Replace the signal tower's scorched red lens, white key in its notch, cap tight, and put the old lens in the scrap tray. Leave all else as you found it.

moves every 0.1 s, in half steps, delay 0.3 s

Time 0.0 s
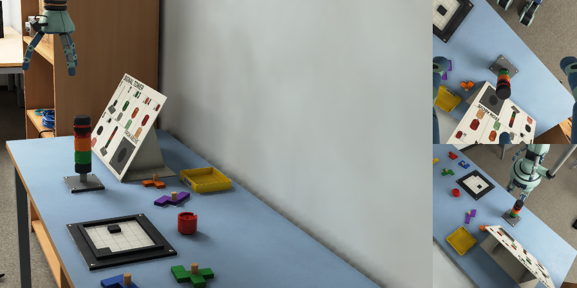C516 R395565642500600500435500576142t500418647i571541647m429541647e336511578

hold
B505500500
B518500500
B534500500
B546500500
B552500500
B549500500
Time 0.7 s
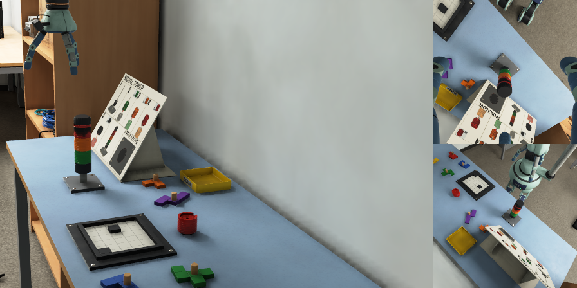C516 R398565644500600500435500576142t500418647i571541647m429541647e339511580

B540500500
B526500500
hold
hold
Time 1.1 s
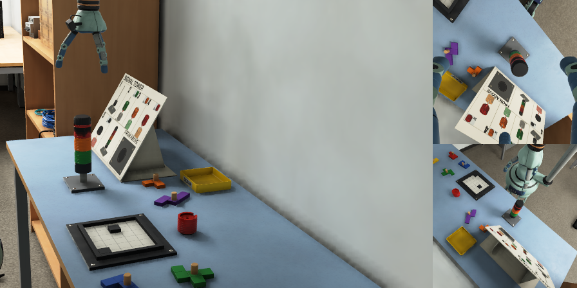C516 R415565659500600500435500576142t500418647i571541647m429541647e354511594

hold
hold
hold
hold
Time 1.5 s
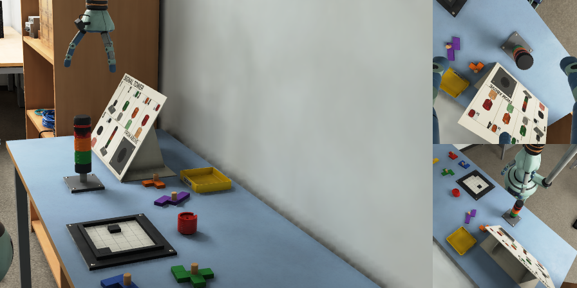C516 R418565661500600500435500576142t500418647i571541647m429541647e360511598

hold
R494508502500522500500t500508500i493496500m507496500
R490518507500548500500t500512500i490494500m510494500
R486526508500570500500t500511500i490495500m510495500
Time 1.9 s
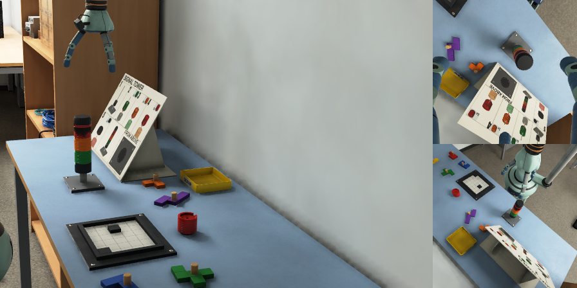C516 R418565661500600500435500576142t500418647i571541647m429541647e359511598

R481530508500586500500t500508499i491495499m509495499
R480532509500592500500t500506500i491495500m509495500
R481532511500594500500t500505500i491494500m509494500
R481532511500594500500t500506500i490494500m510494500
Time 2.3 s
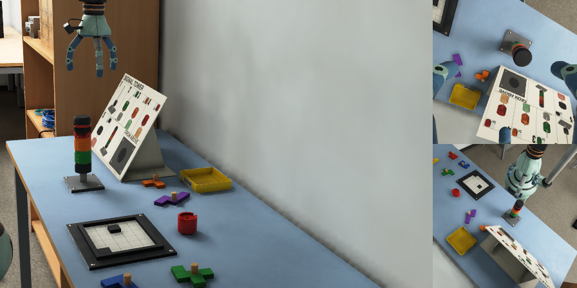C516 R415569663500600500470500595123t500431647i560535647m440535647e359511597

R480532509501594502500t500507500i490494500m510494500
R478534511503596500500t500508500i496498500m504498500
R479534512502594499500t500508500i496498500m504498500
R481540511500592500500t500508500i497498500m503498500
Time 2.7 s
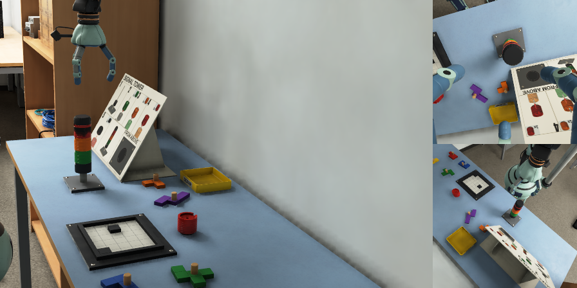C516 R411577665500600499539501592099t500438647i548528647m452528647e359511596

R483546510500586500500t500499500i497498500m503498500
R487548506501564502500t500507500i485491498m515491498
R492544503501536502500t500502500i497499500m503499500
R496526501500516500500t500514498i487493497m513493497
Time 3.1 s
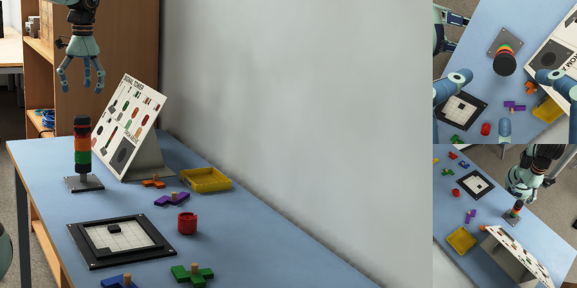C516 R407585668500600500589500545085t500448647i543525647m457525647e359511596

R498508501t500501500i506504501m494504501
R500500500
Ri509505501m491505501
hold
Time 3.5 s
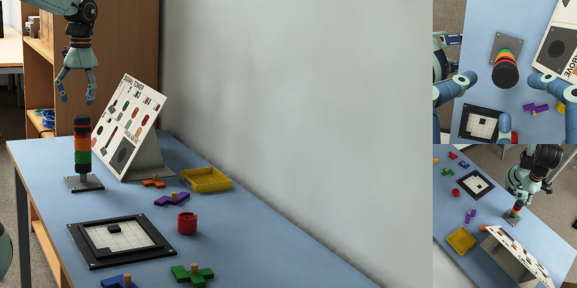C516 R405592668500600500598500521064t500456646i532519645m468519645e360511597

R500502500t500505500i496498500m504498500
R500518500i496497500m504497500
R501538502t500505500i496497500m504497500
R501550502t500507499i492495499m508495499
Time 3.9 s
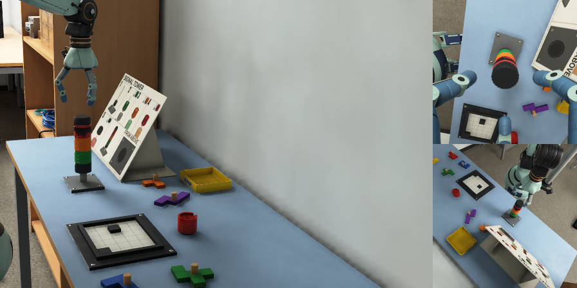C516 R405593668500600500598500521079t500452647i541524647m459524647e360511597

R501552502t500502500i498499500m502499500
R500546500t500499500i501501500m499501500
R499536498
R500520500
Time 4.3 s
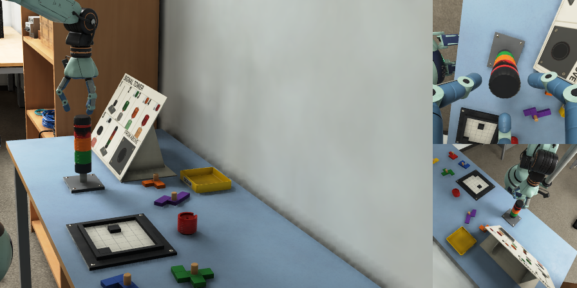C516 R405601669500600500598500521063t500460646i534519646m466519646e361511598

R500506500
hold
hold
R500500500500498500500t500506500i495497500m505497500
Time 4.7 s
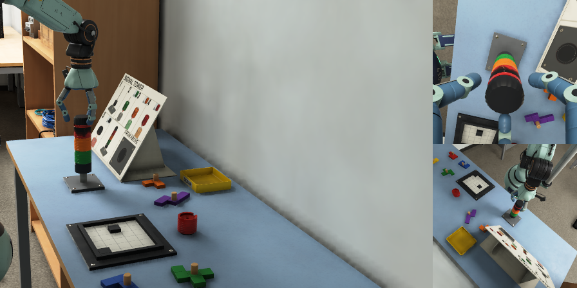C516 R405607669500600500598500521068t500458647i536521647m464521647e363511601

R500500500500496500500t500512500i490494500m510494500
R500500500500494500500t500512500i490494500m510494500
R500502500500490500500t500503499i496498499m504498499
R500502500500480500500t500510497i486492495m514492495
R501500502500464500500t500519492i477487488m525486488
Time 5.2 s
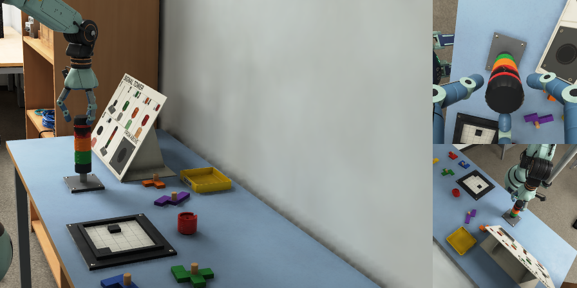C516 R405607668500600500597500523057t500464647i532518647m468518647e363511601

R501500502500430500500t500524490i471483484m532483483
R501500502500400500500t500524489
R501498502500386500500
R500498503501380502500t500523490m530485484
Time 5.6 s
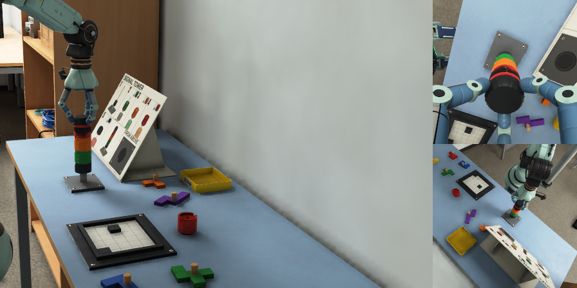C516 R405607668500600500592500538043t500471646i525514645m473514646e363511601

R501498502501380502500i473485486
R501498502500382500500
R502498503502382499500i473486486m528485485
R502498503502382499500
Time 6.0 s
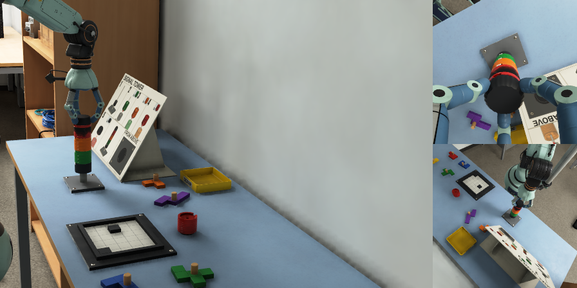C516 R405608668500600500536500593042t500471646i524514645m473514646e363511601

R502498503500380500500t500522491i473487486m527485486
R501500504500380500500
R501500504500384500500
R500498503500382500500t500521491i474487487m525486487
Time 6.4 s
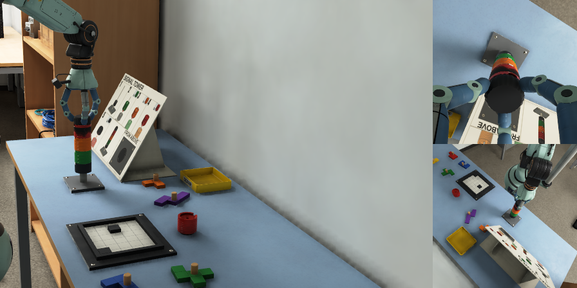C516 R405607668500600500451500587042t500471646i525513645m474514646e362511600

R500500503500382500500i474488487
R500500503500380500500
R500498503500382500500m525485487
R500500503501388502500
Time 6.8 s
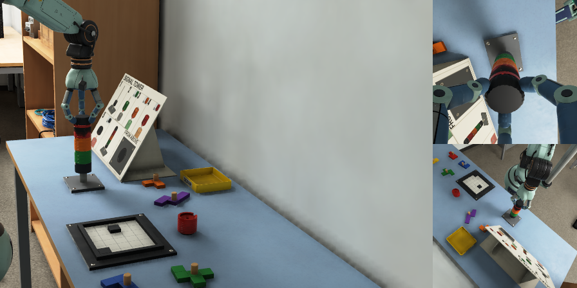C516 R406607668500600500402500517042t500471646i525513645m474514646e363511601

R500500503501430502500
R500500503502474499500
hold
R498500501500500500500
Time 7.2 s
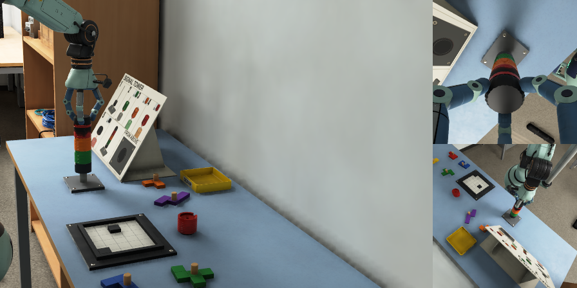C516 R406607668500600500423500436042t500471645i525514645m474515646e363511601

hold
Rt500515494i480490491m520488491
R498500501500504500500t500505499i493496498m507496498
R498500501500508500500t500499500i501500500m499500500
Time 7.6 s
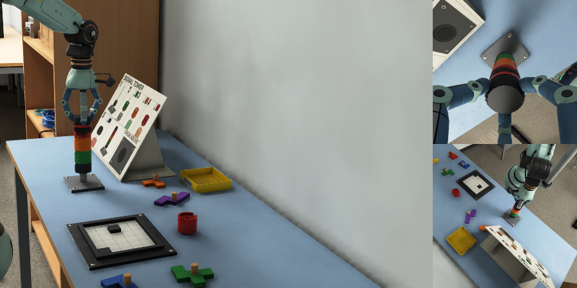C516 R406607668500600500431500427042t500471645i525514645m474515646e362511600

R500500503500516500500t500497500i502502500m497501500
R500500503500530500500t500496500i503503500m496502500
R498500501500562500500t500490500i508506500m491505500
R500500500500594500500i508506500m493504500
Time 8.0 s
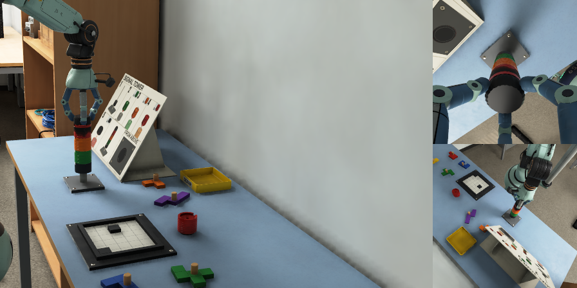C516 R406607668500600500429500429045t500470646i527514646m474516646e363511601

R500500500500608500500i505504500
R500500500500610500500
R500500500500612500500t500499501
R500500500500612500500
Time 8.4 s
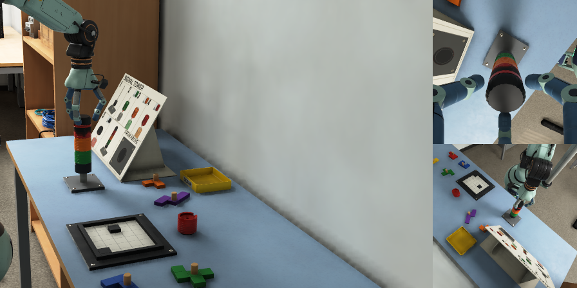C516 R406607668500600500405500468062t500461646i534519646m466519646e363511601

R500500500500610500500
R500500500500610500500
R500500500500610500500
R500500500500608500500
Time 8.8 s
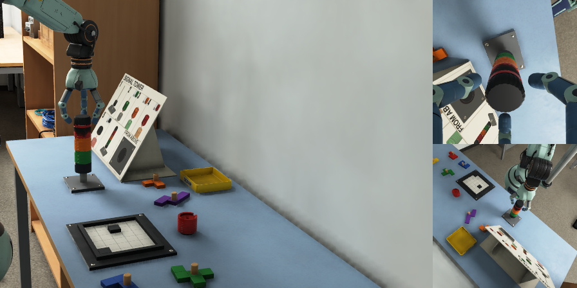C516 R406607668500600500413500548066t500459647i536521646m465520646e363511601

R500500500500612500500
R500500500500612500500
R500500500500612500500
R500500500500610500500
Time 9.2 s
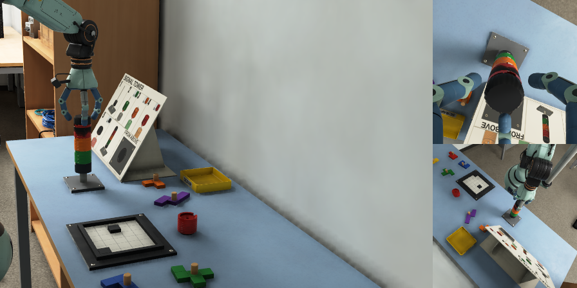C516 R406607668500600500476500597067t500459647i536521646m465520646e362511600

R500500500501612502500
R500500500501612502500
R500500500500610500500
R500500500500610500500
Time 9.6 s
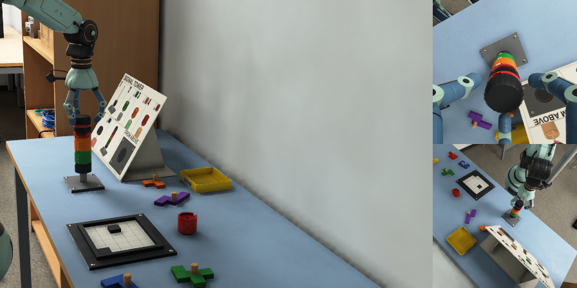C516 R406607668500600500557500582067t500459647i536521646m465520646e363511601

R500500500500610500500
R500500500500612500500
R500500500500612500500
R500500500500612500500
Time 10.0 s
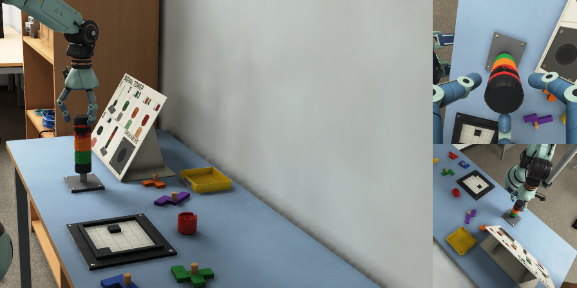C516 R406607668500600500599500513067t500459647i536521646m465520646e363511601

R500500500500612500500
R500500500500612500500
R500500500500608500500
R500500500500602500500
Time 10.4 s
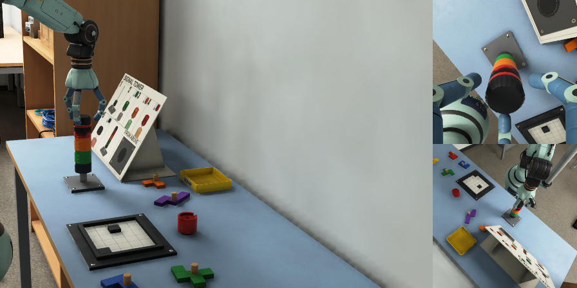C516 R406607668500600500576500435067t500459647i536521646m465520646e363511601

R500500500499566498500
hold
R500500500500504500500
hold
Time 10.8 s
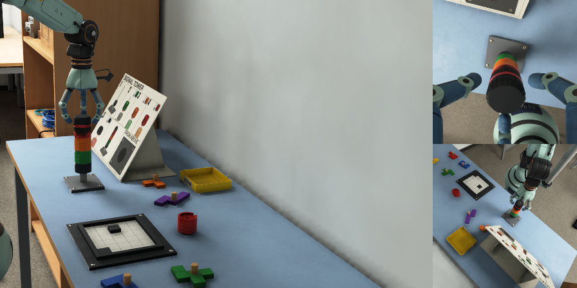C516 R406607668500600500505500400067t500459647i536521646m465520646e362511601

R500500500500498500500t500506500i496497501m505497501
R500500500500494500500t500512500i490494501m510494501
R500500500500492500500t500512499i490494500m510494500
R500502500500488500500t500504499i496497499m505498499
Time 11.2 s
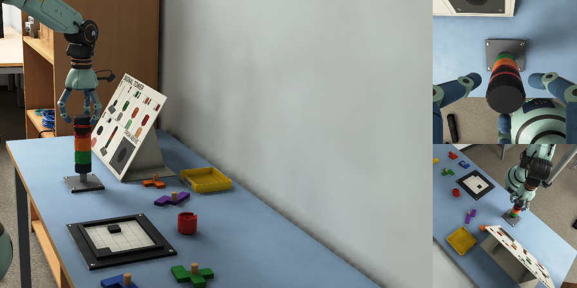C516 R406607668500600500494500400067t500459647i536521646m465520646e363511600

R500502500500476500500t500511496i487492495m514492494
R500500500500442500500t500518493i478487490m524487489
R500500500500408500500t500524490i471483484m531483483
R500500500500392500500t500523490m531484483
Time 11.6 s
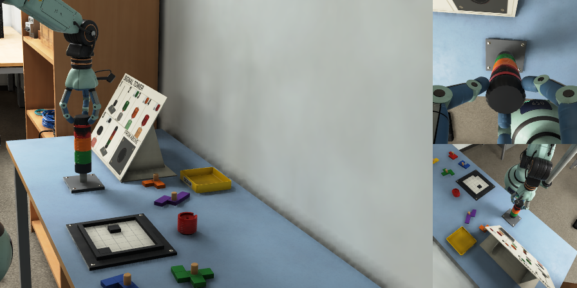C516 R406607668500600500500500400047t500469646i528516647m472516647e363511601

R500498500500388500500t500522490i473483485m530485484
R500498500500390500500t500521491i475484486m529486485
R500500500500388500500t500520492i475484487
R503498500500388500500i476484487m528487486
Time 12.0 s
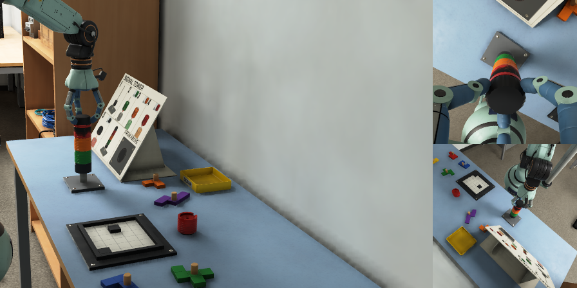C516 R405608668500600500557500418043t500472646i525515646m473514646e363511601

R503498500500390500500t500519492
R501498502500388500500i477485488
R501498502500386500500m527488487
R502500503500388500500
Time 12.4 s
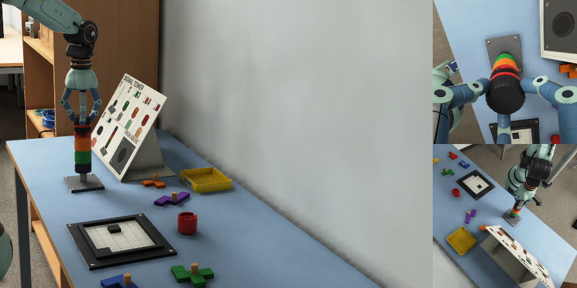C516 R405608668500600500599500487043t500472646i525515646m473514646e363511600

R502498503500388500500
R502498503500388500500
R501500504502390499500
R501498504502388499500
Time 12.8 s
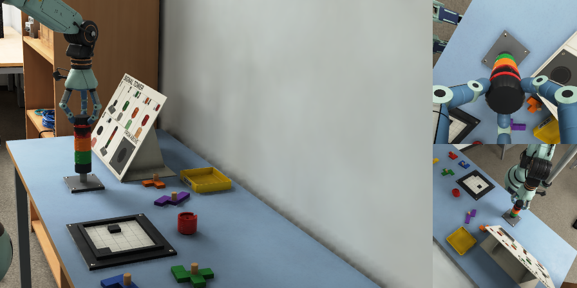C516 R405608668500600500576500565043t500471646i525515646m473514646e363511601

R500498503500388500500
R500500503500390500500
R500498503500388500500
R500498503500388500500
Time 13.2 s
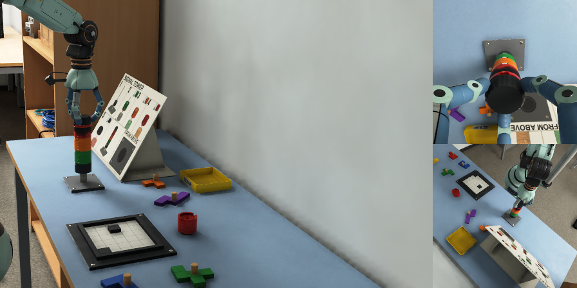C516 R406607668500600500501500600043t500471646i526514646m474514646e362511600

R500500503500388500500
R500498503501386502500
R500498503501388502500
R500500503500390500500
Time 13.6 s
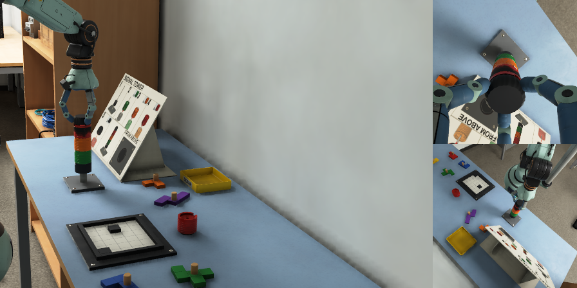C516 R406607668500600500427500568043t500471646i526514646m474514646e363511601

R498498501502386499500
R498498501500388500500
R498498501500396500500
R498498501500434500500
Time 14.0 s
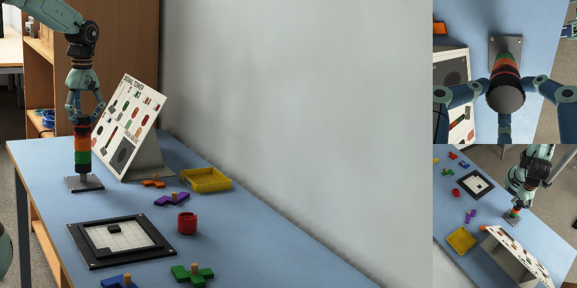C516 R406607668500600500400500490043t500471646i526514646m474514646e363511601

hold
hold
hold
R500498500501502502500t500510497i487493495m514493495
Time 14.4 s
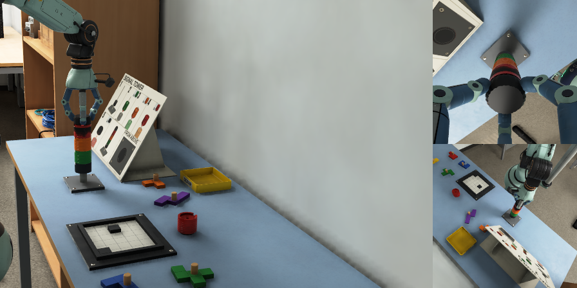C516 R406607668500600500430500429043t500471646i526514646m474515646e363511601

R500498500500506500500t500501500i499500500m500499500
R500498500500516500500t500498500i502501500m498501500
R500500500500530500500t500496500i503502500m497502500
R500500500500562500500t500490500i507505500m492504500
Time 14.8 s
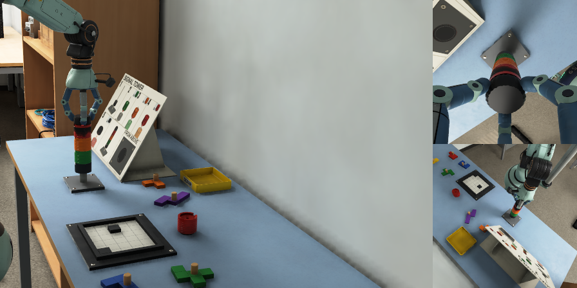C516 R406607668500600500430500429044t500471646i527515646m474515646e363511601

R498500501500594500500t500490500i508506500m492504500
R500500500500608500500i505504500m495503500
R500500500500610500500t500498500
R500500500500610500500
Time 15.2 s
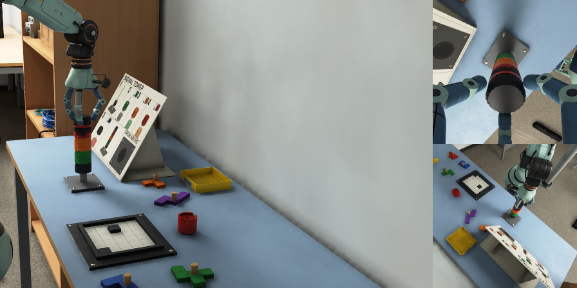C516 R406607668500600500410500457058t500463646i532518646m468518647e363511600

R500500500500610500500
R500500500500610500500
R500500500500610500500
R500500500501610502500
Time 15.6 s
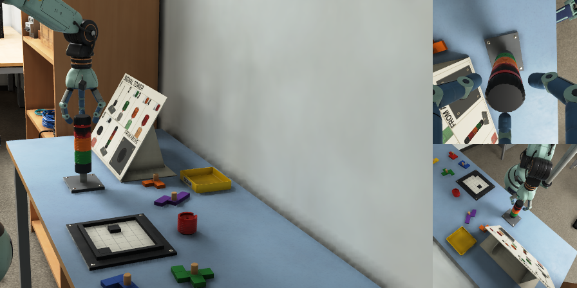C516 R406607668500600500408500539066t500459646i536521646m465520647e362511600

R500500500501612502500
R500500500498610501500
R500500500498610501500
R500500500500612500500
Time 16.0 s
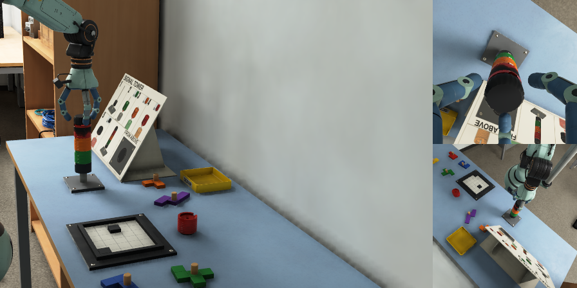C516 R406607668500600501467500594066t500459646i536521646m465520647e362511600

R500500500500610500500
R500500500500610500500
R500500500500610500500
R500500500500612500500
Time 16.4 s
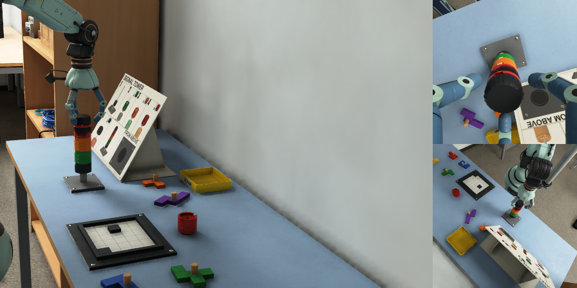C516 R406607668500600500547500588066t500459646i536521646m465520647e363511601

R500500500500612500500
R500500500500612500500
R500500500500610500500
R500500500500610500500
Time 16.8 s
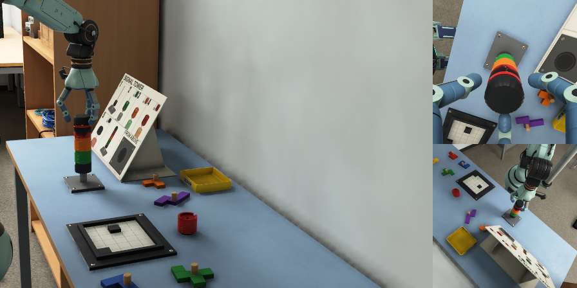C516 R406607668500600500597500524066t500459646i536521646m465520647e363511601

R500500500500612500500
R500500500500608500500
R500500500499612498500
R500500500499612498500
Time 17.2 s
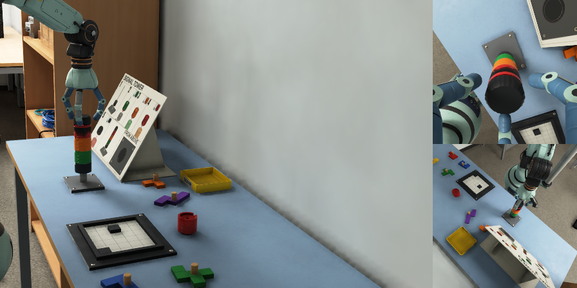C516 R406607668500600500583500444066t500459646i536521646m465520647e363511601

R500500500500602500500
R500500500500564500500
hold
hold
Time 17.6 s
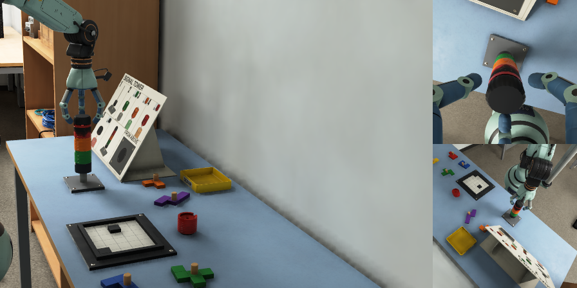C516 R406607668500600500515500401066t500459646i536521646m465520647e363511601

hold
R500500500500496500500t500511500i490494500m510494500
R500500500500492500500
R500500500500486500500t500510500i491494500m509495500
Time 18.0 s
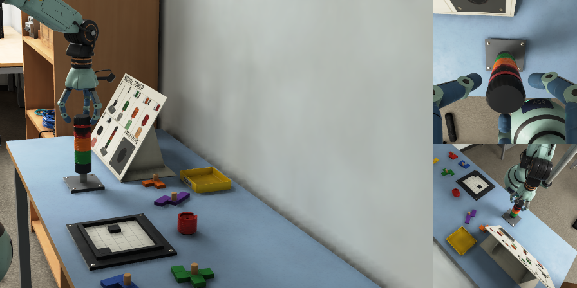C516 R406607668500600500496500400066t500459646i536521646m465520647e363511601

R500502500500476500500t500506499i492495498m508495498
R500502500500444500500t500513495i482490492m519490492
R500500500500408500500t500521491i472484485m529484484
R500500500500392500500i474485486m528485485
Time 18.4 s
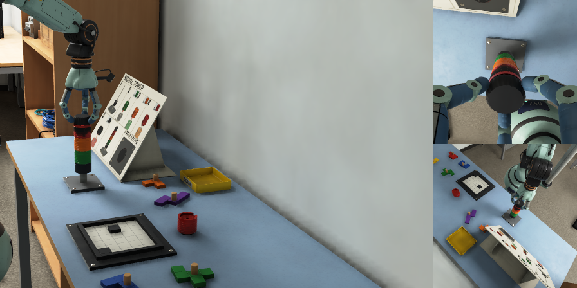C516 R406607668500600500504500400046t500470646i527516647m473515647e363511601

R500500500500388500500t500519492i475485487m527486486
R500500500500390500500
R501498502500388500500t500518492
R501498502500388500500i476486488m526487487
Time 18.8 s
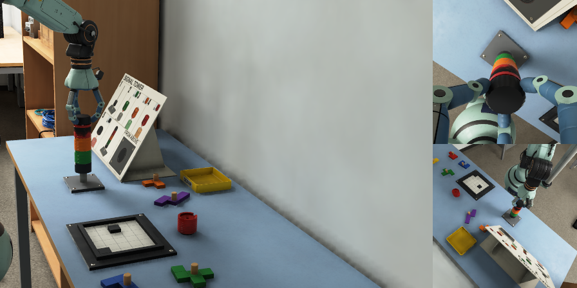C516 R405607668500600500566500425043t500472646i526515646m474514646e363511601

R501500502501388502500
R501500502500390500500
R501498502500388500500t500519492i476485487m527487486
R501498502500388500500
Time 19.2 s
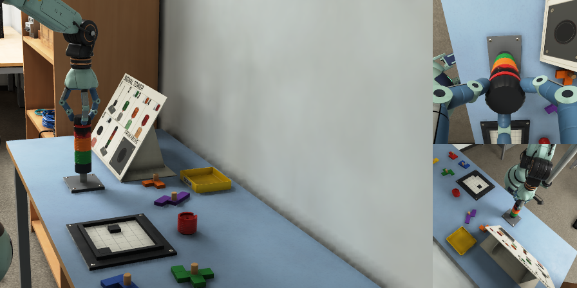C516 R405607668500600500600500499043t500471645i525515646m474514646e362511600

R501498502500388500500
R501498502500388500500
R501498502500388500500t500520491i474486486m528486485
R500498503500390500500
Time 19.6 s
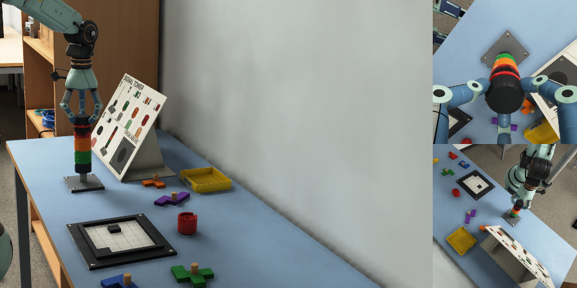C516 R405607668500600500568500573043t500471646i526514646m474514646e362511600

R500498503500388500500
R500498503500388500500
R500498503500390500500t500521491i473485486
R500498503500388500500m528486485
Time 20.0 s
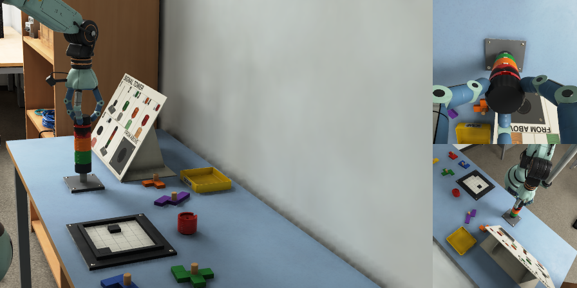C516 R406607668500600500490500600043t500471646i526514646m474514646e362511600

R500498503500386500500
R500498503500388500500
R500498503500388500500
R498498501503388500500
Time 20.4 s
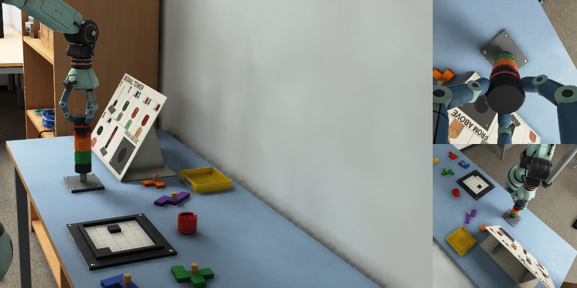C516 R406607668500600500420500560043t500471646i526514646m475514646e363511601

R498498501503390500500
R498498501500388500500
R500498503500396500500
R501498502500436500500i473487486m526486486
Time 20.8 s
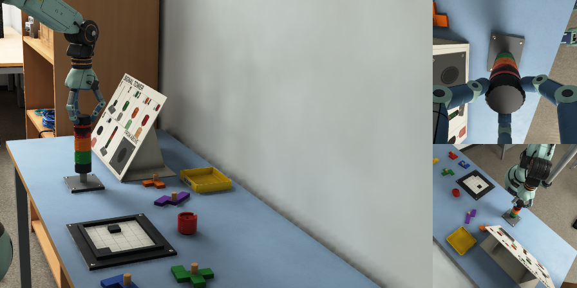C516 R406607668500600500402500480043t500471645i526514646m475514646e362511601

R500498500500476500500
hold
hold
hold
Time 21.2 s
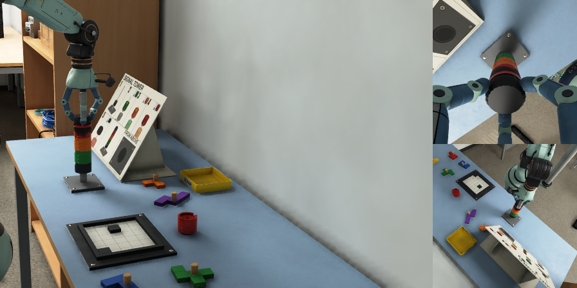C516 R406607668500600500431499428043t500471645i526515646m475514646e363511601

hold
hold
R498496501
hold
hold
R500500500
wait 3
R498498501500502500500t500512496i483491493m517491493
R497496500500508500500t500502499i497498499m503498499
R497496500502516499500t500498500i501501500m498501500
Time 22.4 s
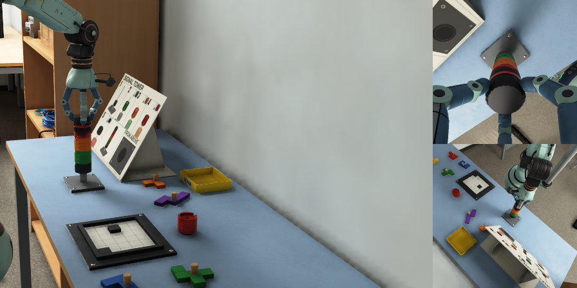C516 R406607668500600500431499428043t500471645i526515646m475514646e363511601

R499498498500530500500t500497500i502502500m497502500
R500498500500562500500t500493500i505505500m492504500
R500500500500592500500t500490500i507505500m492505500
R500500500500606500500
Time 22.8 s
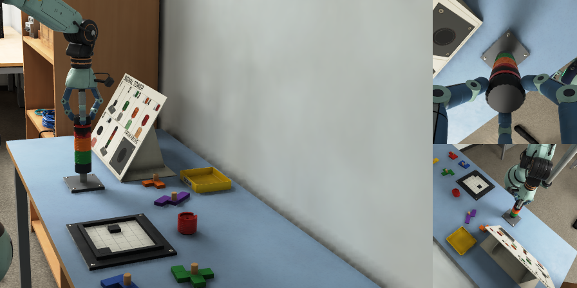C516 R405607668500600500425500434047t500469646i529515646m473516646e362511600

R500500500500610500500t500497500m497502500
R500500500500612500500t500500501
R500500500500610500500t500500501
R500500500500612500500
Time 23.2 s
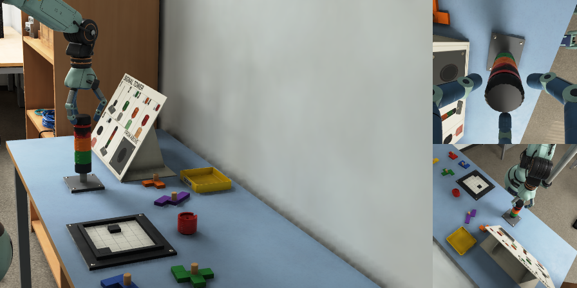C516 R405607668500600500400500498065t500459646i535520646m466520646e362511600

R500500500500612500500
R500500500500610500500
R500500500501610502500
R500500500501612502500
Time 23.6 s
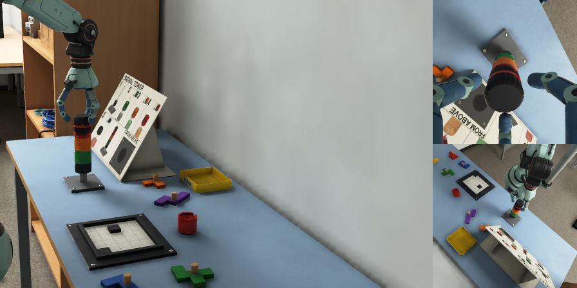C516 R405607668500600500431500573066t500459647i535520646m465520646e362511600

R500500500500610500500
R500500500500610500500
R499500498500612500500
R499500498500612500500
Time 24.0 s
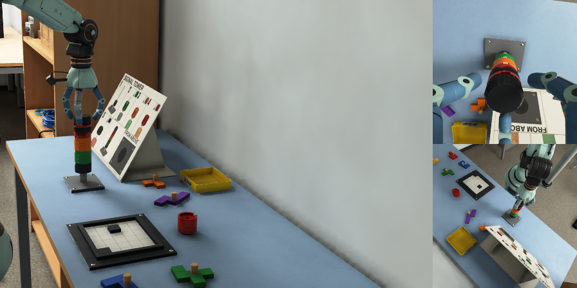C516 R405607668500600501507499600066t500459647i535520646m465520646e362511600

R500500500500610500500
R500500500500610500500
R500500500501610502500
R500500500501610502500
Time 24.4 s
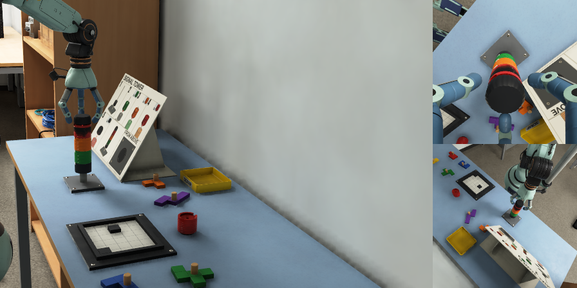C516 R405607668500600500579500561066t500459647i535520646m465520646e362511600

R502500499500612500500
R502500499500610500500
R500500500500610500500
R498500501500610500500
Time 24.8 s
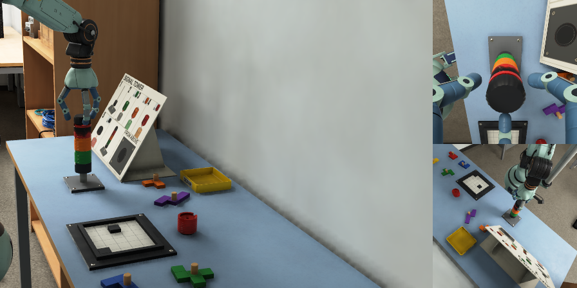C516 R405607668500600500598500482066t500459647i535520646m465520646e362511600

R500500500500610500500
R500500500500612500500
R500500500500604500500
R500500500500566500500
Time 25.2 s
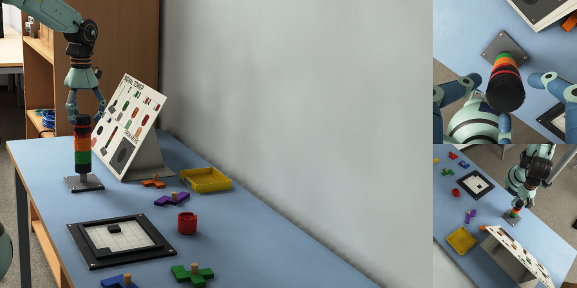C516 R405607668500600500554500416066t500459647i535520646m465520646e362511600

hold
hold
hold
hold
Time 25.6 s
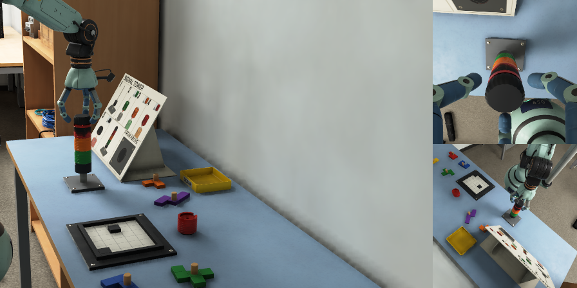C516 R405607668500600500496500400066t500459647i535520646m465520646e362511600

hold
R500502500
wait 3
R500500500500496500500t500512500i490495501m510494501
R500500500500492500500
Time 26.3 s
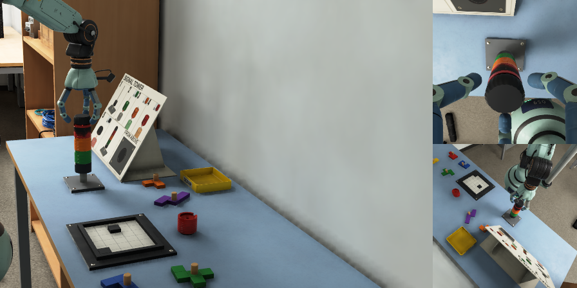C516 R405607668500600500496500400066t500459647i535520646m465520646e362511600

R500500500500488500500t500507500i493496500m506496500
R500500500500478500500t500507498i491494497m509494497
R500500500500444500500t500514494i483490492m517490492
R500498500500408500500t500518493i479487490m522488490
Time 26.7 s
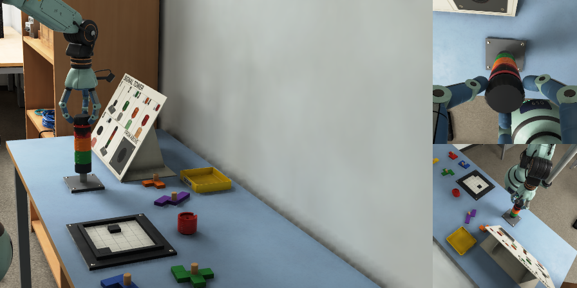C516 R405607668500600500500500400048t500469647i528516647m473516647e362511600

R500498500500390500500t500518493i479487490m522488490
R500498500500388500500t500520492i477485488m524487488
R500496500500388500500
R500496500500390500500t500519492
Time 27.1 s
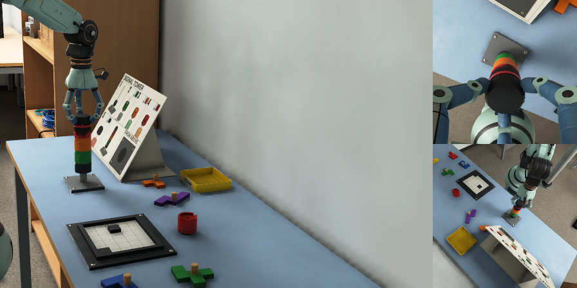C516 R405607668500600500548500413043t500471646i525515646m475514646e362511600

R500496500500388500500i478486489m523488489
R500496500500386500500
R500496500500390500500
R500496500500388500500
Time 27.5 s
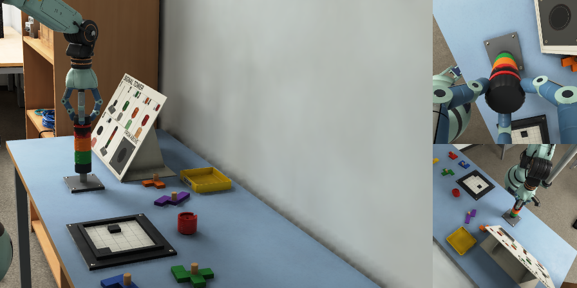C516 R405607668500600500597500478043t500471646i525515646m475514646e362511600

R500496500500388500500t500518493
R500496500500388500500
R500496500500388500500
R500496500500388500500
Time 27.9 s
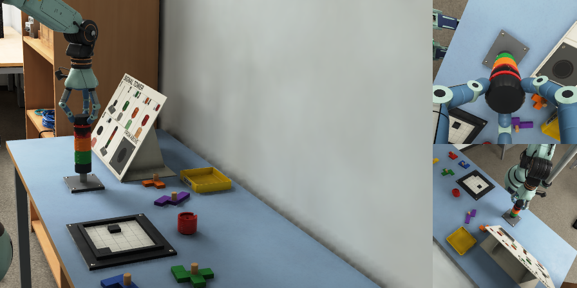C516 R406607668500600500582500557043t500471646i525515646m475514646e362511600

R498494501500390500500
R498494501500390500500
R500494500500388500500i479485490m523489489
R500494500500390500500
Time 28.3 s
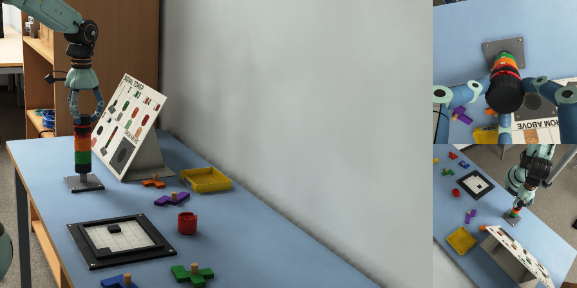C516 R406607668500600500512500599043t500471646i525515646m475514646e362511600

R498494501500390500500
R497494500500388500500
R499494498500388500500t500517493i480487490m521489490
R499494498500388500500
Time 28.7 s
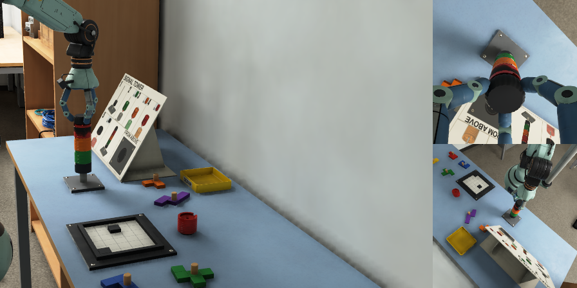C516 R406607668500600500435500576043t500471646i526515646m475515646e362511600

R499496498500388500500
R500500500500390500500
R500500500500390500500
R500500500500398500500
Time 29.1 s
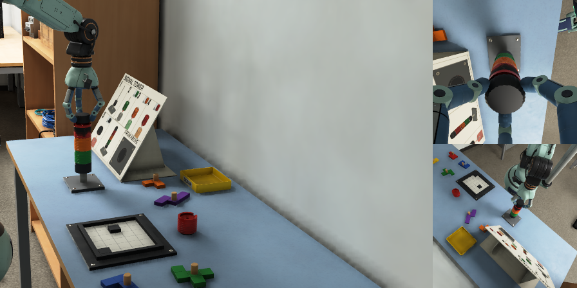C516 R405606668500600500400500501043t500471646i526515646m475515646e362511600

R500500500500436500500
hold
hold
hold
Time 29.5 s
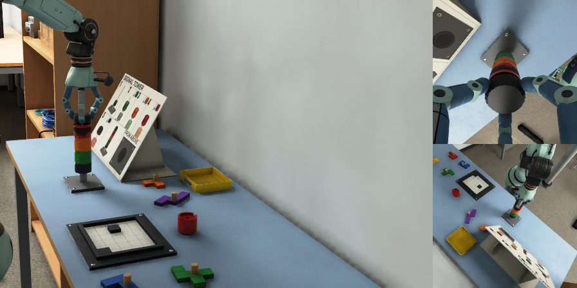C516 R406606668500600500427500432043t500471646i526515646m475515646e362511600

R499478498
R497458502500504500500
R487456519500524500500
R473466538500550500500
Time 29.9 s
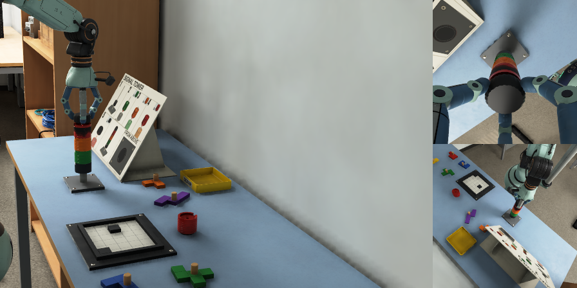C516 R406606668500600500430499429043t500471646i526515646m475515646e362511600

R457488560500576500500
R445510571500596500500
R445528571501604502500
R452540563501604502500
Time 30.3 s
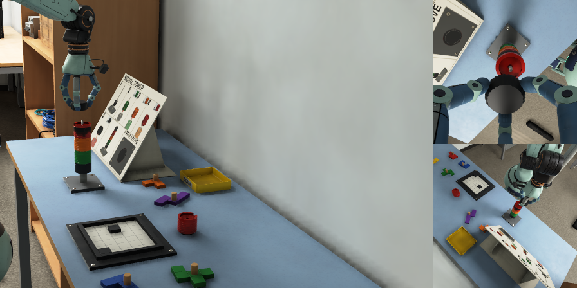C516 R401597674500600500414500449043t500471646i526515646m475515646e362511599

R461554552501602502500
R468566542501604502500
R476576529500606500500
R482586520502606499500
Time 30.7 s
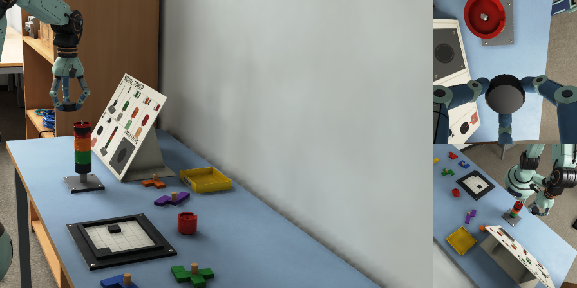C516 R390604688500600499403500523043t500471646i526515646m475515646e366513608

R488594514503604500500
R490598510503600500500
R493596507500584500500
R495594506500566500500
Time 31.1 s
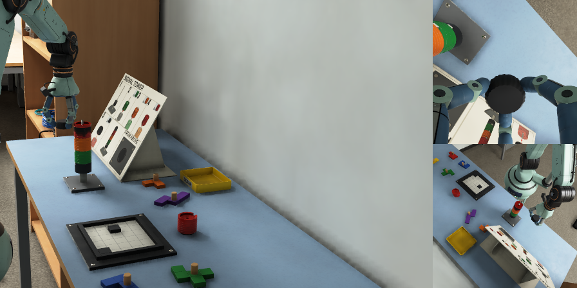C516 R385622694500600500448501585043t500471646i526515646m475515646e369516619

R496588505503540500500
R498578501503520500500i479487489m520488490
R500556500500508500500
R499542498
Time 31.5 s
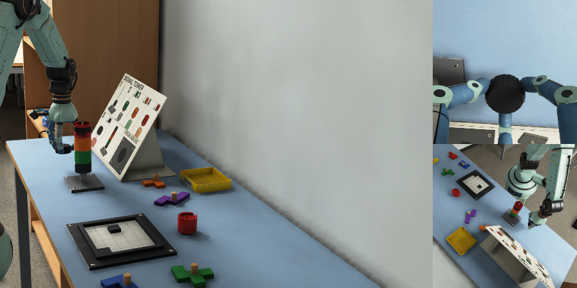C516 R384643696500600499503501600043t500471646i526515646m475515646e372521631

R499528498
R499520498t500518493i478487489m521487490
R500510500
hold
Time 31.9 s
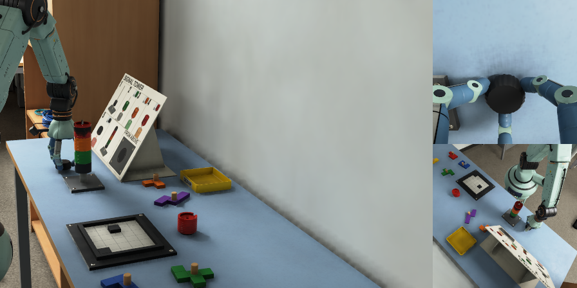C516 R383655696500600499509501600043t500471646i526515646m475515646e374526640

hold
Rt500509497i489493496m511493496
R500500500502502499500t500499500i500499500m501500500
Rt500498500i502501500m498501500
R502496499500500500500t500496500i503502500m497502500
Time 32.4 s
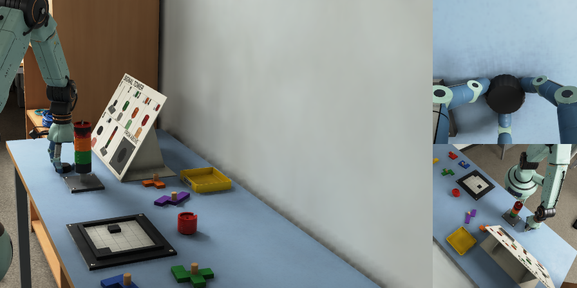C516 R383657696500600500509500600043t500471646i525515646m475514646e374527641

R500474500t500490500i508505500m491505500
R500448500t500488500i511506500m489507500
R503426498i508505500m491505500
R507412495
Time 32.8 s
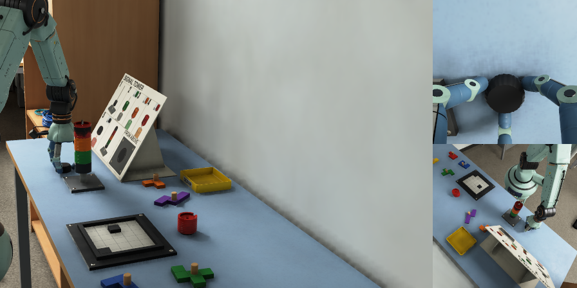C516 R384656696500600500509500600050t500467646i529517646m472516646e374527641

R505398494
R506392491
R506392491
R509392491
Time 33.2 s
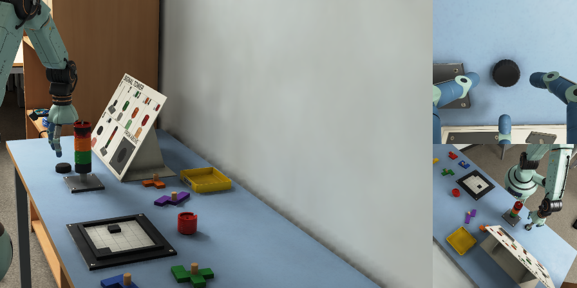C516 R384638695500600501509499600071t500456646i537522646m462522646e372521631

R513392484
R520394473
R533412457
R549434441
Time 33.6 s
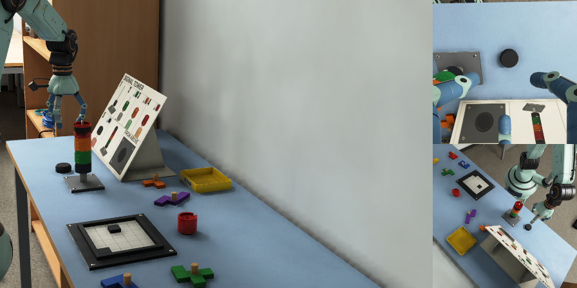C516 R386614693500600501509499600072t500456646i538522646m462522646e368515618

R562466425
R564498418
R555526429
R542542446
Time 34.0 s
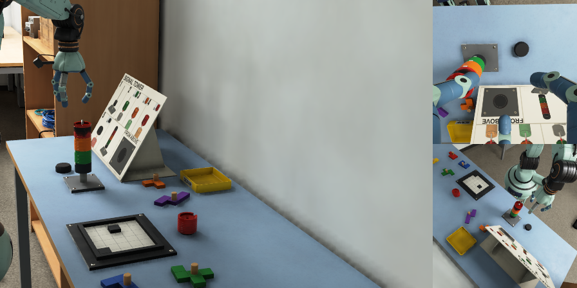C516 R394597683500600501509499600072t500456646i538522646m462522646e365512605

R524552468
R509556489
R502554499
R500546503
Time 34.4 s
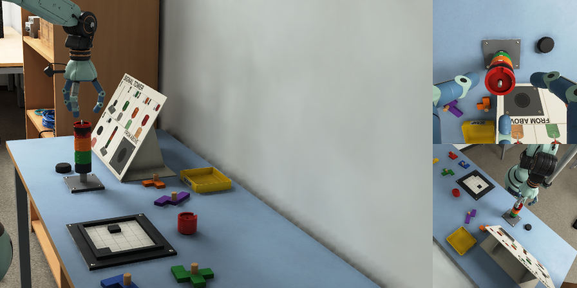C516 R405603669500600501509499600072t500456646i538522646m462522646e362511599

R498526501
R500510500
hold
R500500500
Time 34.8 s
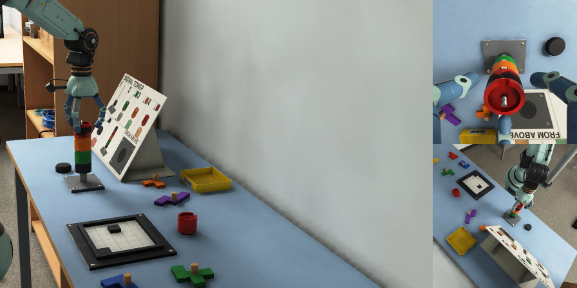C516 R405614668500600500509500600072t500456646i538522646m462522646e364512602

Rt500506500i495497500m505497500
Rt500512500i490494500m510494500
Rt500511500i490494500m510494500
Rt500504500i497498500m504498500
Rt500506499i491495498m509495498
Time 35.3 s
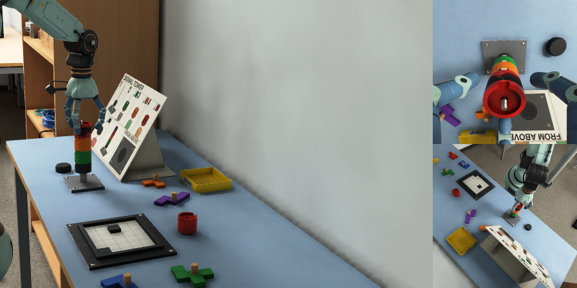C516 R405614668500600500509500600070t500457646i537522646m463521646e364512603

Rt500504500i496498500m504498500
Rt500507498i491495497m509495497
Rt500516494i481488491m520488491
R500496500t500524489i471483483m530483483
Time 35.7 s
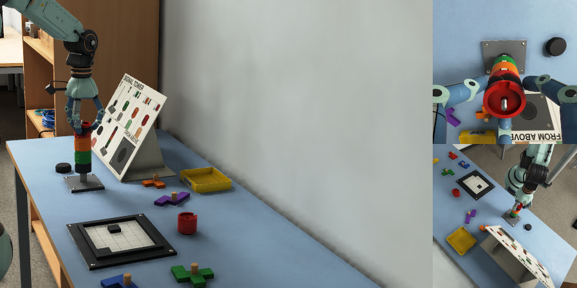C516 R405614668500600500509500600049t500468646i528516646m472516646e364512603

R500478500t500522490i472484485m528484485
R500458500i473485486m526484486
R499444498t500521491
R499440498i472485485m526483485
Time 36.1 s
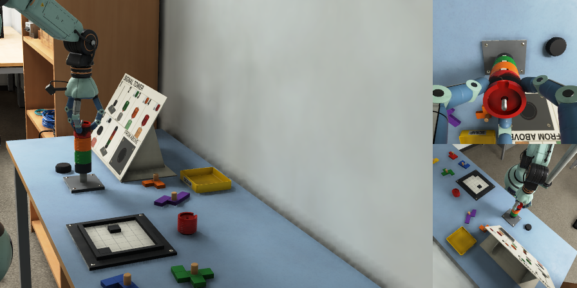C516 R405614668500600500509500600044t500470646i526514645m475515645e364512603

R500440500
R504442499
R524450495
R548462488
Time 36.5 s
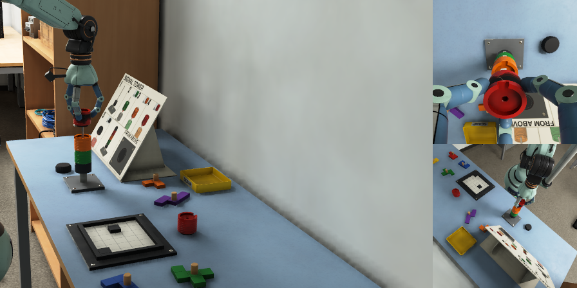C516 R405603668500600500509500600043t500471645i526515645m475515645e361511598

R573492482
R591516477
R599528477
R604530478
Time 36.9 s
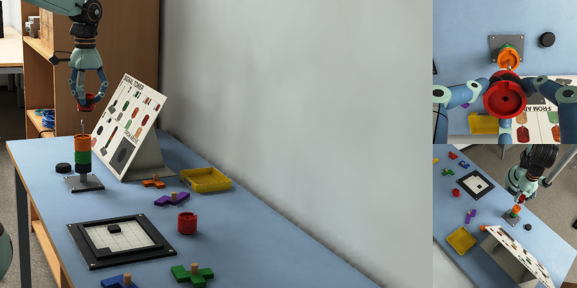C516 R411592667500600500509500600043t500471645i526515645m475515645e360511598

R601530480
R601530480
R601532483
R601536490
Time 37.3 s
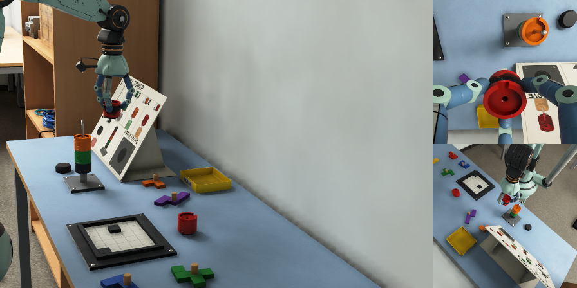C516 R431596662499600500509500600043t500471645i526515645m475515645e368513607

R602540499
R599544506
R596546515
R592546526
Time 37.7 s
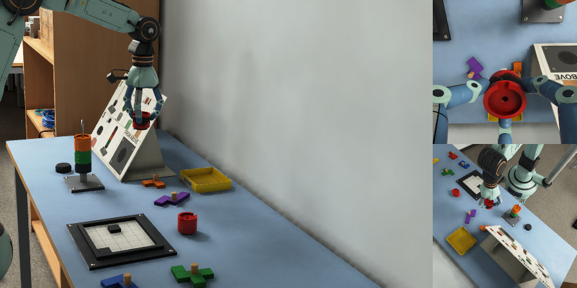C516 R453603658499600500509500600043t500471645i526515645m475515645e382518614

R588550538
R582552547
R577554553
R574558556
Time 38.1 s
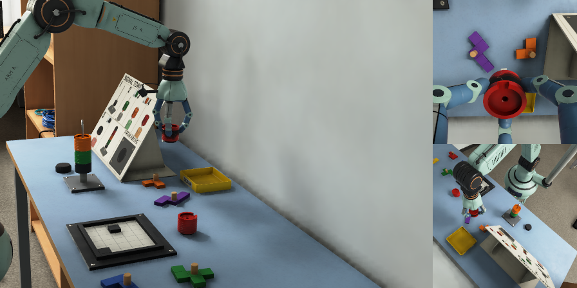C516 R474612661499600500509500600043t500471645i526515645m475515645e400529622

R565564550
R552570542i471486485m527483485
R531566527
R515556514
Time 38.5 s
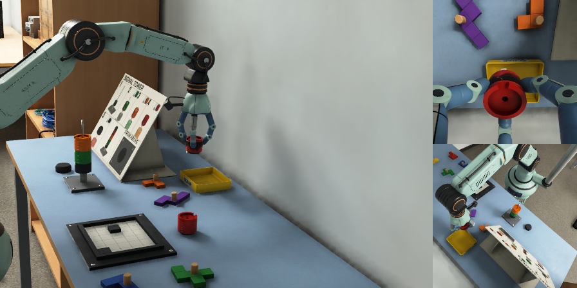C516 R491623672499600500509500600043t500471645i526515645m475515645e416548631

R505532507
hold
hold
hold
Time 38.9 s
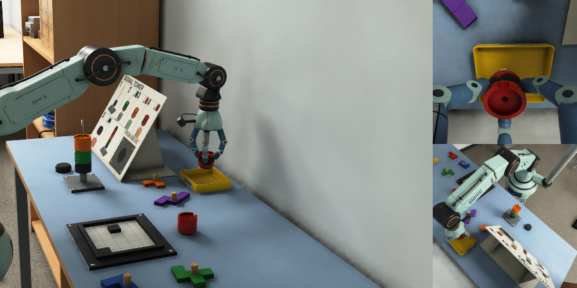C516 R499637677499600500509500600043t500471645i525515645m474514645e424563635

R500522500
R499544498
R500550500
R498542501i473486485
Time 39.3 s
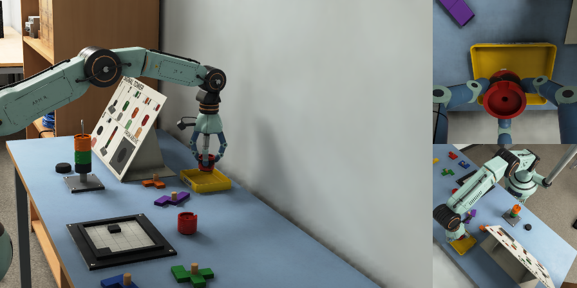C516 R499638678500600500509500600043t500471645i525515645m474514645e424563636

R498530501
R500520500
R502510499
hold
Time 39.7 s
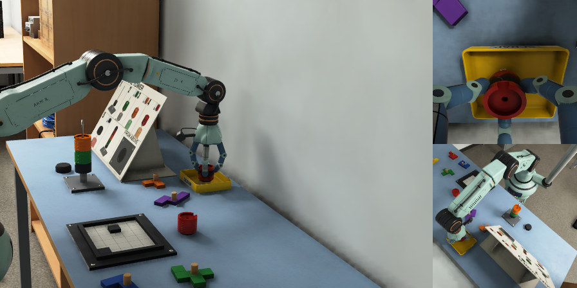C516 R499648678500600500509500600043t500471645i525515645m474514645e425565636

hold
hold
Rt500511496i485492494m515491494
Rt500501500i499500500m501500500
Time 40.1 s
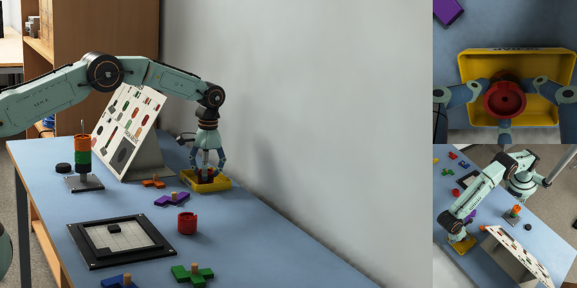C516 R499650678500600500509500600044t500470645i526515645m474515646e425566636

R500502500t500498500i502501500m498501500
R500498500t500496500i503502500m497502500
R500480500t500491500i508505500m492504500
R500456500t500490501i509505501m491505501
R499440496500502500500t500493501m494504501
R499434488500510500500i503501501
R496444463500536500500
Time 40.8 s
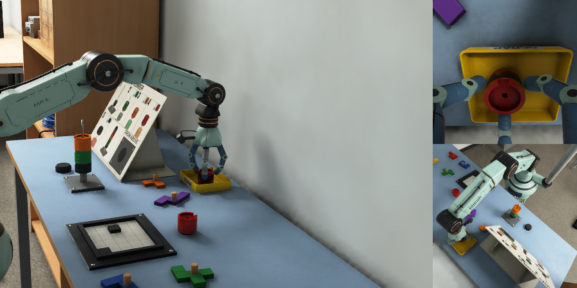C516 R499647678500600500509500600058t500463646i531519646m468518646e425566636

R491460435501564502500
R488476413501584502500
R486490404498594501500
R487498402498598501500
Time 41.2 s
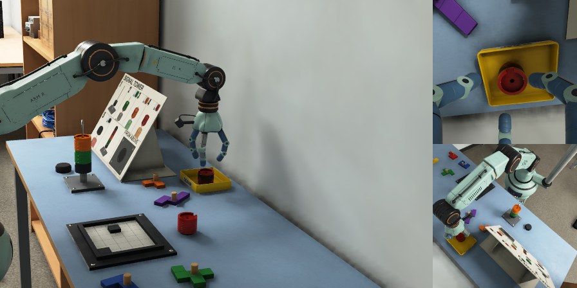C516 R498635672501600500528499596068t500458647i536521647m464521647e423559633

R486500400498600501500
R484498401500598500500
R485498398500600500500
R485498398498598501500
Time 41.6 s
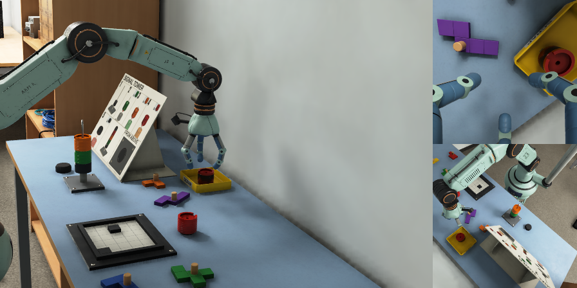C516 R495633651500600501584499555068t500458647i536521647m464521647e418546623

R487500399498598501500
R487500399498600501500
R487500399500598500500
R487500402500598500500
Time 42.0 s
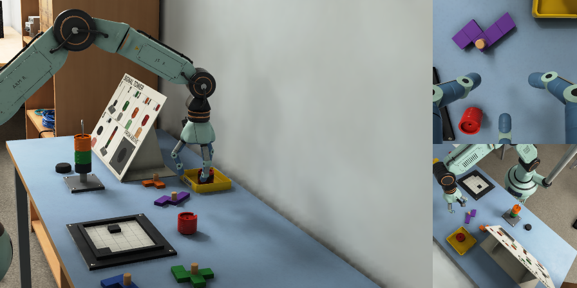C516 R492633629500600500599500483068t500458647i536521647m464521647e414537614

R488502403498598501500
R490514409498590501500
R489528422498580501500
R493538451500550500500
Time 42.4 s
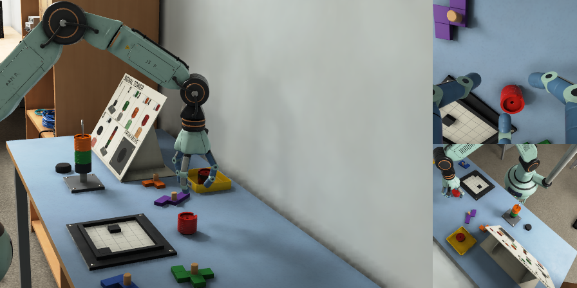C516 R489633607500600501561500420068t500458647i536521647m464521647e411533606

R498542480500520500500
R500528497
hold
R500500500499500498500
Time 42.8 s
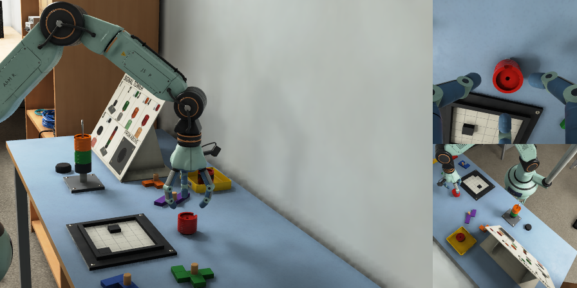C516 R487639594500600501517501401068t500458647i536521647m464521647e412533600

hold
hold
R503520500
R506538501
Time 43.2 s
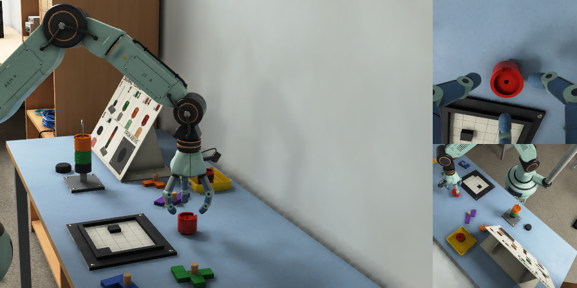C516 R487642593500600500516500401068t500458647i536521647m464521647e413534600

R504546499
R503542498
R500526500
R500508500500500500500
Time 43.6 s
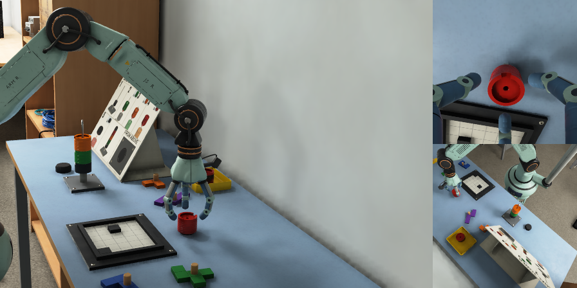C516 R488647593500600500516500401068t500458647i536521647m464521647e415536600

hold
R500500500
Rt500506500i495497500m505497500
Rt500512500i489494500m511494500
Rt500512500m510494500
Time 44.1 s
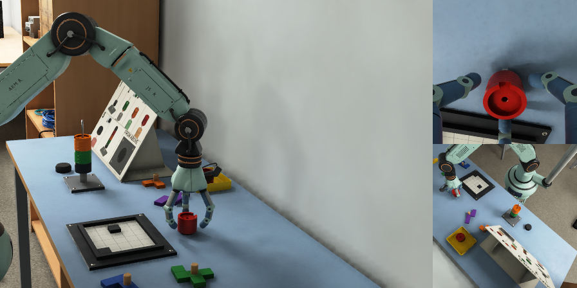C516 R488652593500600500516500401068t500458647i536521647m464521647e418538600

Rt500507498i491495497m509495497
Rt500501499i498499499m502499499
Rt500510497i487492495m513492495
Rt500519494i477487490m523486490
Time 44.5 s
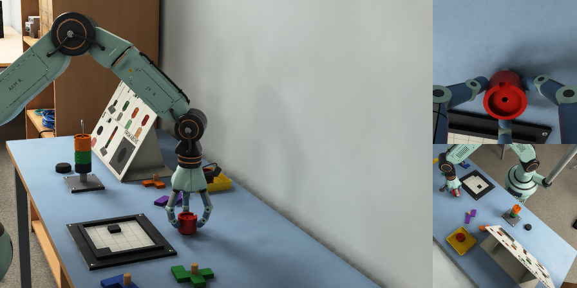C516 R488652593500600500516500401048t500469647i528516647m472516647e418538600

Rt500526489i468482483m531482483
R500496500t500524490i470483484m530483484
R500474500t500522491i473485486m528485486
R498450501500498500500t500520492i476486488m526486488
R488432511500488500500t500518493i477487489m524487489
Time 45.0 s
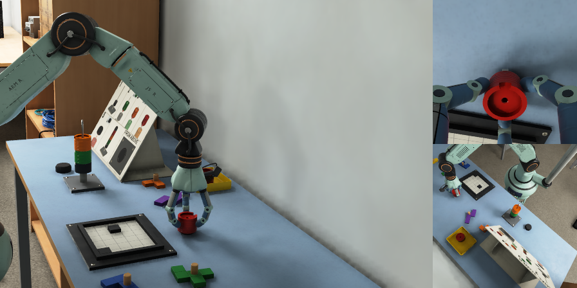C516 R488652593500600500516500401044t500470646i526515646m474515646e418538600

R476426522500476500500i478487490m523487490
R457432540500456500500t500517493i479488490m522488490
R440440554498438501500t500517494i479488491
R431446561500428503500t500516494i480488491m521488491
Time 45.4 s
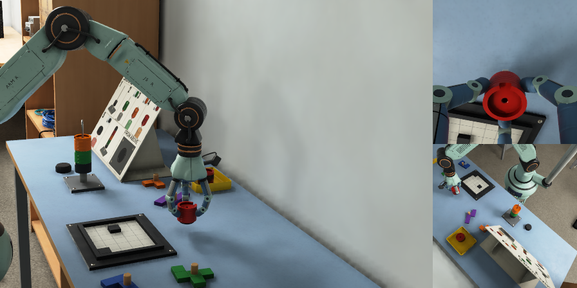C516 R487642594500600500519500402044t500470646i526515646m474515646e413534601

R429450565501424502500
R430452564501424502500
R429450565501424502500
R427450566501424502500i480489491m521489491
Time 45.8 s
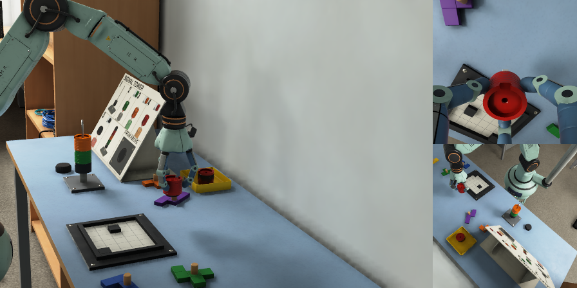C516 R475629605500600500558500419044t500470646i526515646m473515646e399524605

R427454566501424502500
R427456566500424503500
R426456569500422503500t500515494
R424458569501424502500
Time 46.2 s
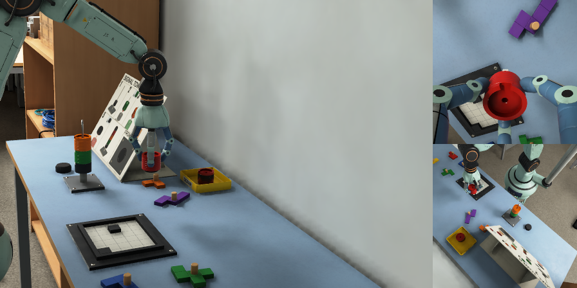C516 R460618619501600500593499463044t500470646i526515646m473515646e382517607

R422460567501424502500
R422462567501424502500
R425464570501424502500
R423466571501424502500
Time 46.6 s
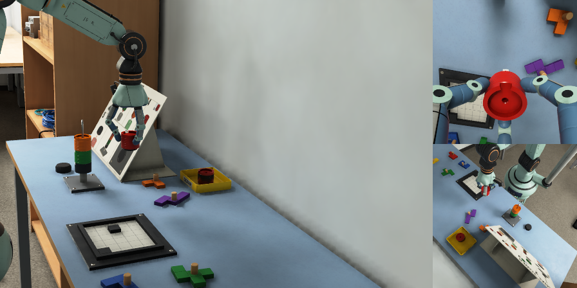C516 R444609634501600500598499520044t500470646i526515646m473515646e368513605

R423468571501424502500
R423468571501424502500
R422470570500424503500
R426478569501428502500
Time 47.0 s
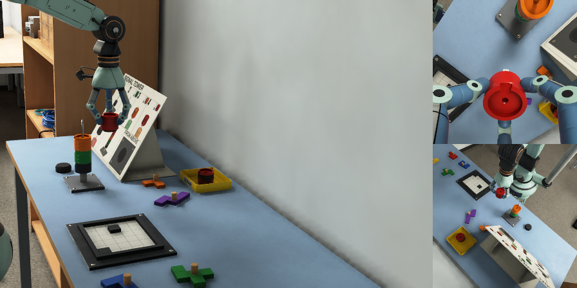C516 R427601649501600500572500570044t500471646i526515646m473515646e360511600

R437490559502438503500
R464508535502462503500t500516494i480487491m522490491
R488522514
R498522504501498502500
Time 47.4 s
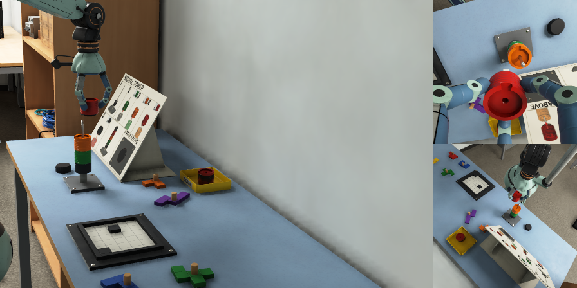C516 R410594663501600500523500597044t500471646i526515646m473515646e359511596

R500516500
R500508500
hold
hold
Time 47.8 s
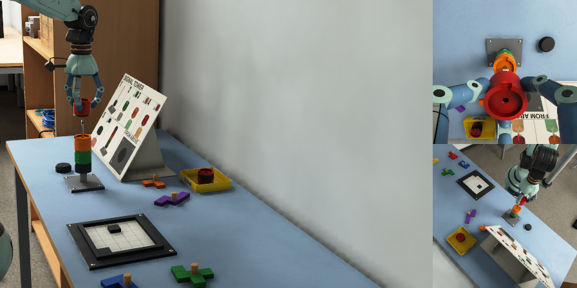C516 R406597668500600500507500600044t500471646i526515646m474515646e361511597

Rt500515494i480489491m521489491
R500504500500498500500
R502508499500494500500
R502508499
R499508498
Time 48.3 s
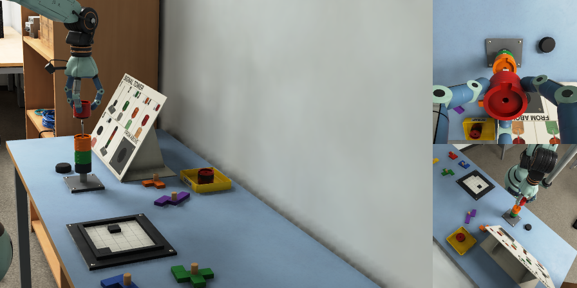C516 R406599668500600501507499600044t500471646i526515646m474515646e361511598

R497508500
R500508500
R501508502
R500508500
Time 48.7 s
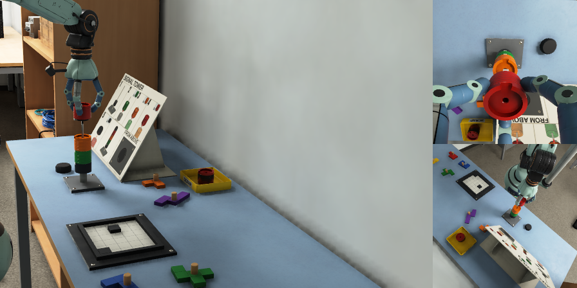C516 R406601668500600501504499600044t500471646i526515646m474515646e361511598

hold
R500502500
hold
R500500500
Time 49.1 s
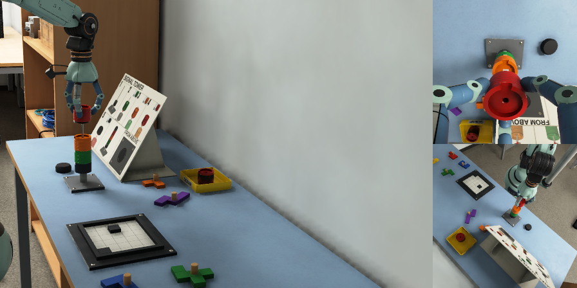C516 R406602668500600501504500600044t500471646i526515646m474515646e361511598

R500502500
R500516500
R500532500
R500540500
R500538500
R500532500
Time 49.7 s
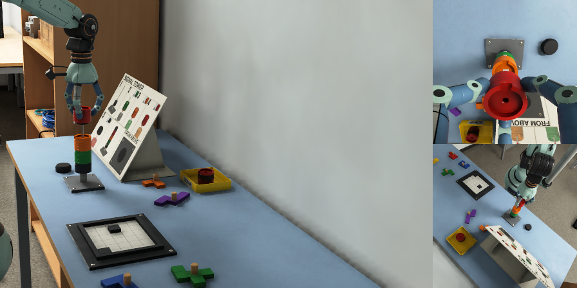C516 R406604668500600501504499600044t500471646i526515646m474515646e362511599

R500524500
R500520500
R500516500
R500508500
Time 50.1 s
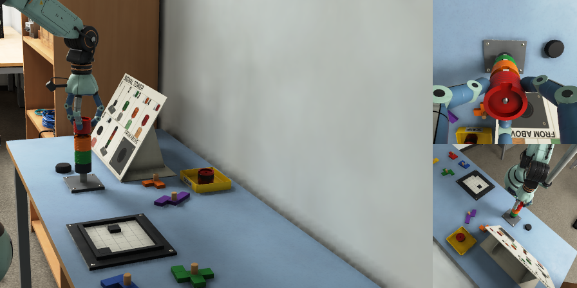C516 R406612668500600500504500600044t500471646i526515646m474515646e363512602

R500504500
Rt500516494i478488490m523489490
hold
R500500500
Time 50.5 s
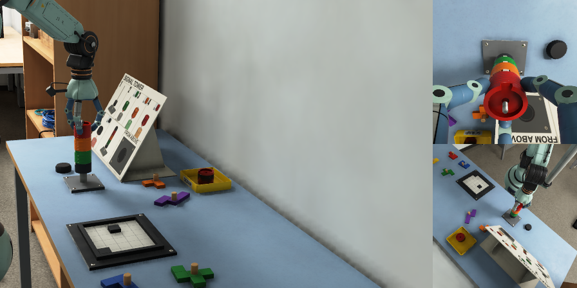C516 R406615668500600501504499600044t500471646i526515646m474516646e364512603

hold
hold
hold
R500500500
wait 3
Rt500515495i479488491m522489491
R500502500t500507498i490494497m511495497
R500504500500502500500t500499500i500500501m500500501
Rt500498500i502501500m498501500
R500500500t500496500i503502500m497502500
R500480500500498500500t500488500i510506499m490506499
R500456500t500488501i511506500m489506500
R498442504i507504500m493504500
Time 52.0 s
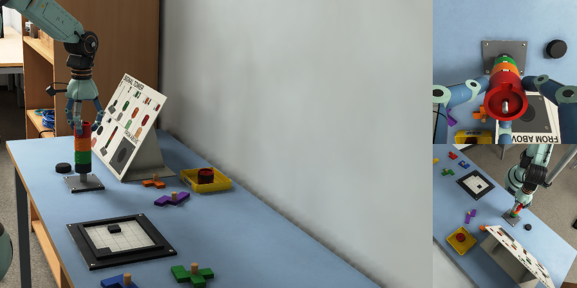C516 R406615668500600501505499600049t500469646i528516647m472517647e364512603

R493440510
R474448536498496501500
R451460562498494501500
R438480578500492500500
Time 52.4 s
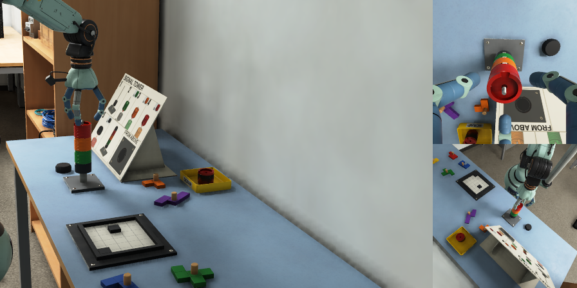C516 R405605668500600501504499600071t500457647i538522647m462522647e362511600

R436498582500492500500
R441534573500490500500
R453570558501488502500
R467594540501490502500
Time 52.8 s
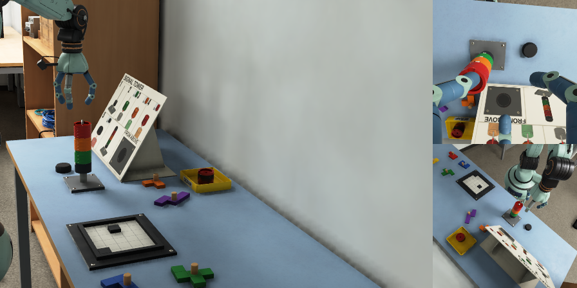C516 R395598682500600500499500600071t500456647i538522647m462522647e364512603

R478606525501492502500
R487610516501492502500
R491610511503492500500
R494604509503494500500
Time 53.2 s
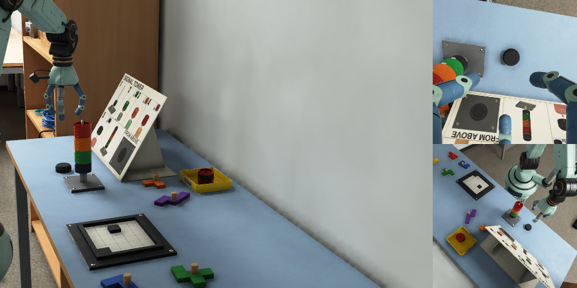C516 R385614693500600499492501600071t500456647i538522647m462522647e368514615

R496600505503494500500
R498582501
R499560498
R500530500500500500500
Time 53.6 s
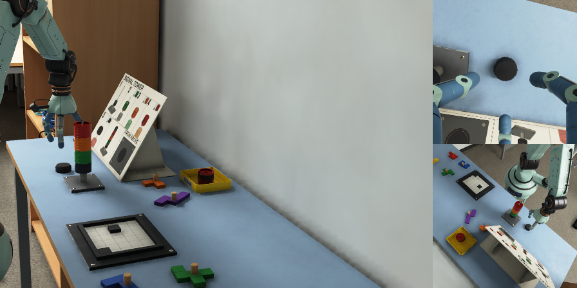C516 R384637696500600500486500599071t500456647i538522647m462522647e371519628

R500508500
hold
hold
R499520498
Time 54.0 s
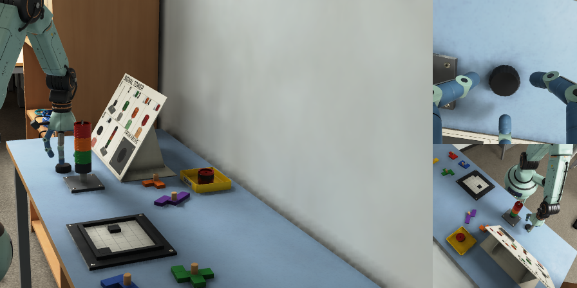C516 R383647696500600500485500599071t500456647i538522647m462522647e373523635

R499538498
R500542500
R502536499
R502520499
hold
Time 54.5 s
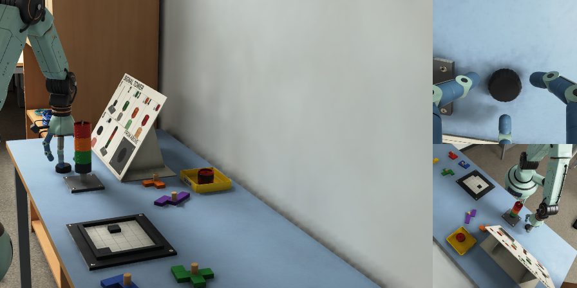C516 R383651696500600500485500599071t500456647i538522647m462522647e373525638

hold
hold
Rt500512500i490494500m510494500
hold
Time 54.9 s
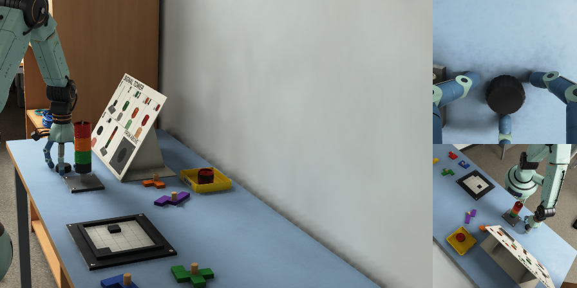C516 R383656696500600500485500599071t500456647i538522647m462522647e374527641

Rt500513500i489494500m510494500
Rt500504499i495497499m504497499
Rt500512496i485492495m514491495
Rt500520492i476486489m524486489
R500488500t500523490i472484485m528484485
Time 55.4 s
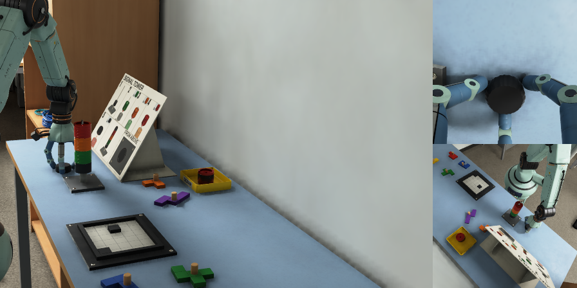C516 R383656696500600500485500599049t500468647i528516647m471517647e374527641

R500464500i474485486m527485486
R500440500500494500500t500520491i475486487m525485487
R502424499500484500500t500519492m524486488
R505414497500466500500t500518493i476487488
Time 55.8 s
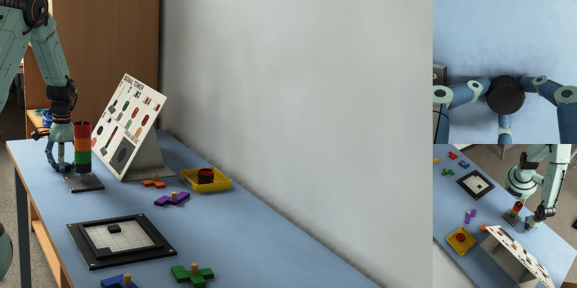C516 R383655696500600500485500599043t500471646i526514646m474515646e374526640

R505406494500444500500
R504396492500424500500
R506394491499414498500m523486489
R511394488499408498500
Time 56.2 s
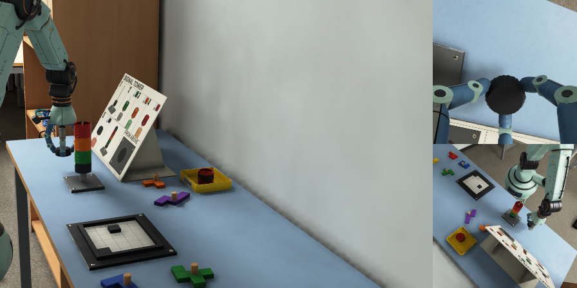C516 R384640695500600500472500596043t500472646i526515646m474516646e371521630

R516398481498404501500
R525404470498398501500
R536418457499394498500
R550442443499396498500
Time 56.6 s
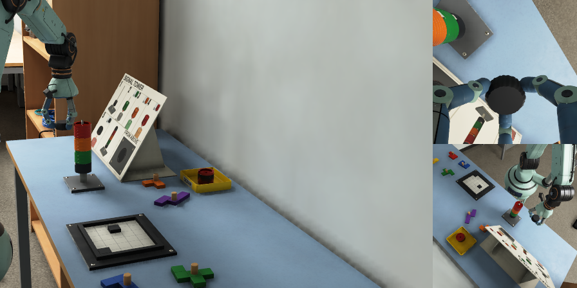C516 R385617693500600501422500562043t500472646i526515646m474516646e368515617

R560468428497402500500
R562490425497408500500
R560506428500418500500
R544516447499442498500
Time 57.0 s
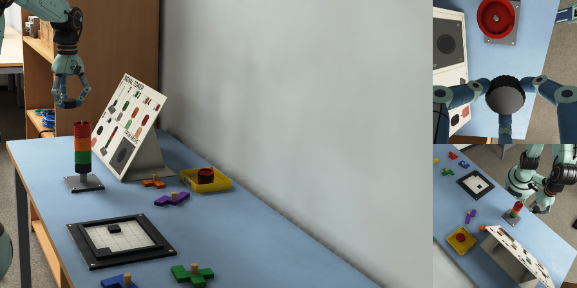C516 R393599684500600501401500489043t500472646i526515646m474516646e365512605

R522524475499472498500
R507526493
R502520499
R500510500
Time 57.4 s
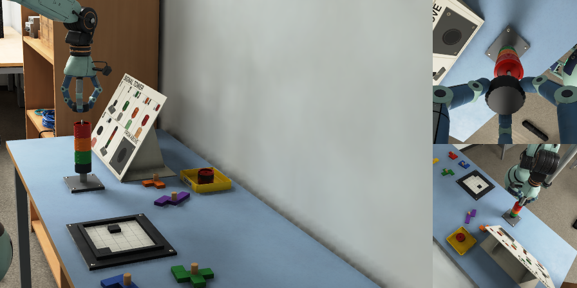C516 R405599669499600501423500436043t500472646i526515646m474516646e361511599

hold
hold
R500502500
hold
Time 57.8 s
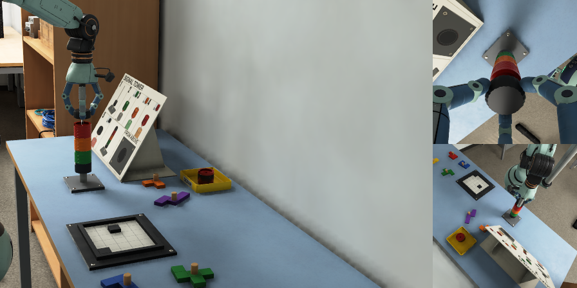C516 R406603668500600500425500433043t500472646i526515646m474516646e362511600

R500504497
R500506497
R502508499t500517493i476488488m522485489
R500510500
R500510500
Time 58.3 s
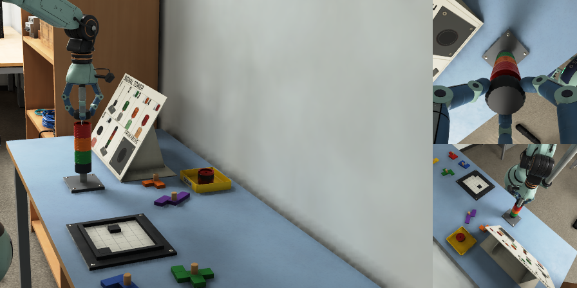C516 R406604668500600500425500433043t500472646i526515646m474516646e362511600

R500510500
R500510500t500518493i476487488m524486488
R500510500
R500508500
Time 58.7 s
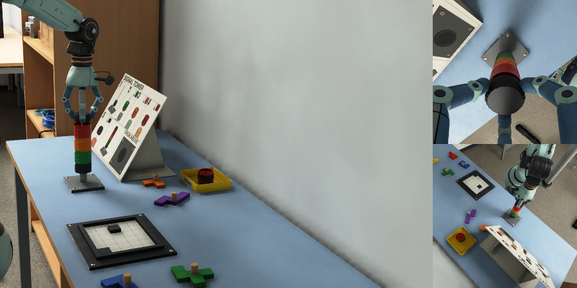C516 R406606668500600500425500433043t500471646i525515646m474515646e362511600

hold
R500500500
hold
hold
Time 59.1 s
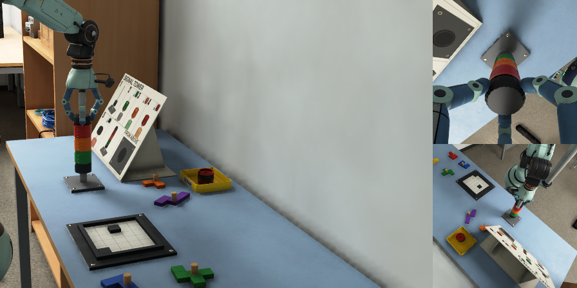C516 R406607668500600500425500434043t500471646i525515646m474515646e363511601

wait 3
R501502502500514500500
R501502502500536500500
R500502500500570500500
R501502502500600500500
R501502502500616500500
R501502502500618500500
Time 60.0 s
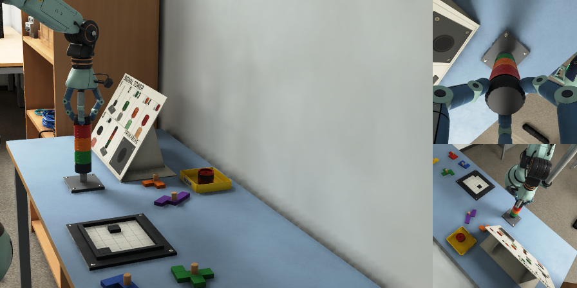C516 R406607668500600500418500443043t500472646i525515646m474515646e363511601

R501502502500616500500
R501502502500616500500
R501502502500618500500
R501502502500616500500
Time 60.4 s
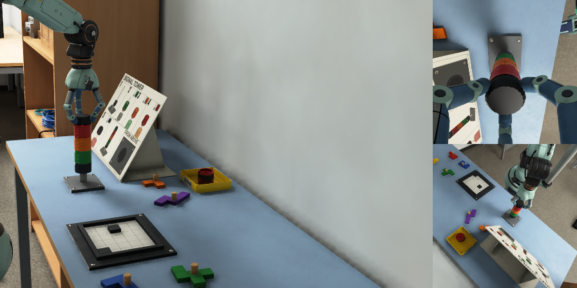C516 R406607668500600500402500519043t500472646i526514646m474516646e362511600

R502502503500618500500
R502502503500616500500
R504502502500616500500t500519492i474487487m523485488
R503502500500616500500
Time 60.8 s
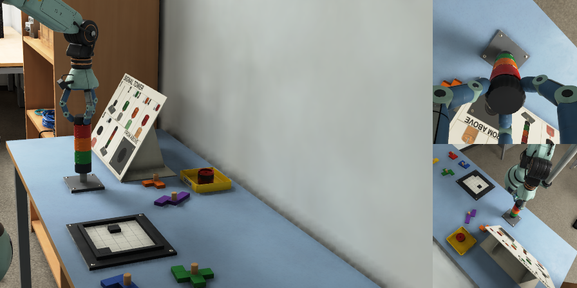C516 R406607668500600500451500587043t500471646i526514646m475515646e362511600

R503502500500616500500
R503502500502618499500
R503502500502616499500
R503502500500618500500
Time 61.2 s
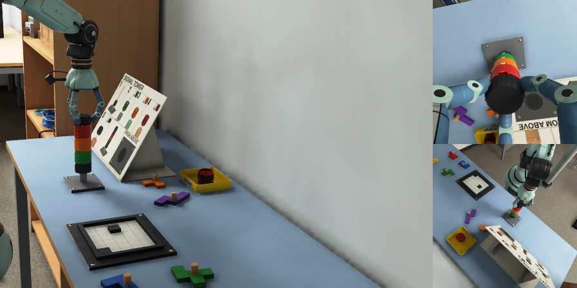C516 R406607668500600500534500594043t500471646i526513646m475515645e363511601

R503502500500620500500
R503502500500618500500t500521492i473488487m523484488
R503502500500616500500t500521491m524484487
R503502500500616500500i473488486
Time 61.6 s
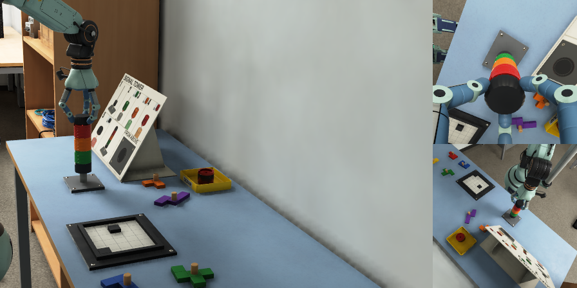C516 R406607668500600500594500534043t500471646i526513646m475515645e363511601

R502502499500616500500m525485487
R502502499500618500500i474488487
R502502499499616498500
R502502499499618498500
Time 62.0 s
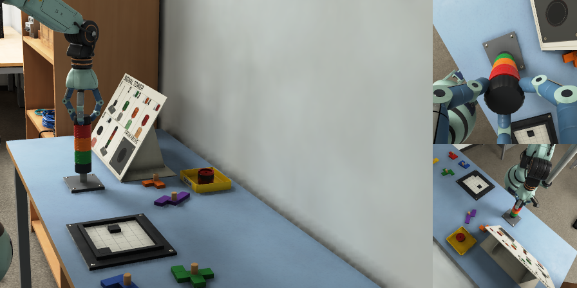C516 R406607668500600500586501450043t500471646i525514645m474514645e363511601

R503502500500614500500
R503502500500608500500t500522491i474487486m526485486
R502502499500568500500
hold
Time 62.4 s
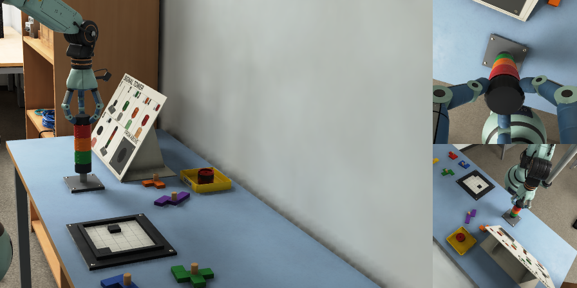C516 R406608668500600500516500401043t500471646i525514645m474514645e362511600

hold
hold
R500500500500500500500
Ri474485486m527484486
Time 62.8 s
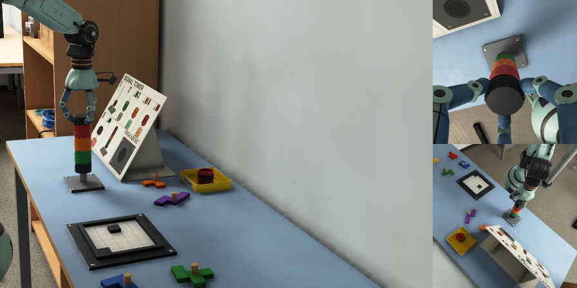C516 R406608668500600500465500406043t500471646i525515645m473514645e362511600

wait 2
R500500500500496500500t500513495i484491493m517490493
R500502500500492500500t500502499i497498499m503498499
R501502502500484500500t500498500i501501500m499501500
R501500502500470500500t500497500i503502500m497502500
R500500500500436500500t500492500i507504500m494504500
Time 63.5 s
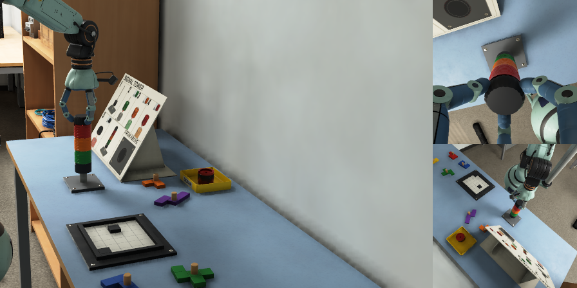C516 R406607668500600500467500406043t500471646i525515646m473514646e362511600

R500502500500402500500t500490500i510504500m492506500
R500500500500388500500t500493501i507503501m494504501
R500500500500386500500m498502501
R500500500500384500500
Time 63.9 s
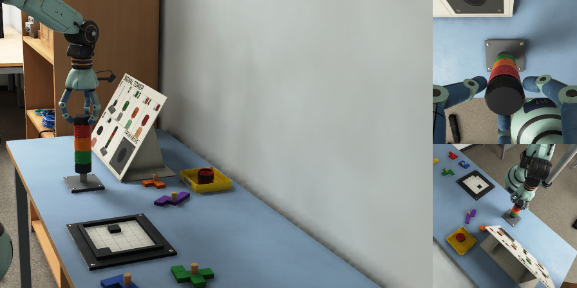C516 R406608668500600500503500400056t500464646i530518646m468517646e362511600

R500500500500384500500
R500500500500386500500
R500500500500384500500
R500500500500384500500
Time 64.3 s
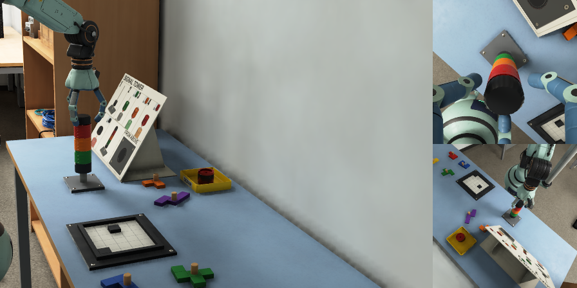C516 R406608668500600500578500438066t500459647i536520647m464521647e363511601

R500500500500386500500
R500500500500382500500
R500500500500382500500
R500500500500384500500
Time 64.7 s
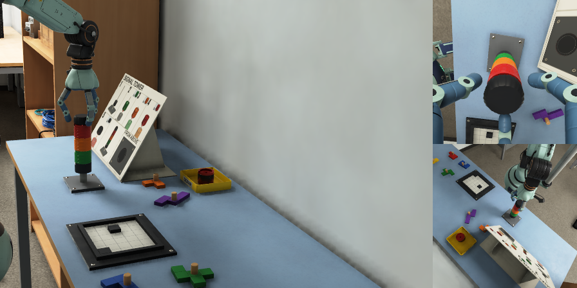C516 R406608668500600500598500519066t500459647i536520647m465521647e363511601

R500498500500384500500
R500498500500384500500
R500500500500384500500
R502500499500384500500
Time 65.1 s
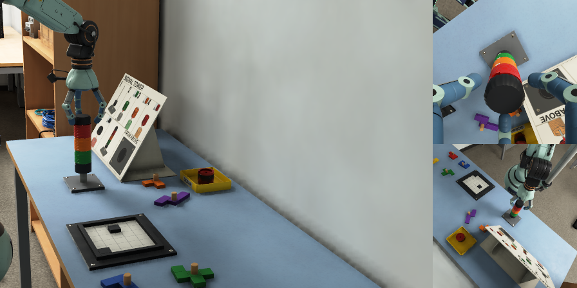C516 R406608668500600500547500588066t500459647i536520647m465521647e362511601

R502500499500382500500
R500500500500384500500
R500500500499384498500
R500500500499386498500
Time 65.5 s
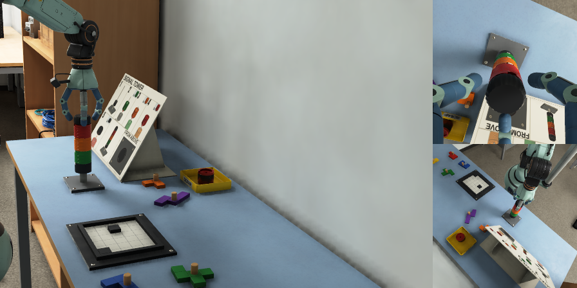C516 R406607668500600500463499593066t500459647i536520647m465521647e362511600

R500500500500382500500
R500500500500384500500
R500500500500392500500
R500500500500430500500
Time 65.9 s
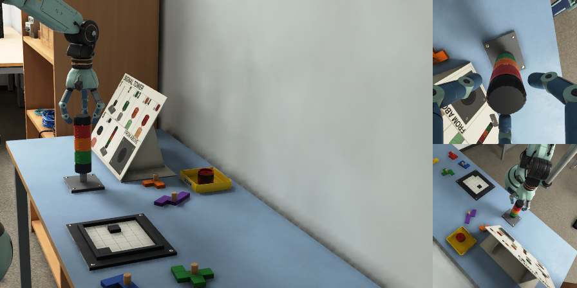C516 R406607668500600500405500531066t500459647i536520647m465521647e363511601

hold
hold
hold
R500500500500504500500t500512500i490494500m511494500
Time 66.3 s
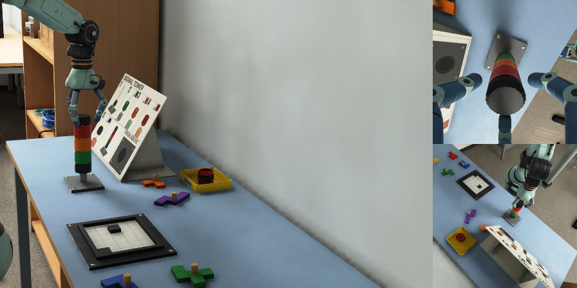C516 R406607668500600500405500469066t500459647i536520647m465521647e363511601

R500500500500508500500
R498500501500514500500t500504500i496498500m504498500
R498498501500524500500t500506498i491495497m509494497
R500498500500558500500t500513495i482490493m518489492
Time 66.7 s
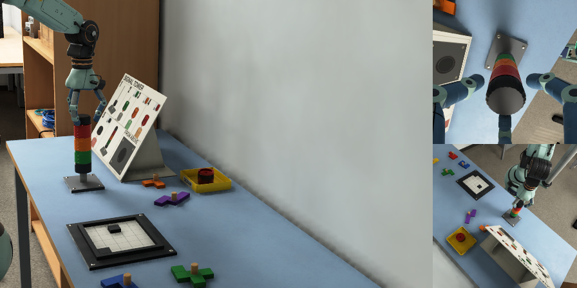C516 R406607668500600500404500470054t500466647i531518647m470518647e363511601

R501500502500596500500t500521491i474485487m526484486
R501500502500612500500t500521491i473486486m526484485
R500498500500616500500t500519492i474487487m524484487
R500498500500616500500
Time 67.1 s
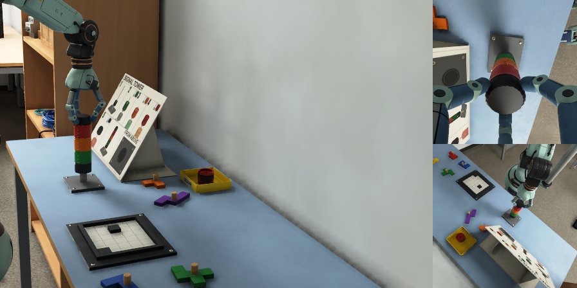C516 R406607668500600500400500504043t500471646i527514646m474516646e363511601

R501498502500616500500
R503498500502618499500
R503498500502616499500
R501498502500618500500
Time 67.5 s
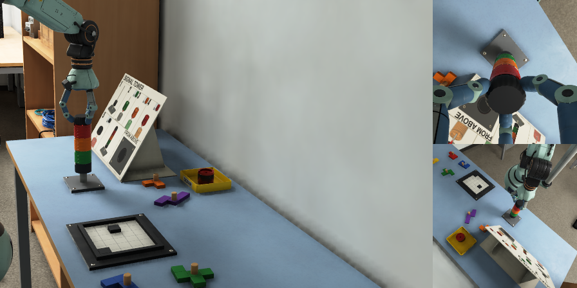C516 R406607668500600500439500579043t500472646i527514646m475516646e363511601

R501498502500620500500
R503498500500618500500
R503498500500618500500i473489487m523484488
R503498500500618500500
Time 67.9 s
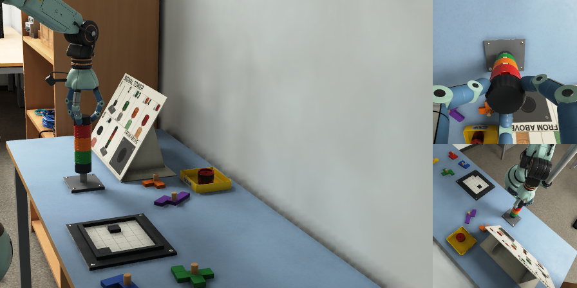C516 R406607668500600500521500598042t500471646i527513646m476515646e363511601

R503498500502616499500
R503498500499618498500
R503498500500618500500
R503498500500618500500
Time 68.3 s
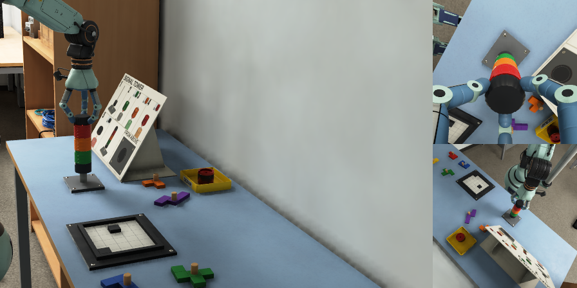C516 R406608668499600500589501545042t500471646i526514646m475515646e363511601

R503498500500618500500
R503500500499618498500
R503500500499616498500
R502498499500618500500i476488488m525486487
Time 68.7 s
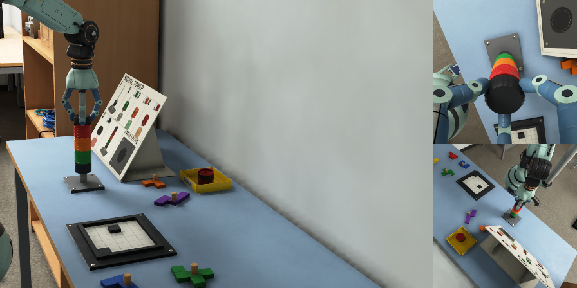C516 R406608668499600500591501460042t500471646i525514646m474514646e363511601

R502498499500618500500
R502500499500618500500
R502500499500608500500
R502498499500568500500
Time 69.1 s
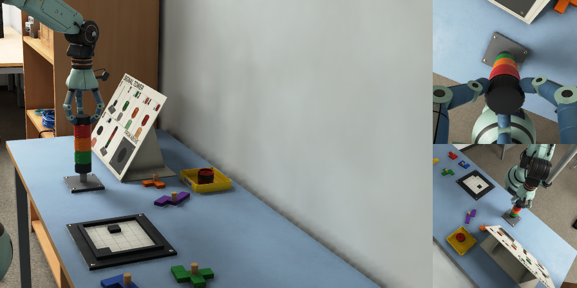C516 R406608668499600500527500404042t500471646i525514645m474514646e363511601

R503500500499526498500
hold
hold
R500498500500496500500t500514495i482490492m520489491
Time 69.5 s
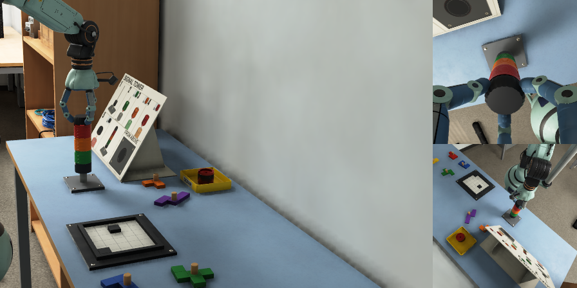C516 R406608668500600500465500406042t500471646i525514645m474514646e362511601

R500498500500492500500t500505499i494497498m507496498
R502500499500482500500t500499500i501500500m499501500
R502500499500468500500t500497500i503501500m498502500
R500500500500436500500t500495500i504502500m497503500
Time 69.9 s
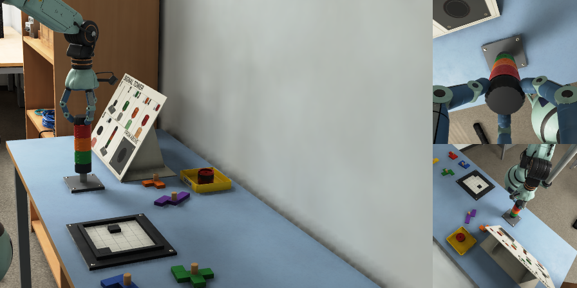C516 R406608668500600500466500406043t500471646i525515646m473515646e363511601

R500500500500402500500t500490500i510505500m493506500
R500500500500386500500i508504501m493505500
R500500500500384500500m496503500
R500500500500384500500
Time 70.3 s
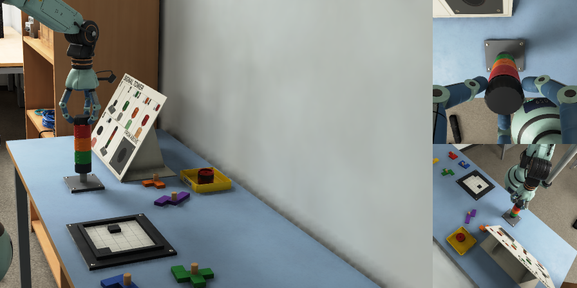C516 R406607668500600500502500400052t500466646i528517646m469517647e363511601

R500500500500382500500
R500500500500384500500
R500500500500384500500
R500500500500384500500
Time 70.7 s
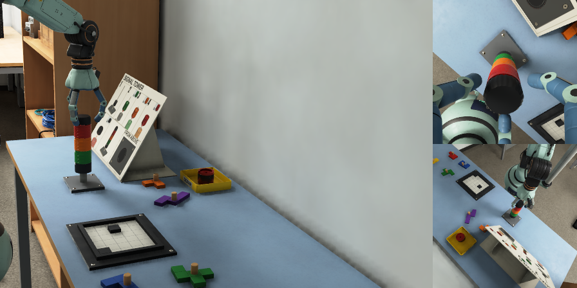C516 R406607668500600500578500438066t500459646i535520647m464521647e363511601

R500500500500384500500
R500500500500382500500
R500500500500384500500
R500500500500382500500
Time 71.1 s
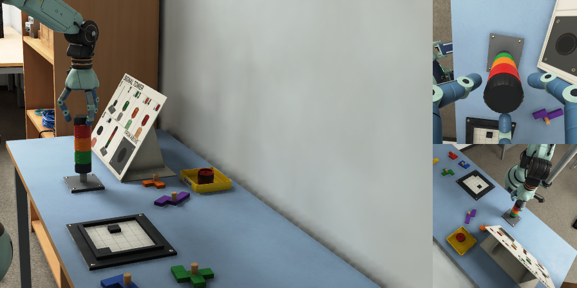C516 R406607668500600500598500520066t500459646i535520647m464521647e362511601

R500500500500384500500
R500500500500384500500
R500500500500384500500
R500500500499382498500
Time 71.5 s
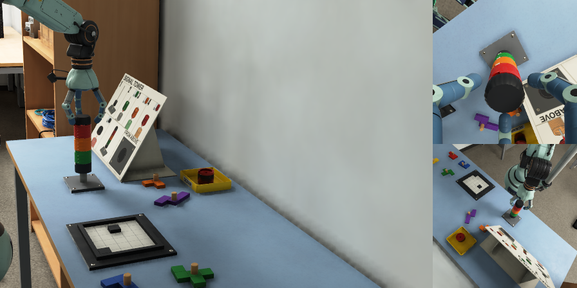C516 R406607668500600501548500588066t500459646i535520647m464521647e362511600

R500500500499382498500
R500500500500384500500
R500500500500384500500
R500500500500384500500
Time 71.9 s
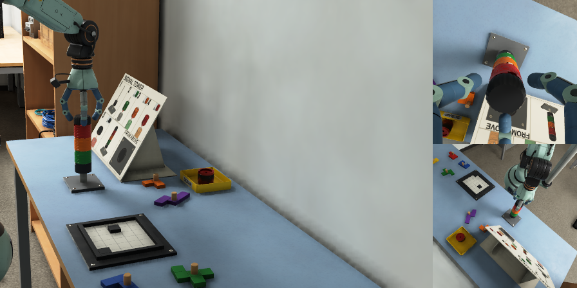C516 R406607668500600500462500593066t500459646i535520647m464521647e362511600

R499500498500384500500
R500500500500384500500
R500500500500390500500
R500500500500432500500
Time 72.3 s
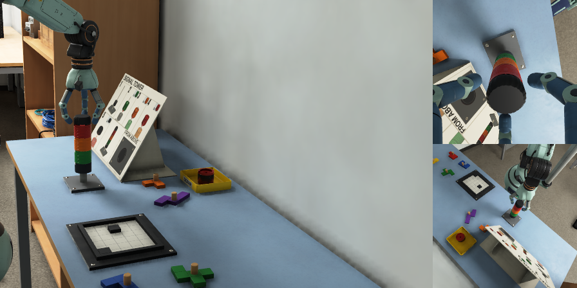C516 R406607668500600500405500531066t500459646i535520647m464521647e363511601

R500500500500476500500
hold
hold
R500500500502504499500t500511501i489494500m510494500
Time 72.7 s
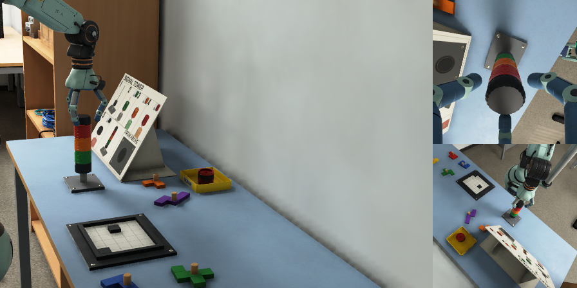C516 R406607668499600500405499469066t500459646i535520647m464521647e363511601

R500498500502508499500
R500498500500512500500t500508500i494496500m507496500
R500500500498524501500t500507498i491495497m509494497
R500502500500560500500t500513495i481490492m518489493
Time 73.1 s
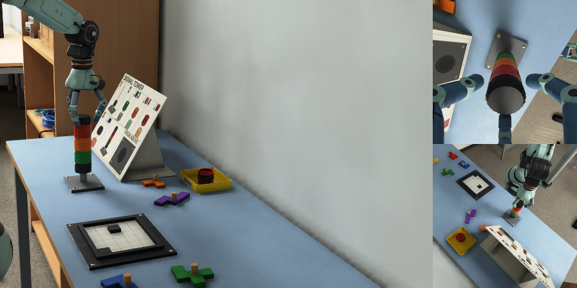C516 R406607668500600501404500471055t500465647i530518647m469518647e362511600

R500500500500596500500t500517493i476487488m523486489
R500500500500612500500t500517493i476487488m523486489
R501500502500618500500
R501498502500616500500m521486489
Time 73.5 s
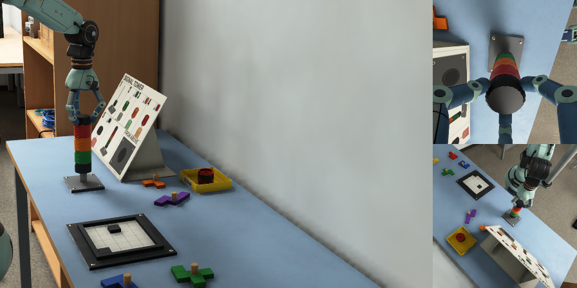C516 R406607668500600500400500503043t500471646i526514646m474516646e362511600

R501500502500618500500i476489489
R501500502500616500500
R503498500500616500500
R503500500500618500500
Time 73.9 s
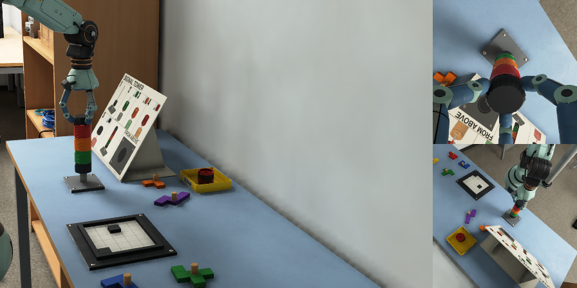C516 R406608668500600500439500579043t500471646i527513646m475516646e362511600

R501500502500618500500
R503500500500616500500i475489488
R503500500500616500500
R503500500500616500500
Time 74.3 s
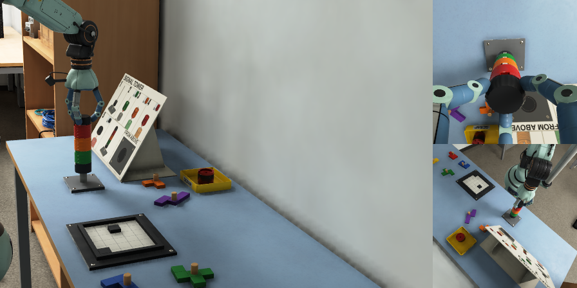C516 R406608668500600500523500597043t500471646i527513646m475515646e362511600

R503500500502616499500t500518493i474489488m521485489
R503500500502618499500m522485489
R503500500500618500500t500519492i473489487m523486488
R502500499500616500500
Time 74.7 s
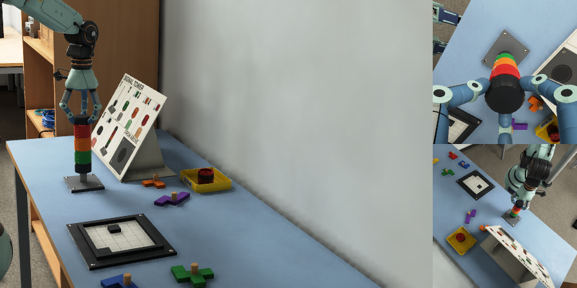C516 R406608668500600500589500545043t500471646i526513646m475515646e363511601

R502500499500616500500
R502500499500618500500
R502500499500618500500
R502500499500616500500
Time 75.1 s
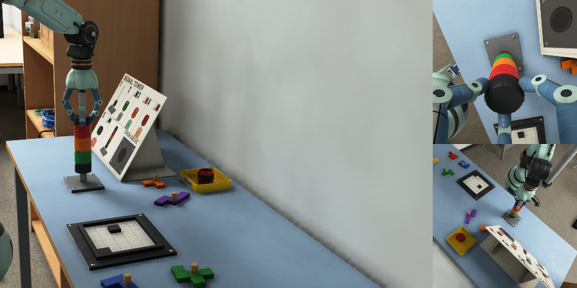C516 R406608668500600500592500460042t500471646i526513646m475514646e363511601

R502500499500618500500
R502500499500616500500
R502500499499608498500
R502500499499570498500t500520492m525485487
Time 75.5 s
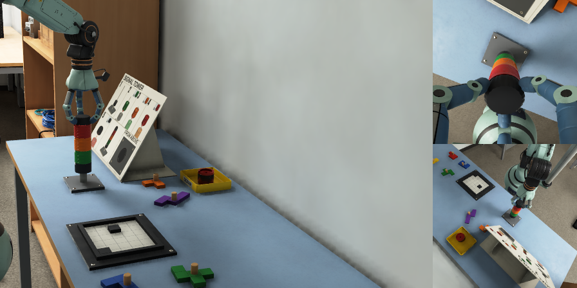C516 R406608668500600500527500404042t500471646i525513646m474514646e363511601

R500500500500524500500
hold
hold
R500500500500496500500t500510497i487493495m514492495
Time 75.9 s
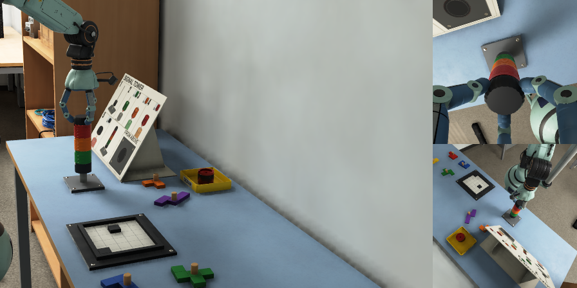C516 R406608668500600500465500406042t500471646i525514646m474514646e362511601

R500500500500492500500t500499500i499500500m501500500
R500500500500484500500t500498500i502501500m498501500
R500500500500470500500t500496500i503502500m497502500
R500500500500436500500t500491500i509505500m493505500
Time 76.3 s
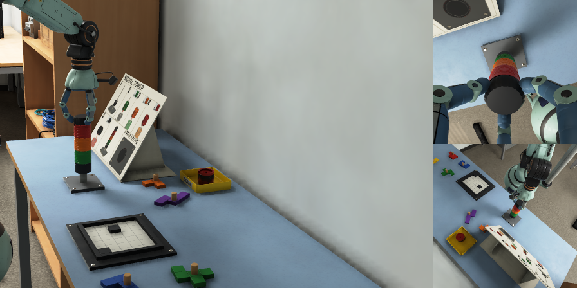C516 R406608668500600500466500406043t500471646i525514646m473514646e362511600

R500500500500402500500t500490500i510505500m492506500
R500500500500388500500t500494500i507504500m495504500
R500500500500384500500i502502500
R500500500500386500500
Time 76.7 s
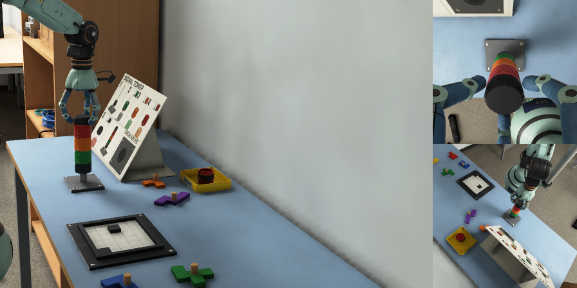C516 R406608668500600500502500400057t500463646i531518646m468518646e362511600

R500500500500384500500
R500500500500382500500
R500500500500384500500
R500500500500384500500
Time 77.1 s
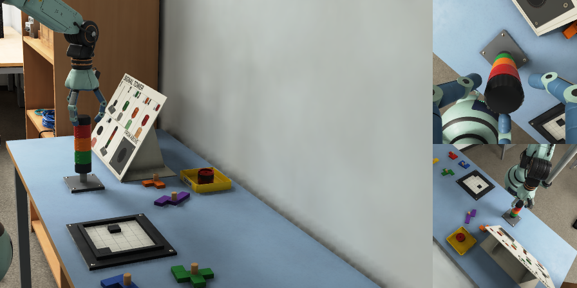C516 R406608668500600500577500437066t500459646i535521646m464520646e363511601

R500500500500384500500
R500500500500386500500
R500500500500382500500
R500500500500382500500
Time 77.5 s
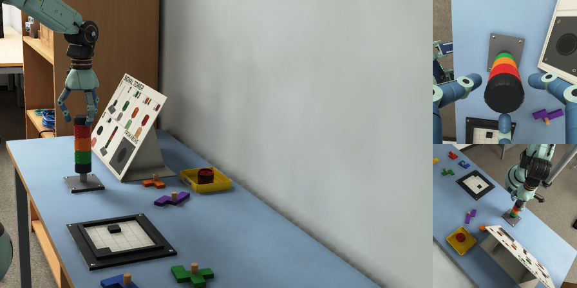C516 R406608668500600500598500519066t500459646i535521646m464520646e362511600

R500500500500384500500
R500500500500386500500
R500500500500382500500
R500500500500382500500
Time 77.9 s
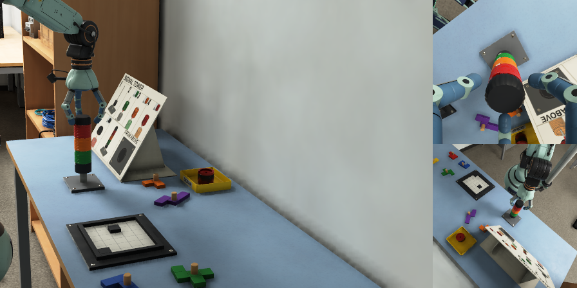C516 R406608668500600500549500587066t500459646i535521646m464520646e362511600

R500500500500384500500
R500500500499386498500
R500500500499384498500
R500500500500384500500
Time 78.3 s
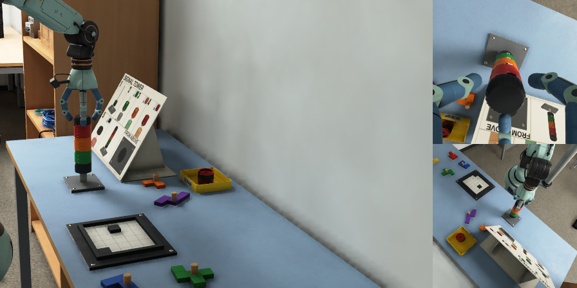C516 R406608668500600501464499593066t500459646i535521646m464520646e362511600

R500500500500384500500
R500500500500384500500
R500500500500394500500
R500500500500434500500
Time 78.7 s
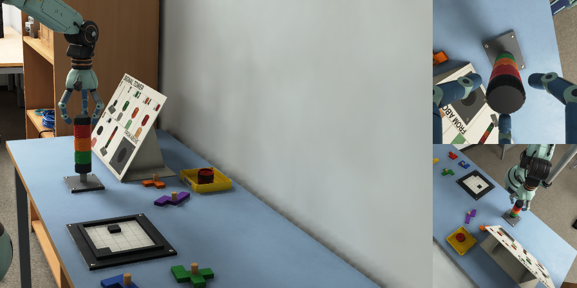C516 R406608668500600500405500532066t500459646i535521646m464520646e362511601

R500500500500476500500
hold
hold
R500500500500504500500t500505500i495497500m505497500
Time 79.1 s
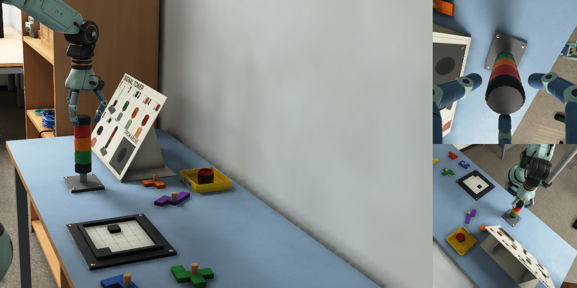C516 R406608668500600500404500471066t500459646i535521646m464520646e363511601

R500500500500508500500t500511500i490494500m510494500
R500500500500514500500t500511500i490494500m510494500
R500500500500524500500t500502500i496497499m504498499
R500500500500556500500t500510497i486492495m514492495
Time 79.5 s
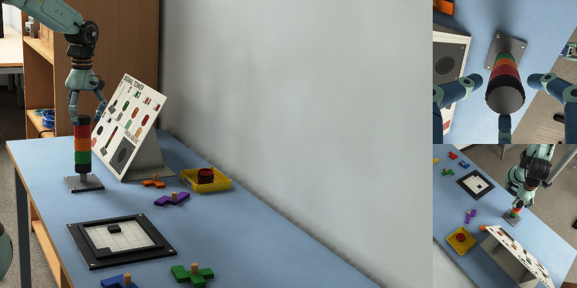C516 R406608668500600500404500472060t500462646i533520646m467519646e363511601

R500500500500590500500t500519493i475486488m524486488
R500500500500608500500t500524490i469483483m530482483
R500500500500610500500
R501500502500612500500t500522490i471484484m528482484
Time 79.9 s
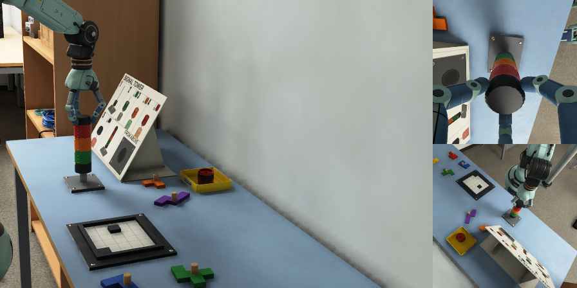C516 R406608668500600500400500505044t500471646i526514646m474516646e363511601

R501498502500612500500t500521491i472485485m527483485
R500498500500612500500t500520491i472486485
R500498500500612500500m526483486
R501498502500610500500
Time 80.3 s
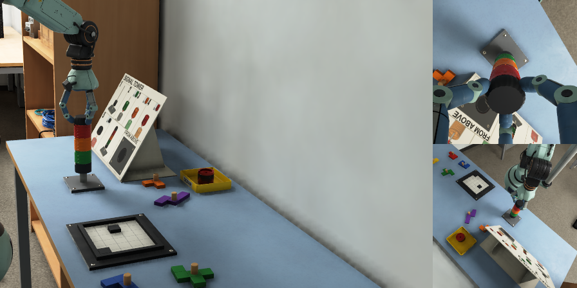C516 R406608668500600500436500576042t500471645i526514646m475516645e362511600

R503498500500610500500
R502498499500610500500m525484486
R502498499500610500500
R503498500500610500500
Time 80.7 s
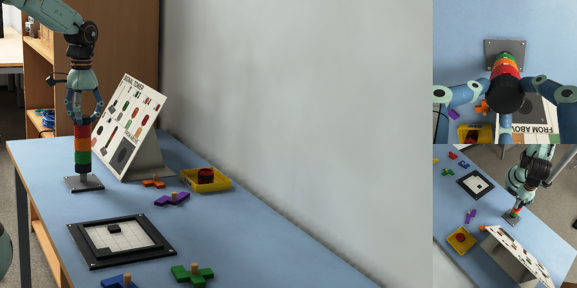C516 R406608668500600500514500599042t500471646i526514646m475515645e363511601

R503498500500612500500
R502498499502614499500
R502498499502606499500
R502498499500588500500
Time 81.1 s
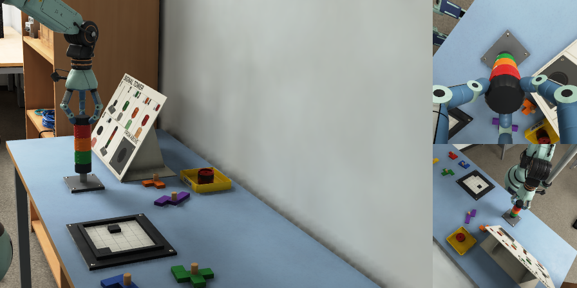C516 R406608668500600500583500556042t500471646i526513646m475515645e363511601

R502498499500566500500
R502498499500560500500
R502498499500556500500
R502498499500556500500t500521491i471488485m526483486
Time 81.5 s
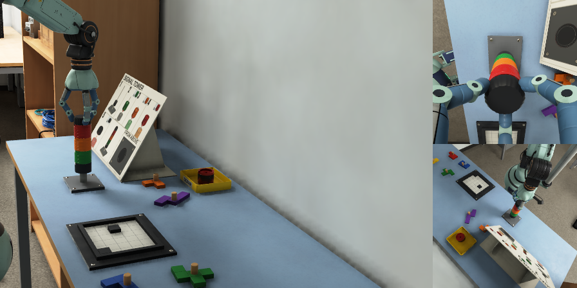C516 R406608668500600500599500488042t500471646i526513646m475515645e363511601

R502498499500558500500
R502498499500558500500
R502498499500558500500
R502498499500558500500
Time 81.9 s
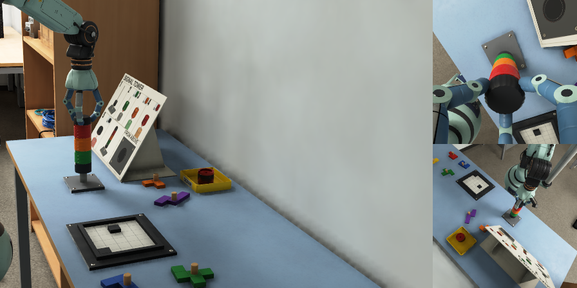C516 R406608668500600500585500448042t500471646i526513646m476516645e363511601

R503498500500556500500i470490485m524482486
R503498500500542500500
R503498500499528498500
R503498500499522498500t500520491m523481486
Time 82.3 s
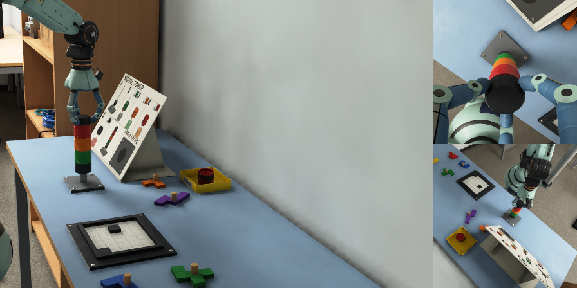C516 R406608668500600500556500417042t500471646i527512646m477516645e362511600

R503498500500522500500
R500500500500496500500i469492485m522480486
hold
hold
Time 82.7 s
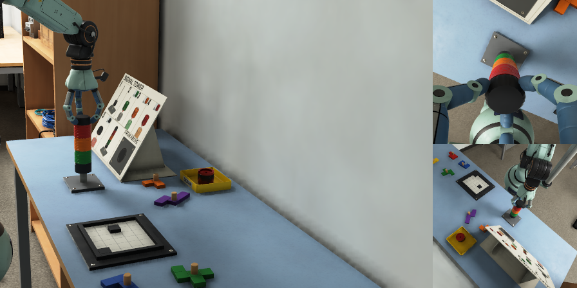C516 R405608668500600500538500408042t500471645i527512646m477517645e363511601

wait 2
R502500499500504500500t500515494i478491490m519486491
Rt500505499i492497498m506495498
Rt500499500i501501500m499500500
R500496500500500500500t500497500i502502500m497501500
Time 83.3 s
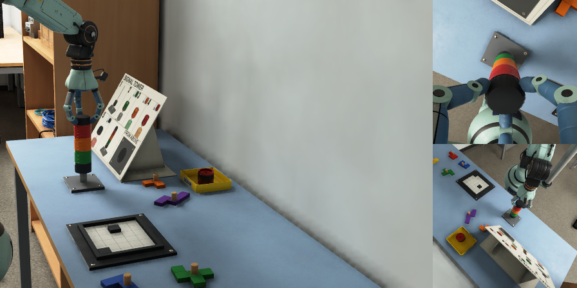C516 R406608668500600500542500409042t500471645i526514646m475516645e363511601

R500476500t500496500i503503500m496502500
R500454500t500483500i515511500m484508500
R499438498t500480500i518512500m481510500
R495432493t500485500i514509500m485507500
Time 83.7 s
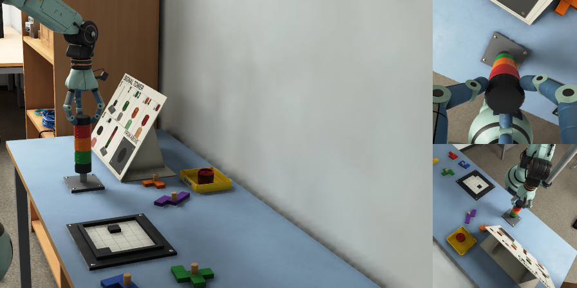C516 R406608668500600500541500409047t500468646i528514646m474517646e362511600

R483432475
R471438459
R466454455
R471470462
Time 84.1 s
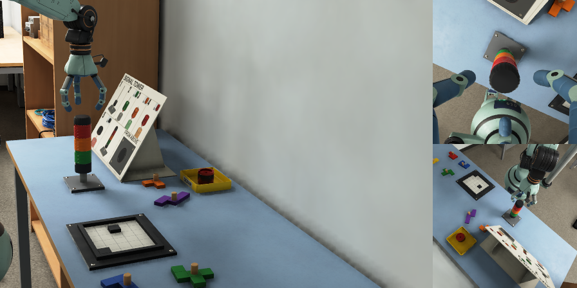C516 R405595667500600500541500409085t500449646i544525646m457525646e360511596

R485486479t500499501
hold
R500500500
hold
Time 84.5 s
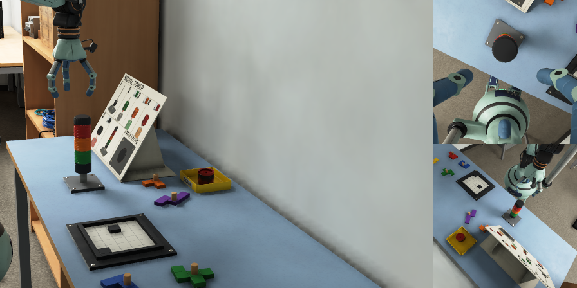C516 R399585659501600500541500409089t500448646i546526646m454526646e353511585

hold
hold
hold
hold
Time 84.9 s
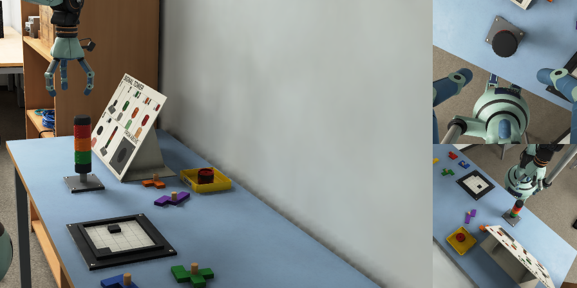C516 R398584658500600500541500409090t500447647i546526646m454526646e353511584

hold
hold
hold
hold
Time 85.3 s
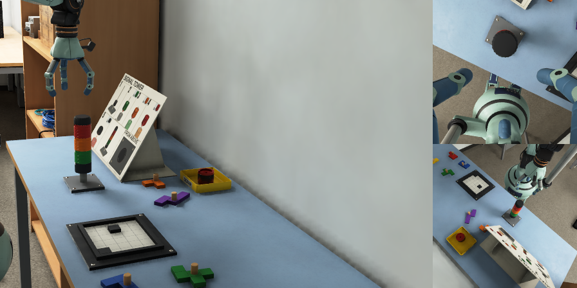C516 R398584658500600500541500409090t500447647i546526646m454526646e353511585

hold
hold
hold
hold
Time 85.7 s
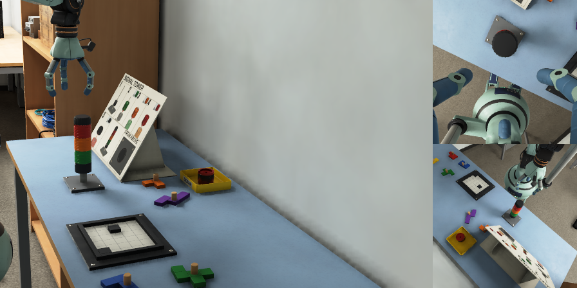C516 R398584658500600500541500409090t500447647i546526646m454526646e353511585

done
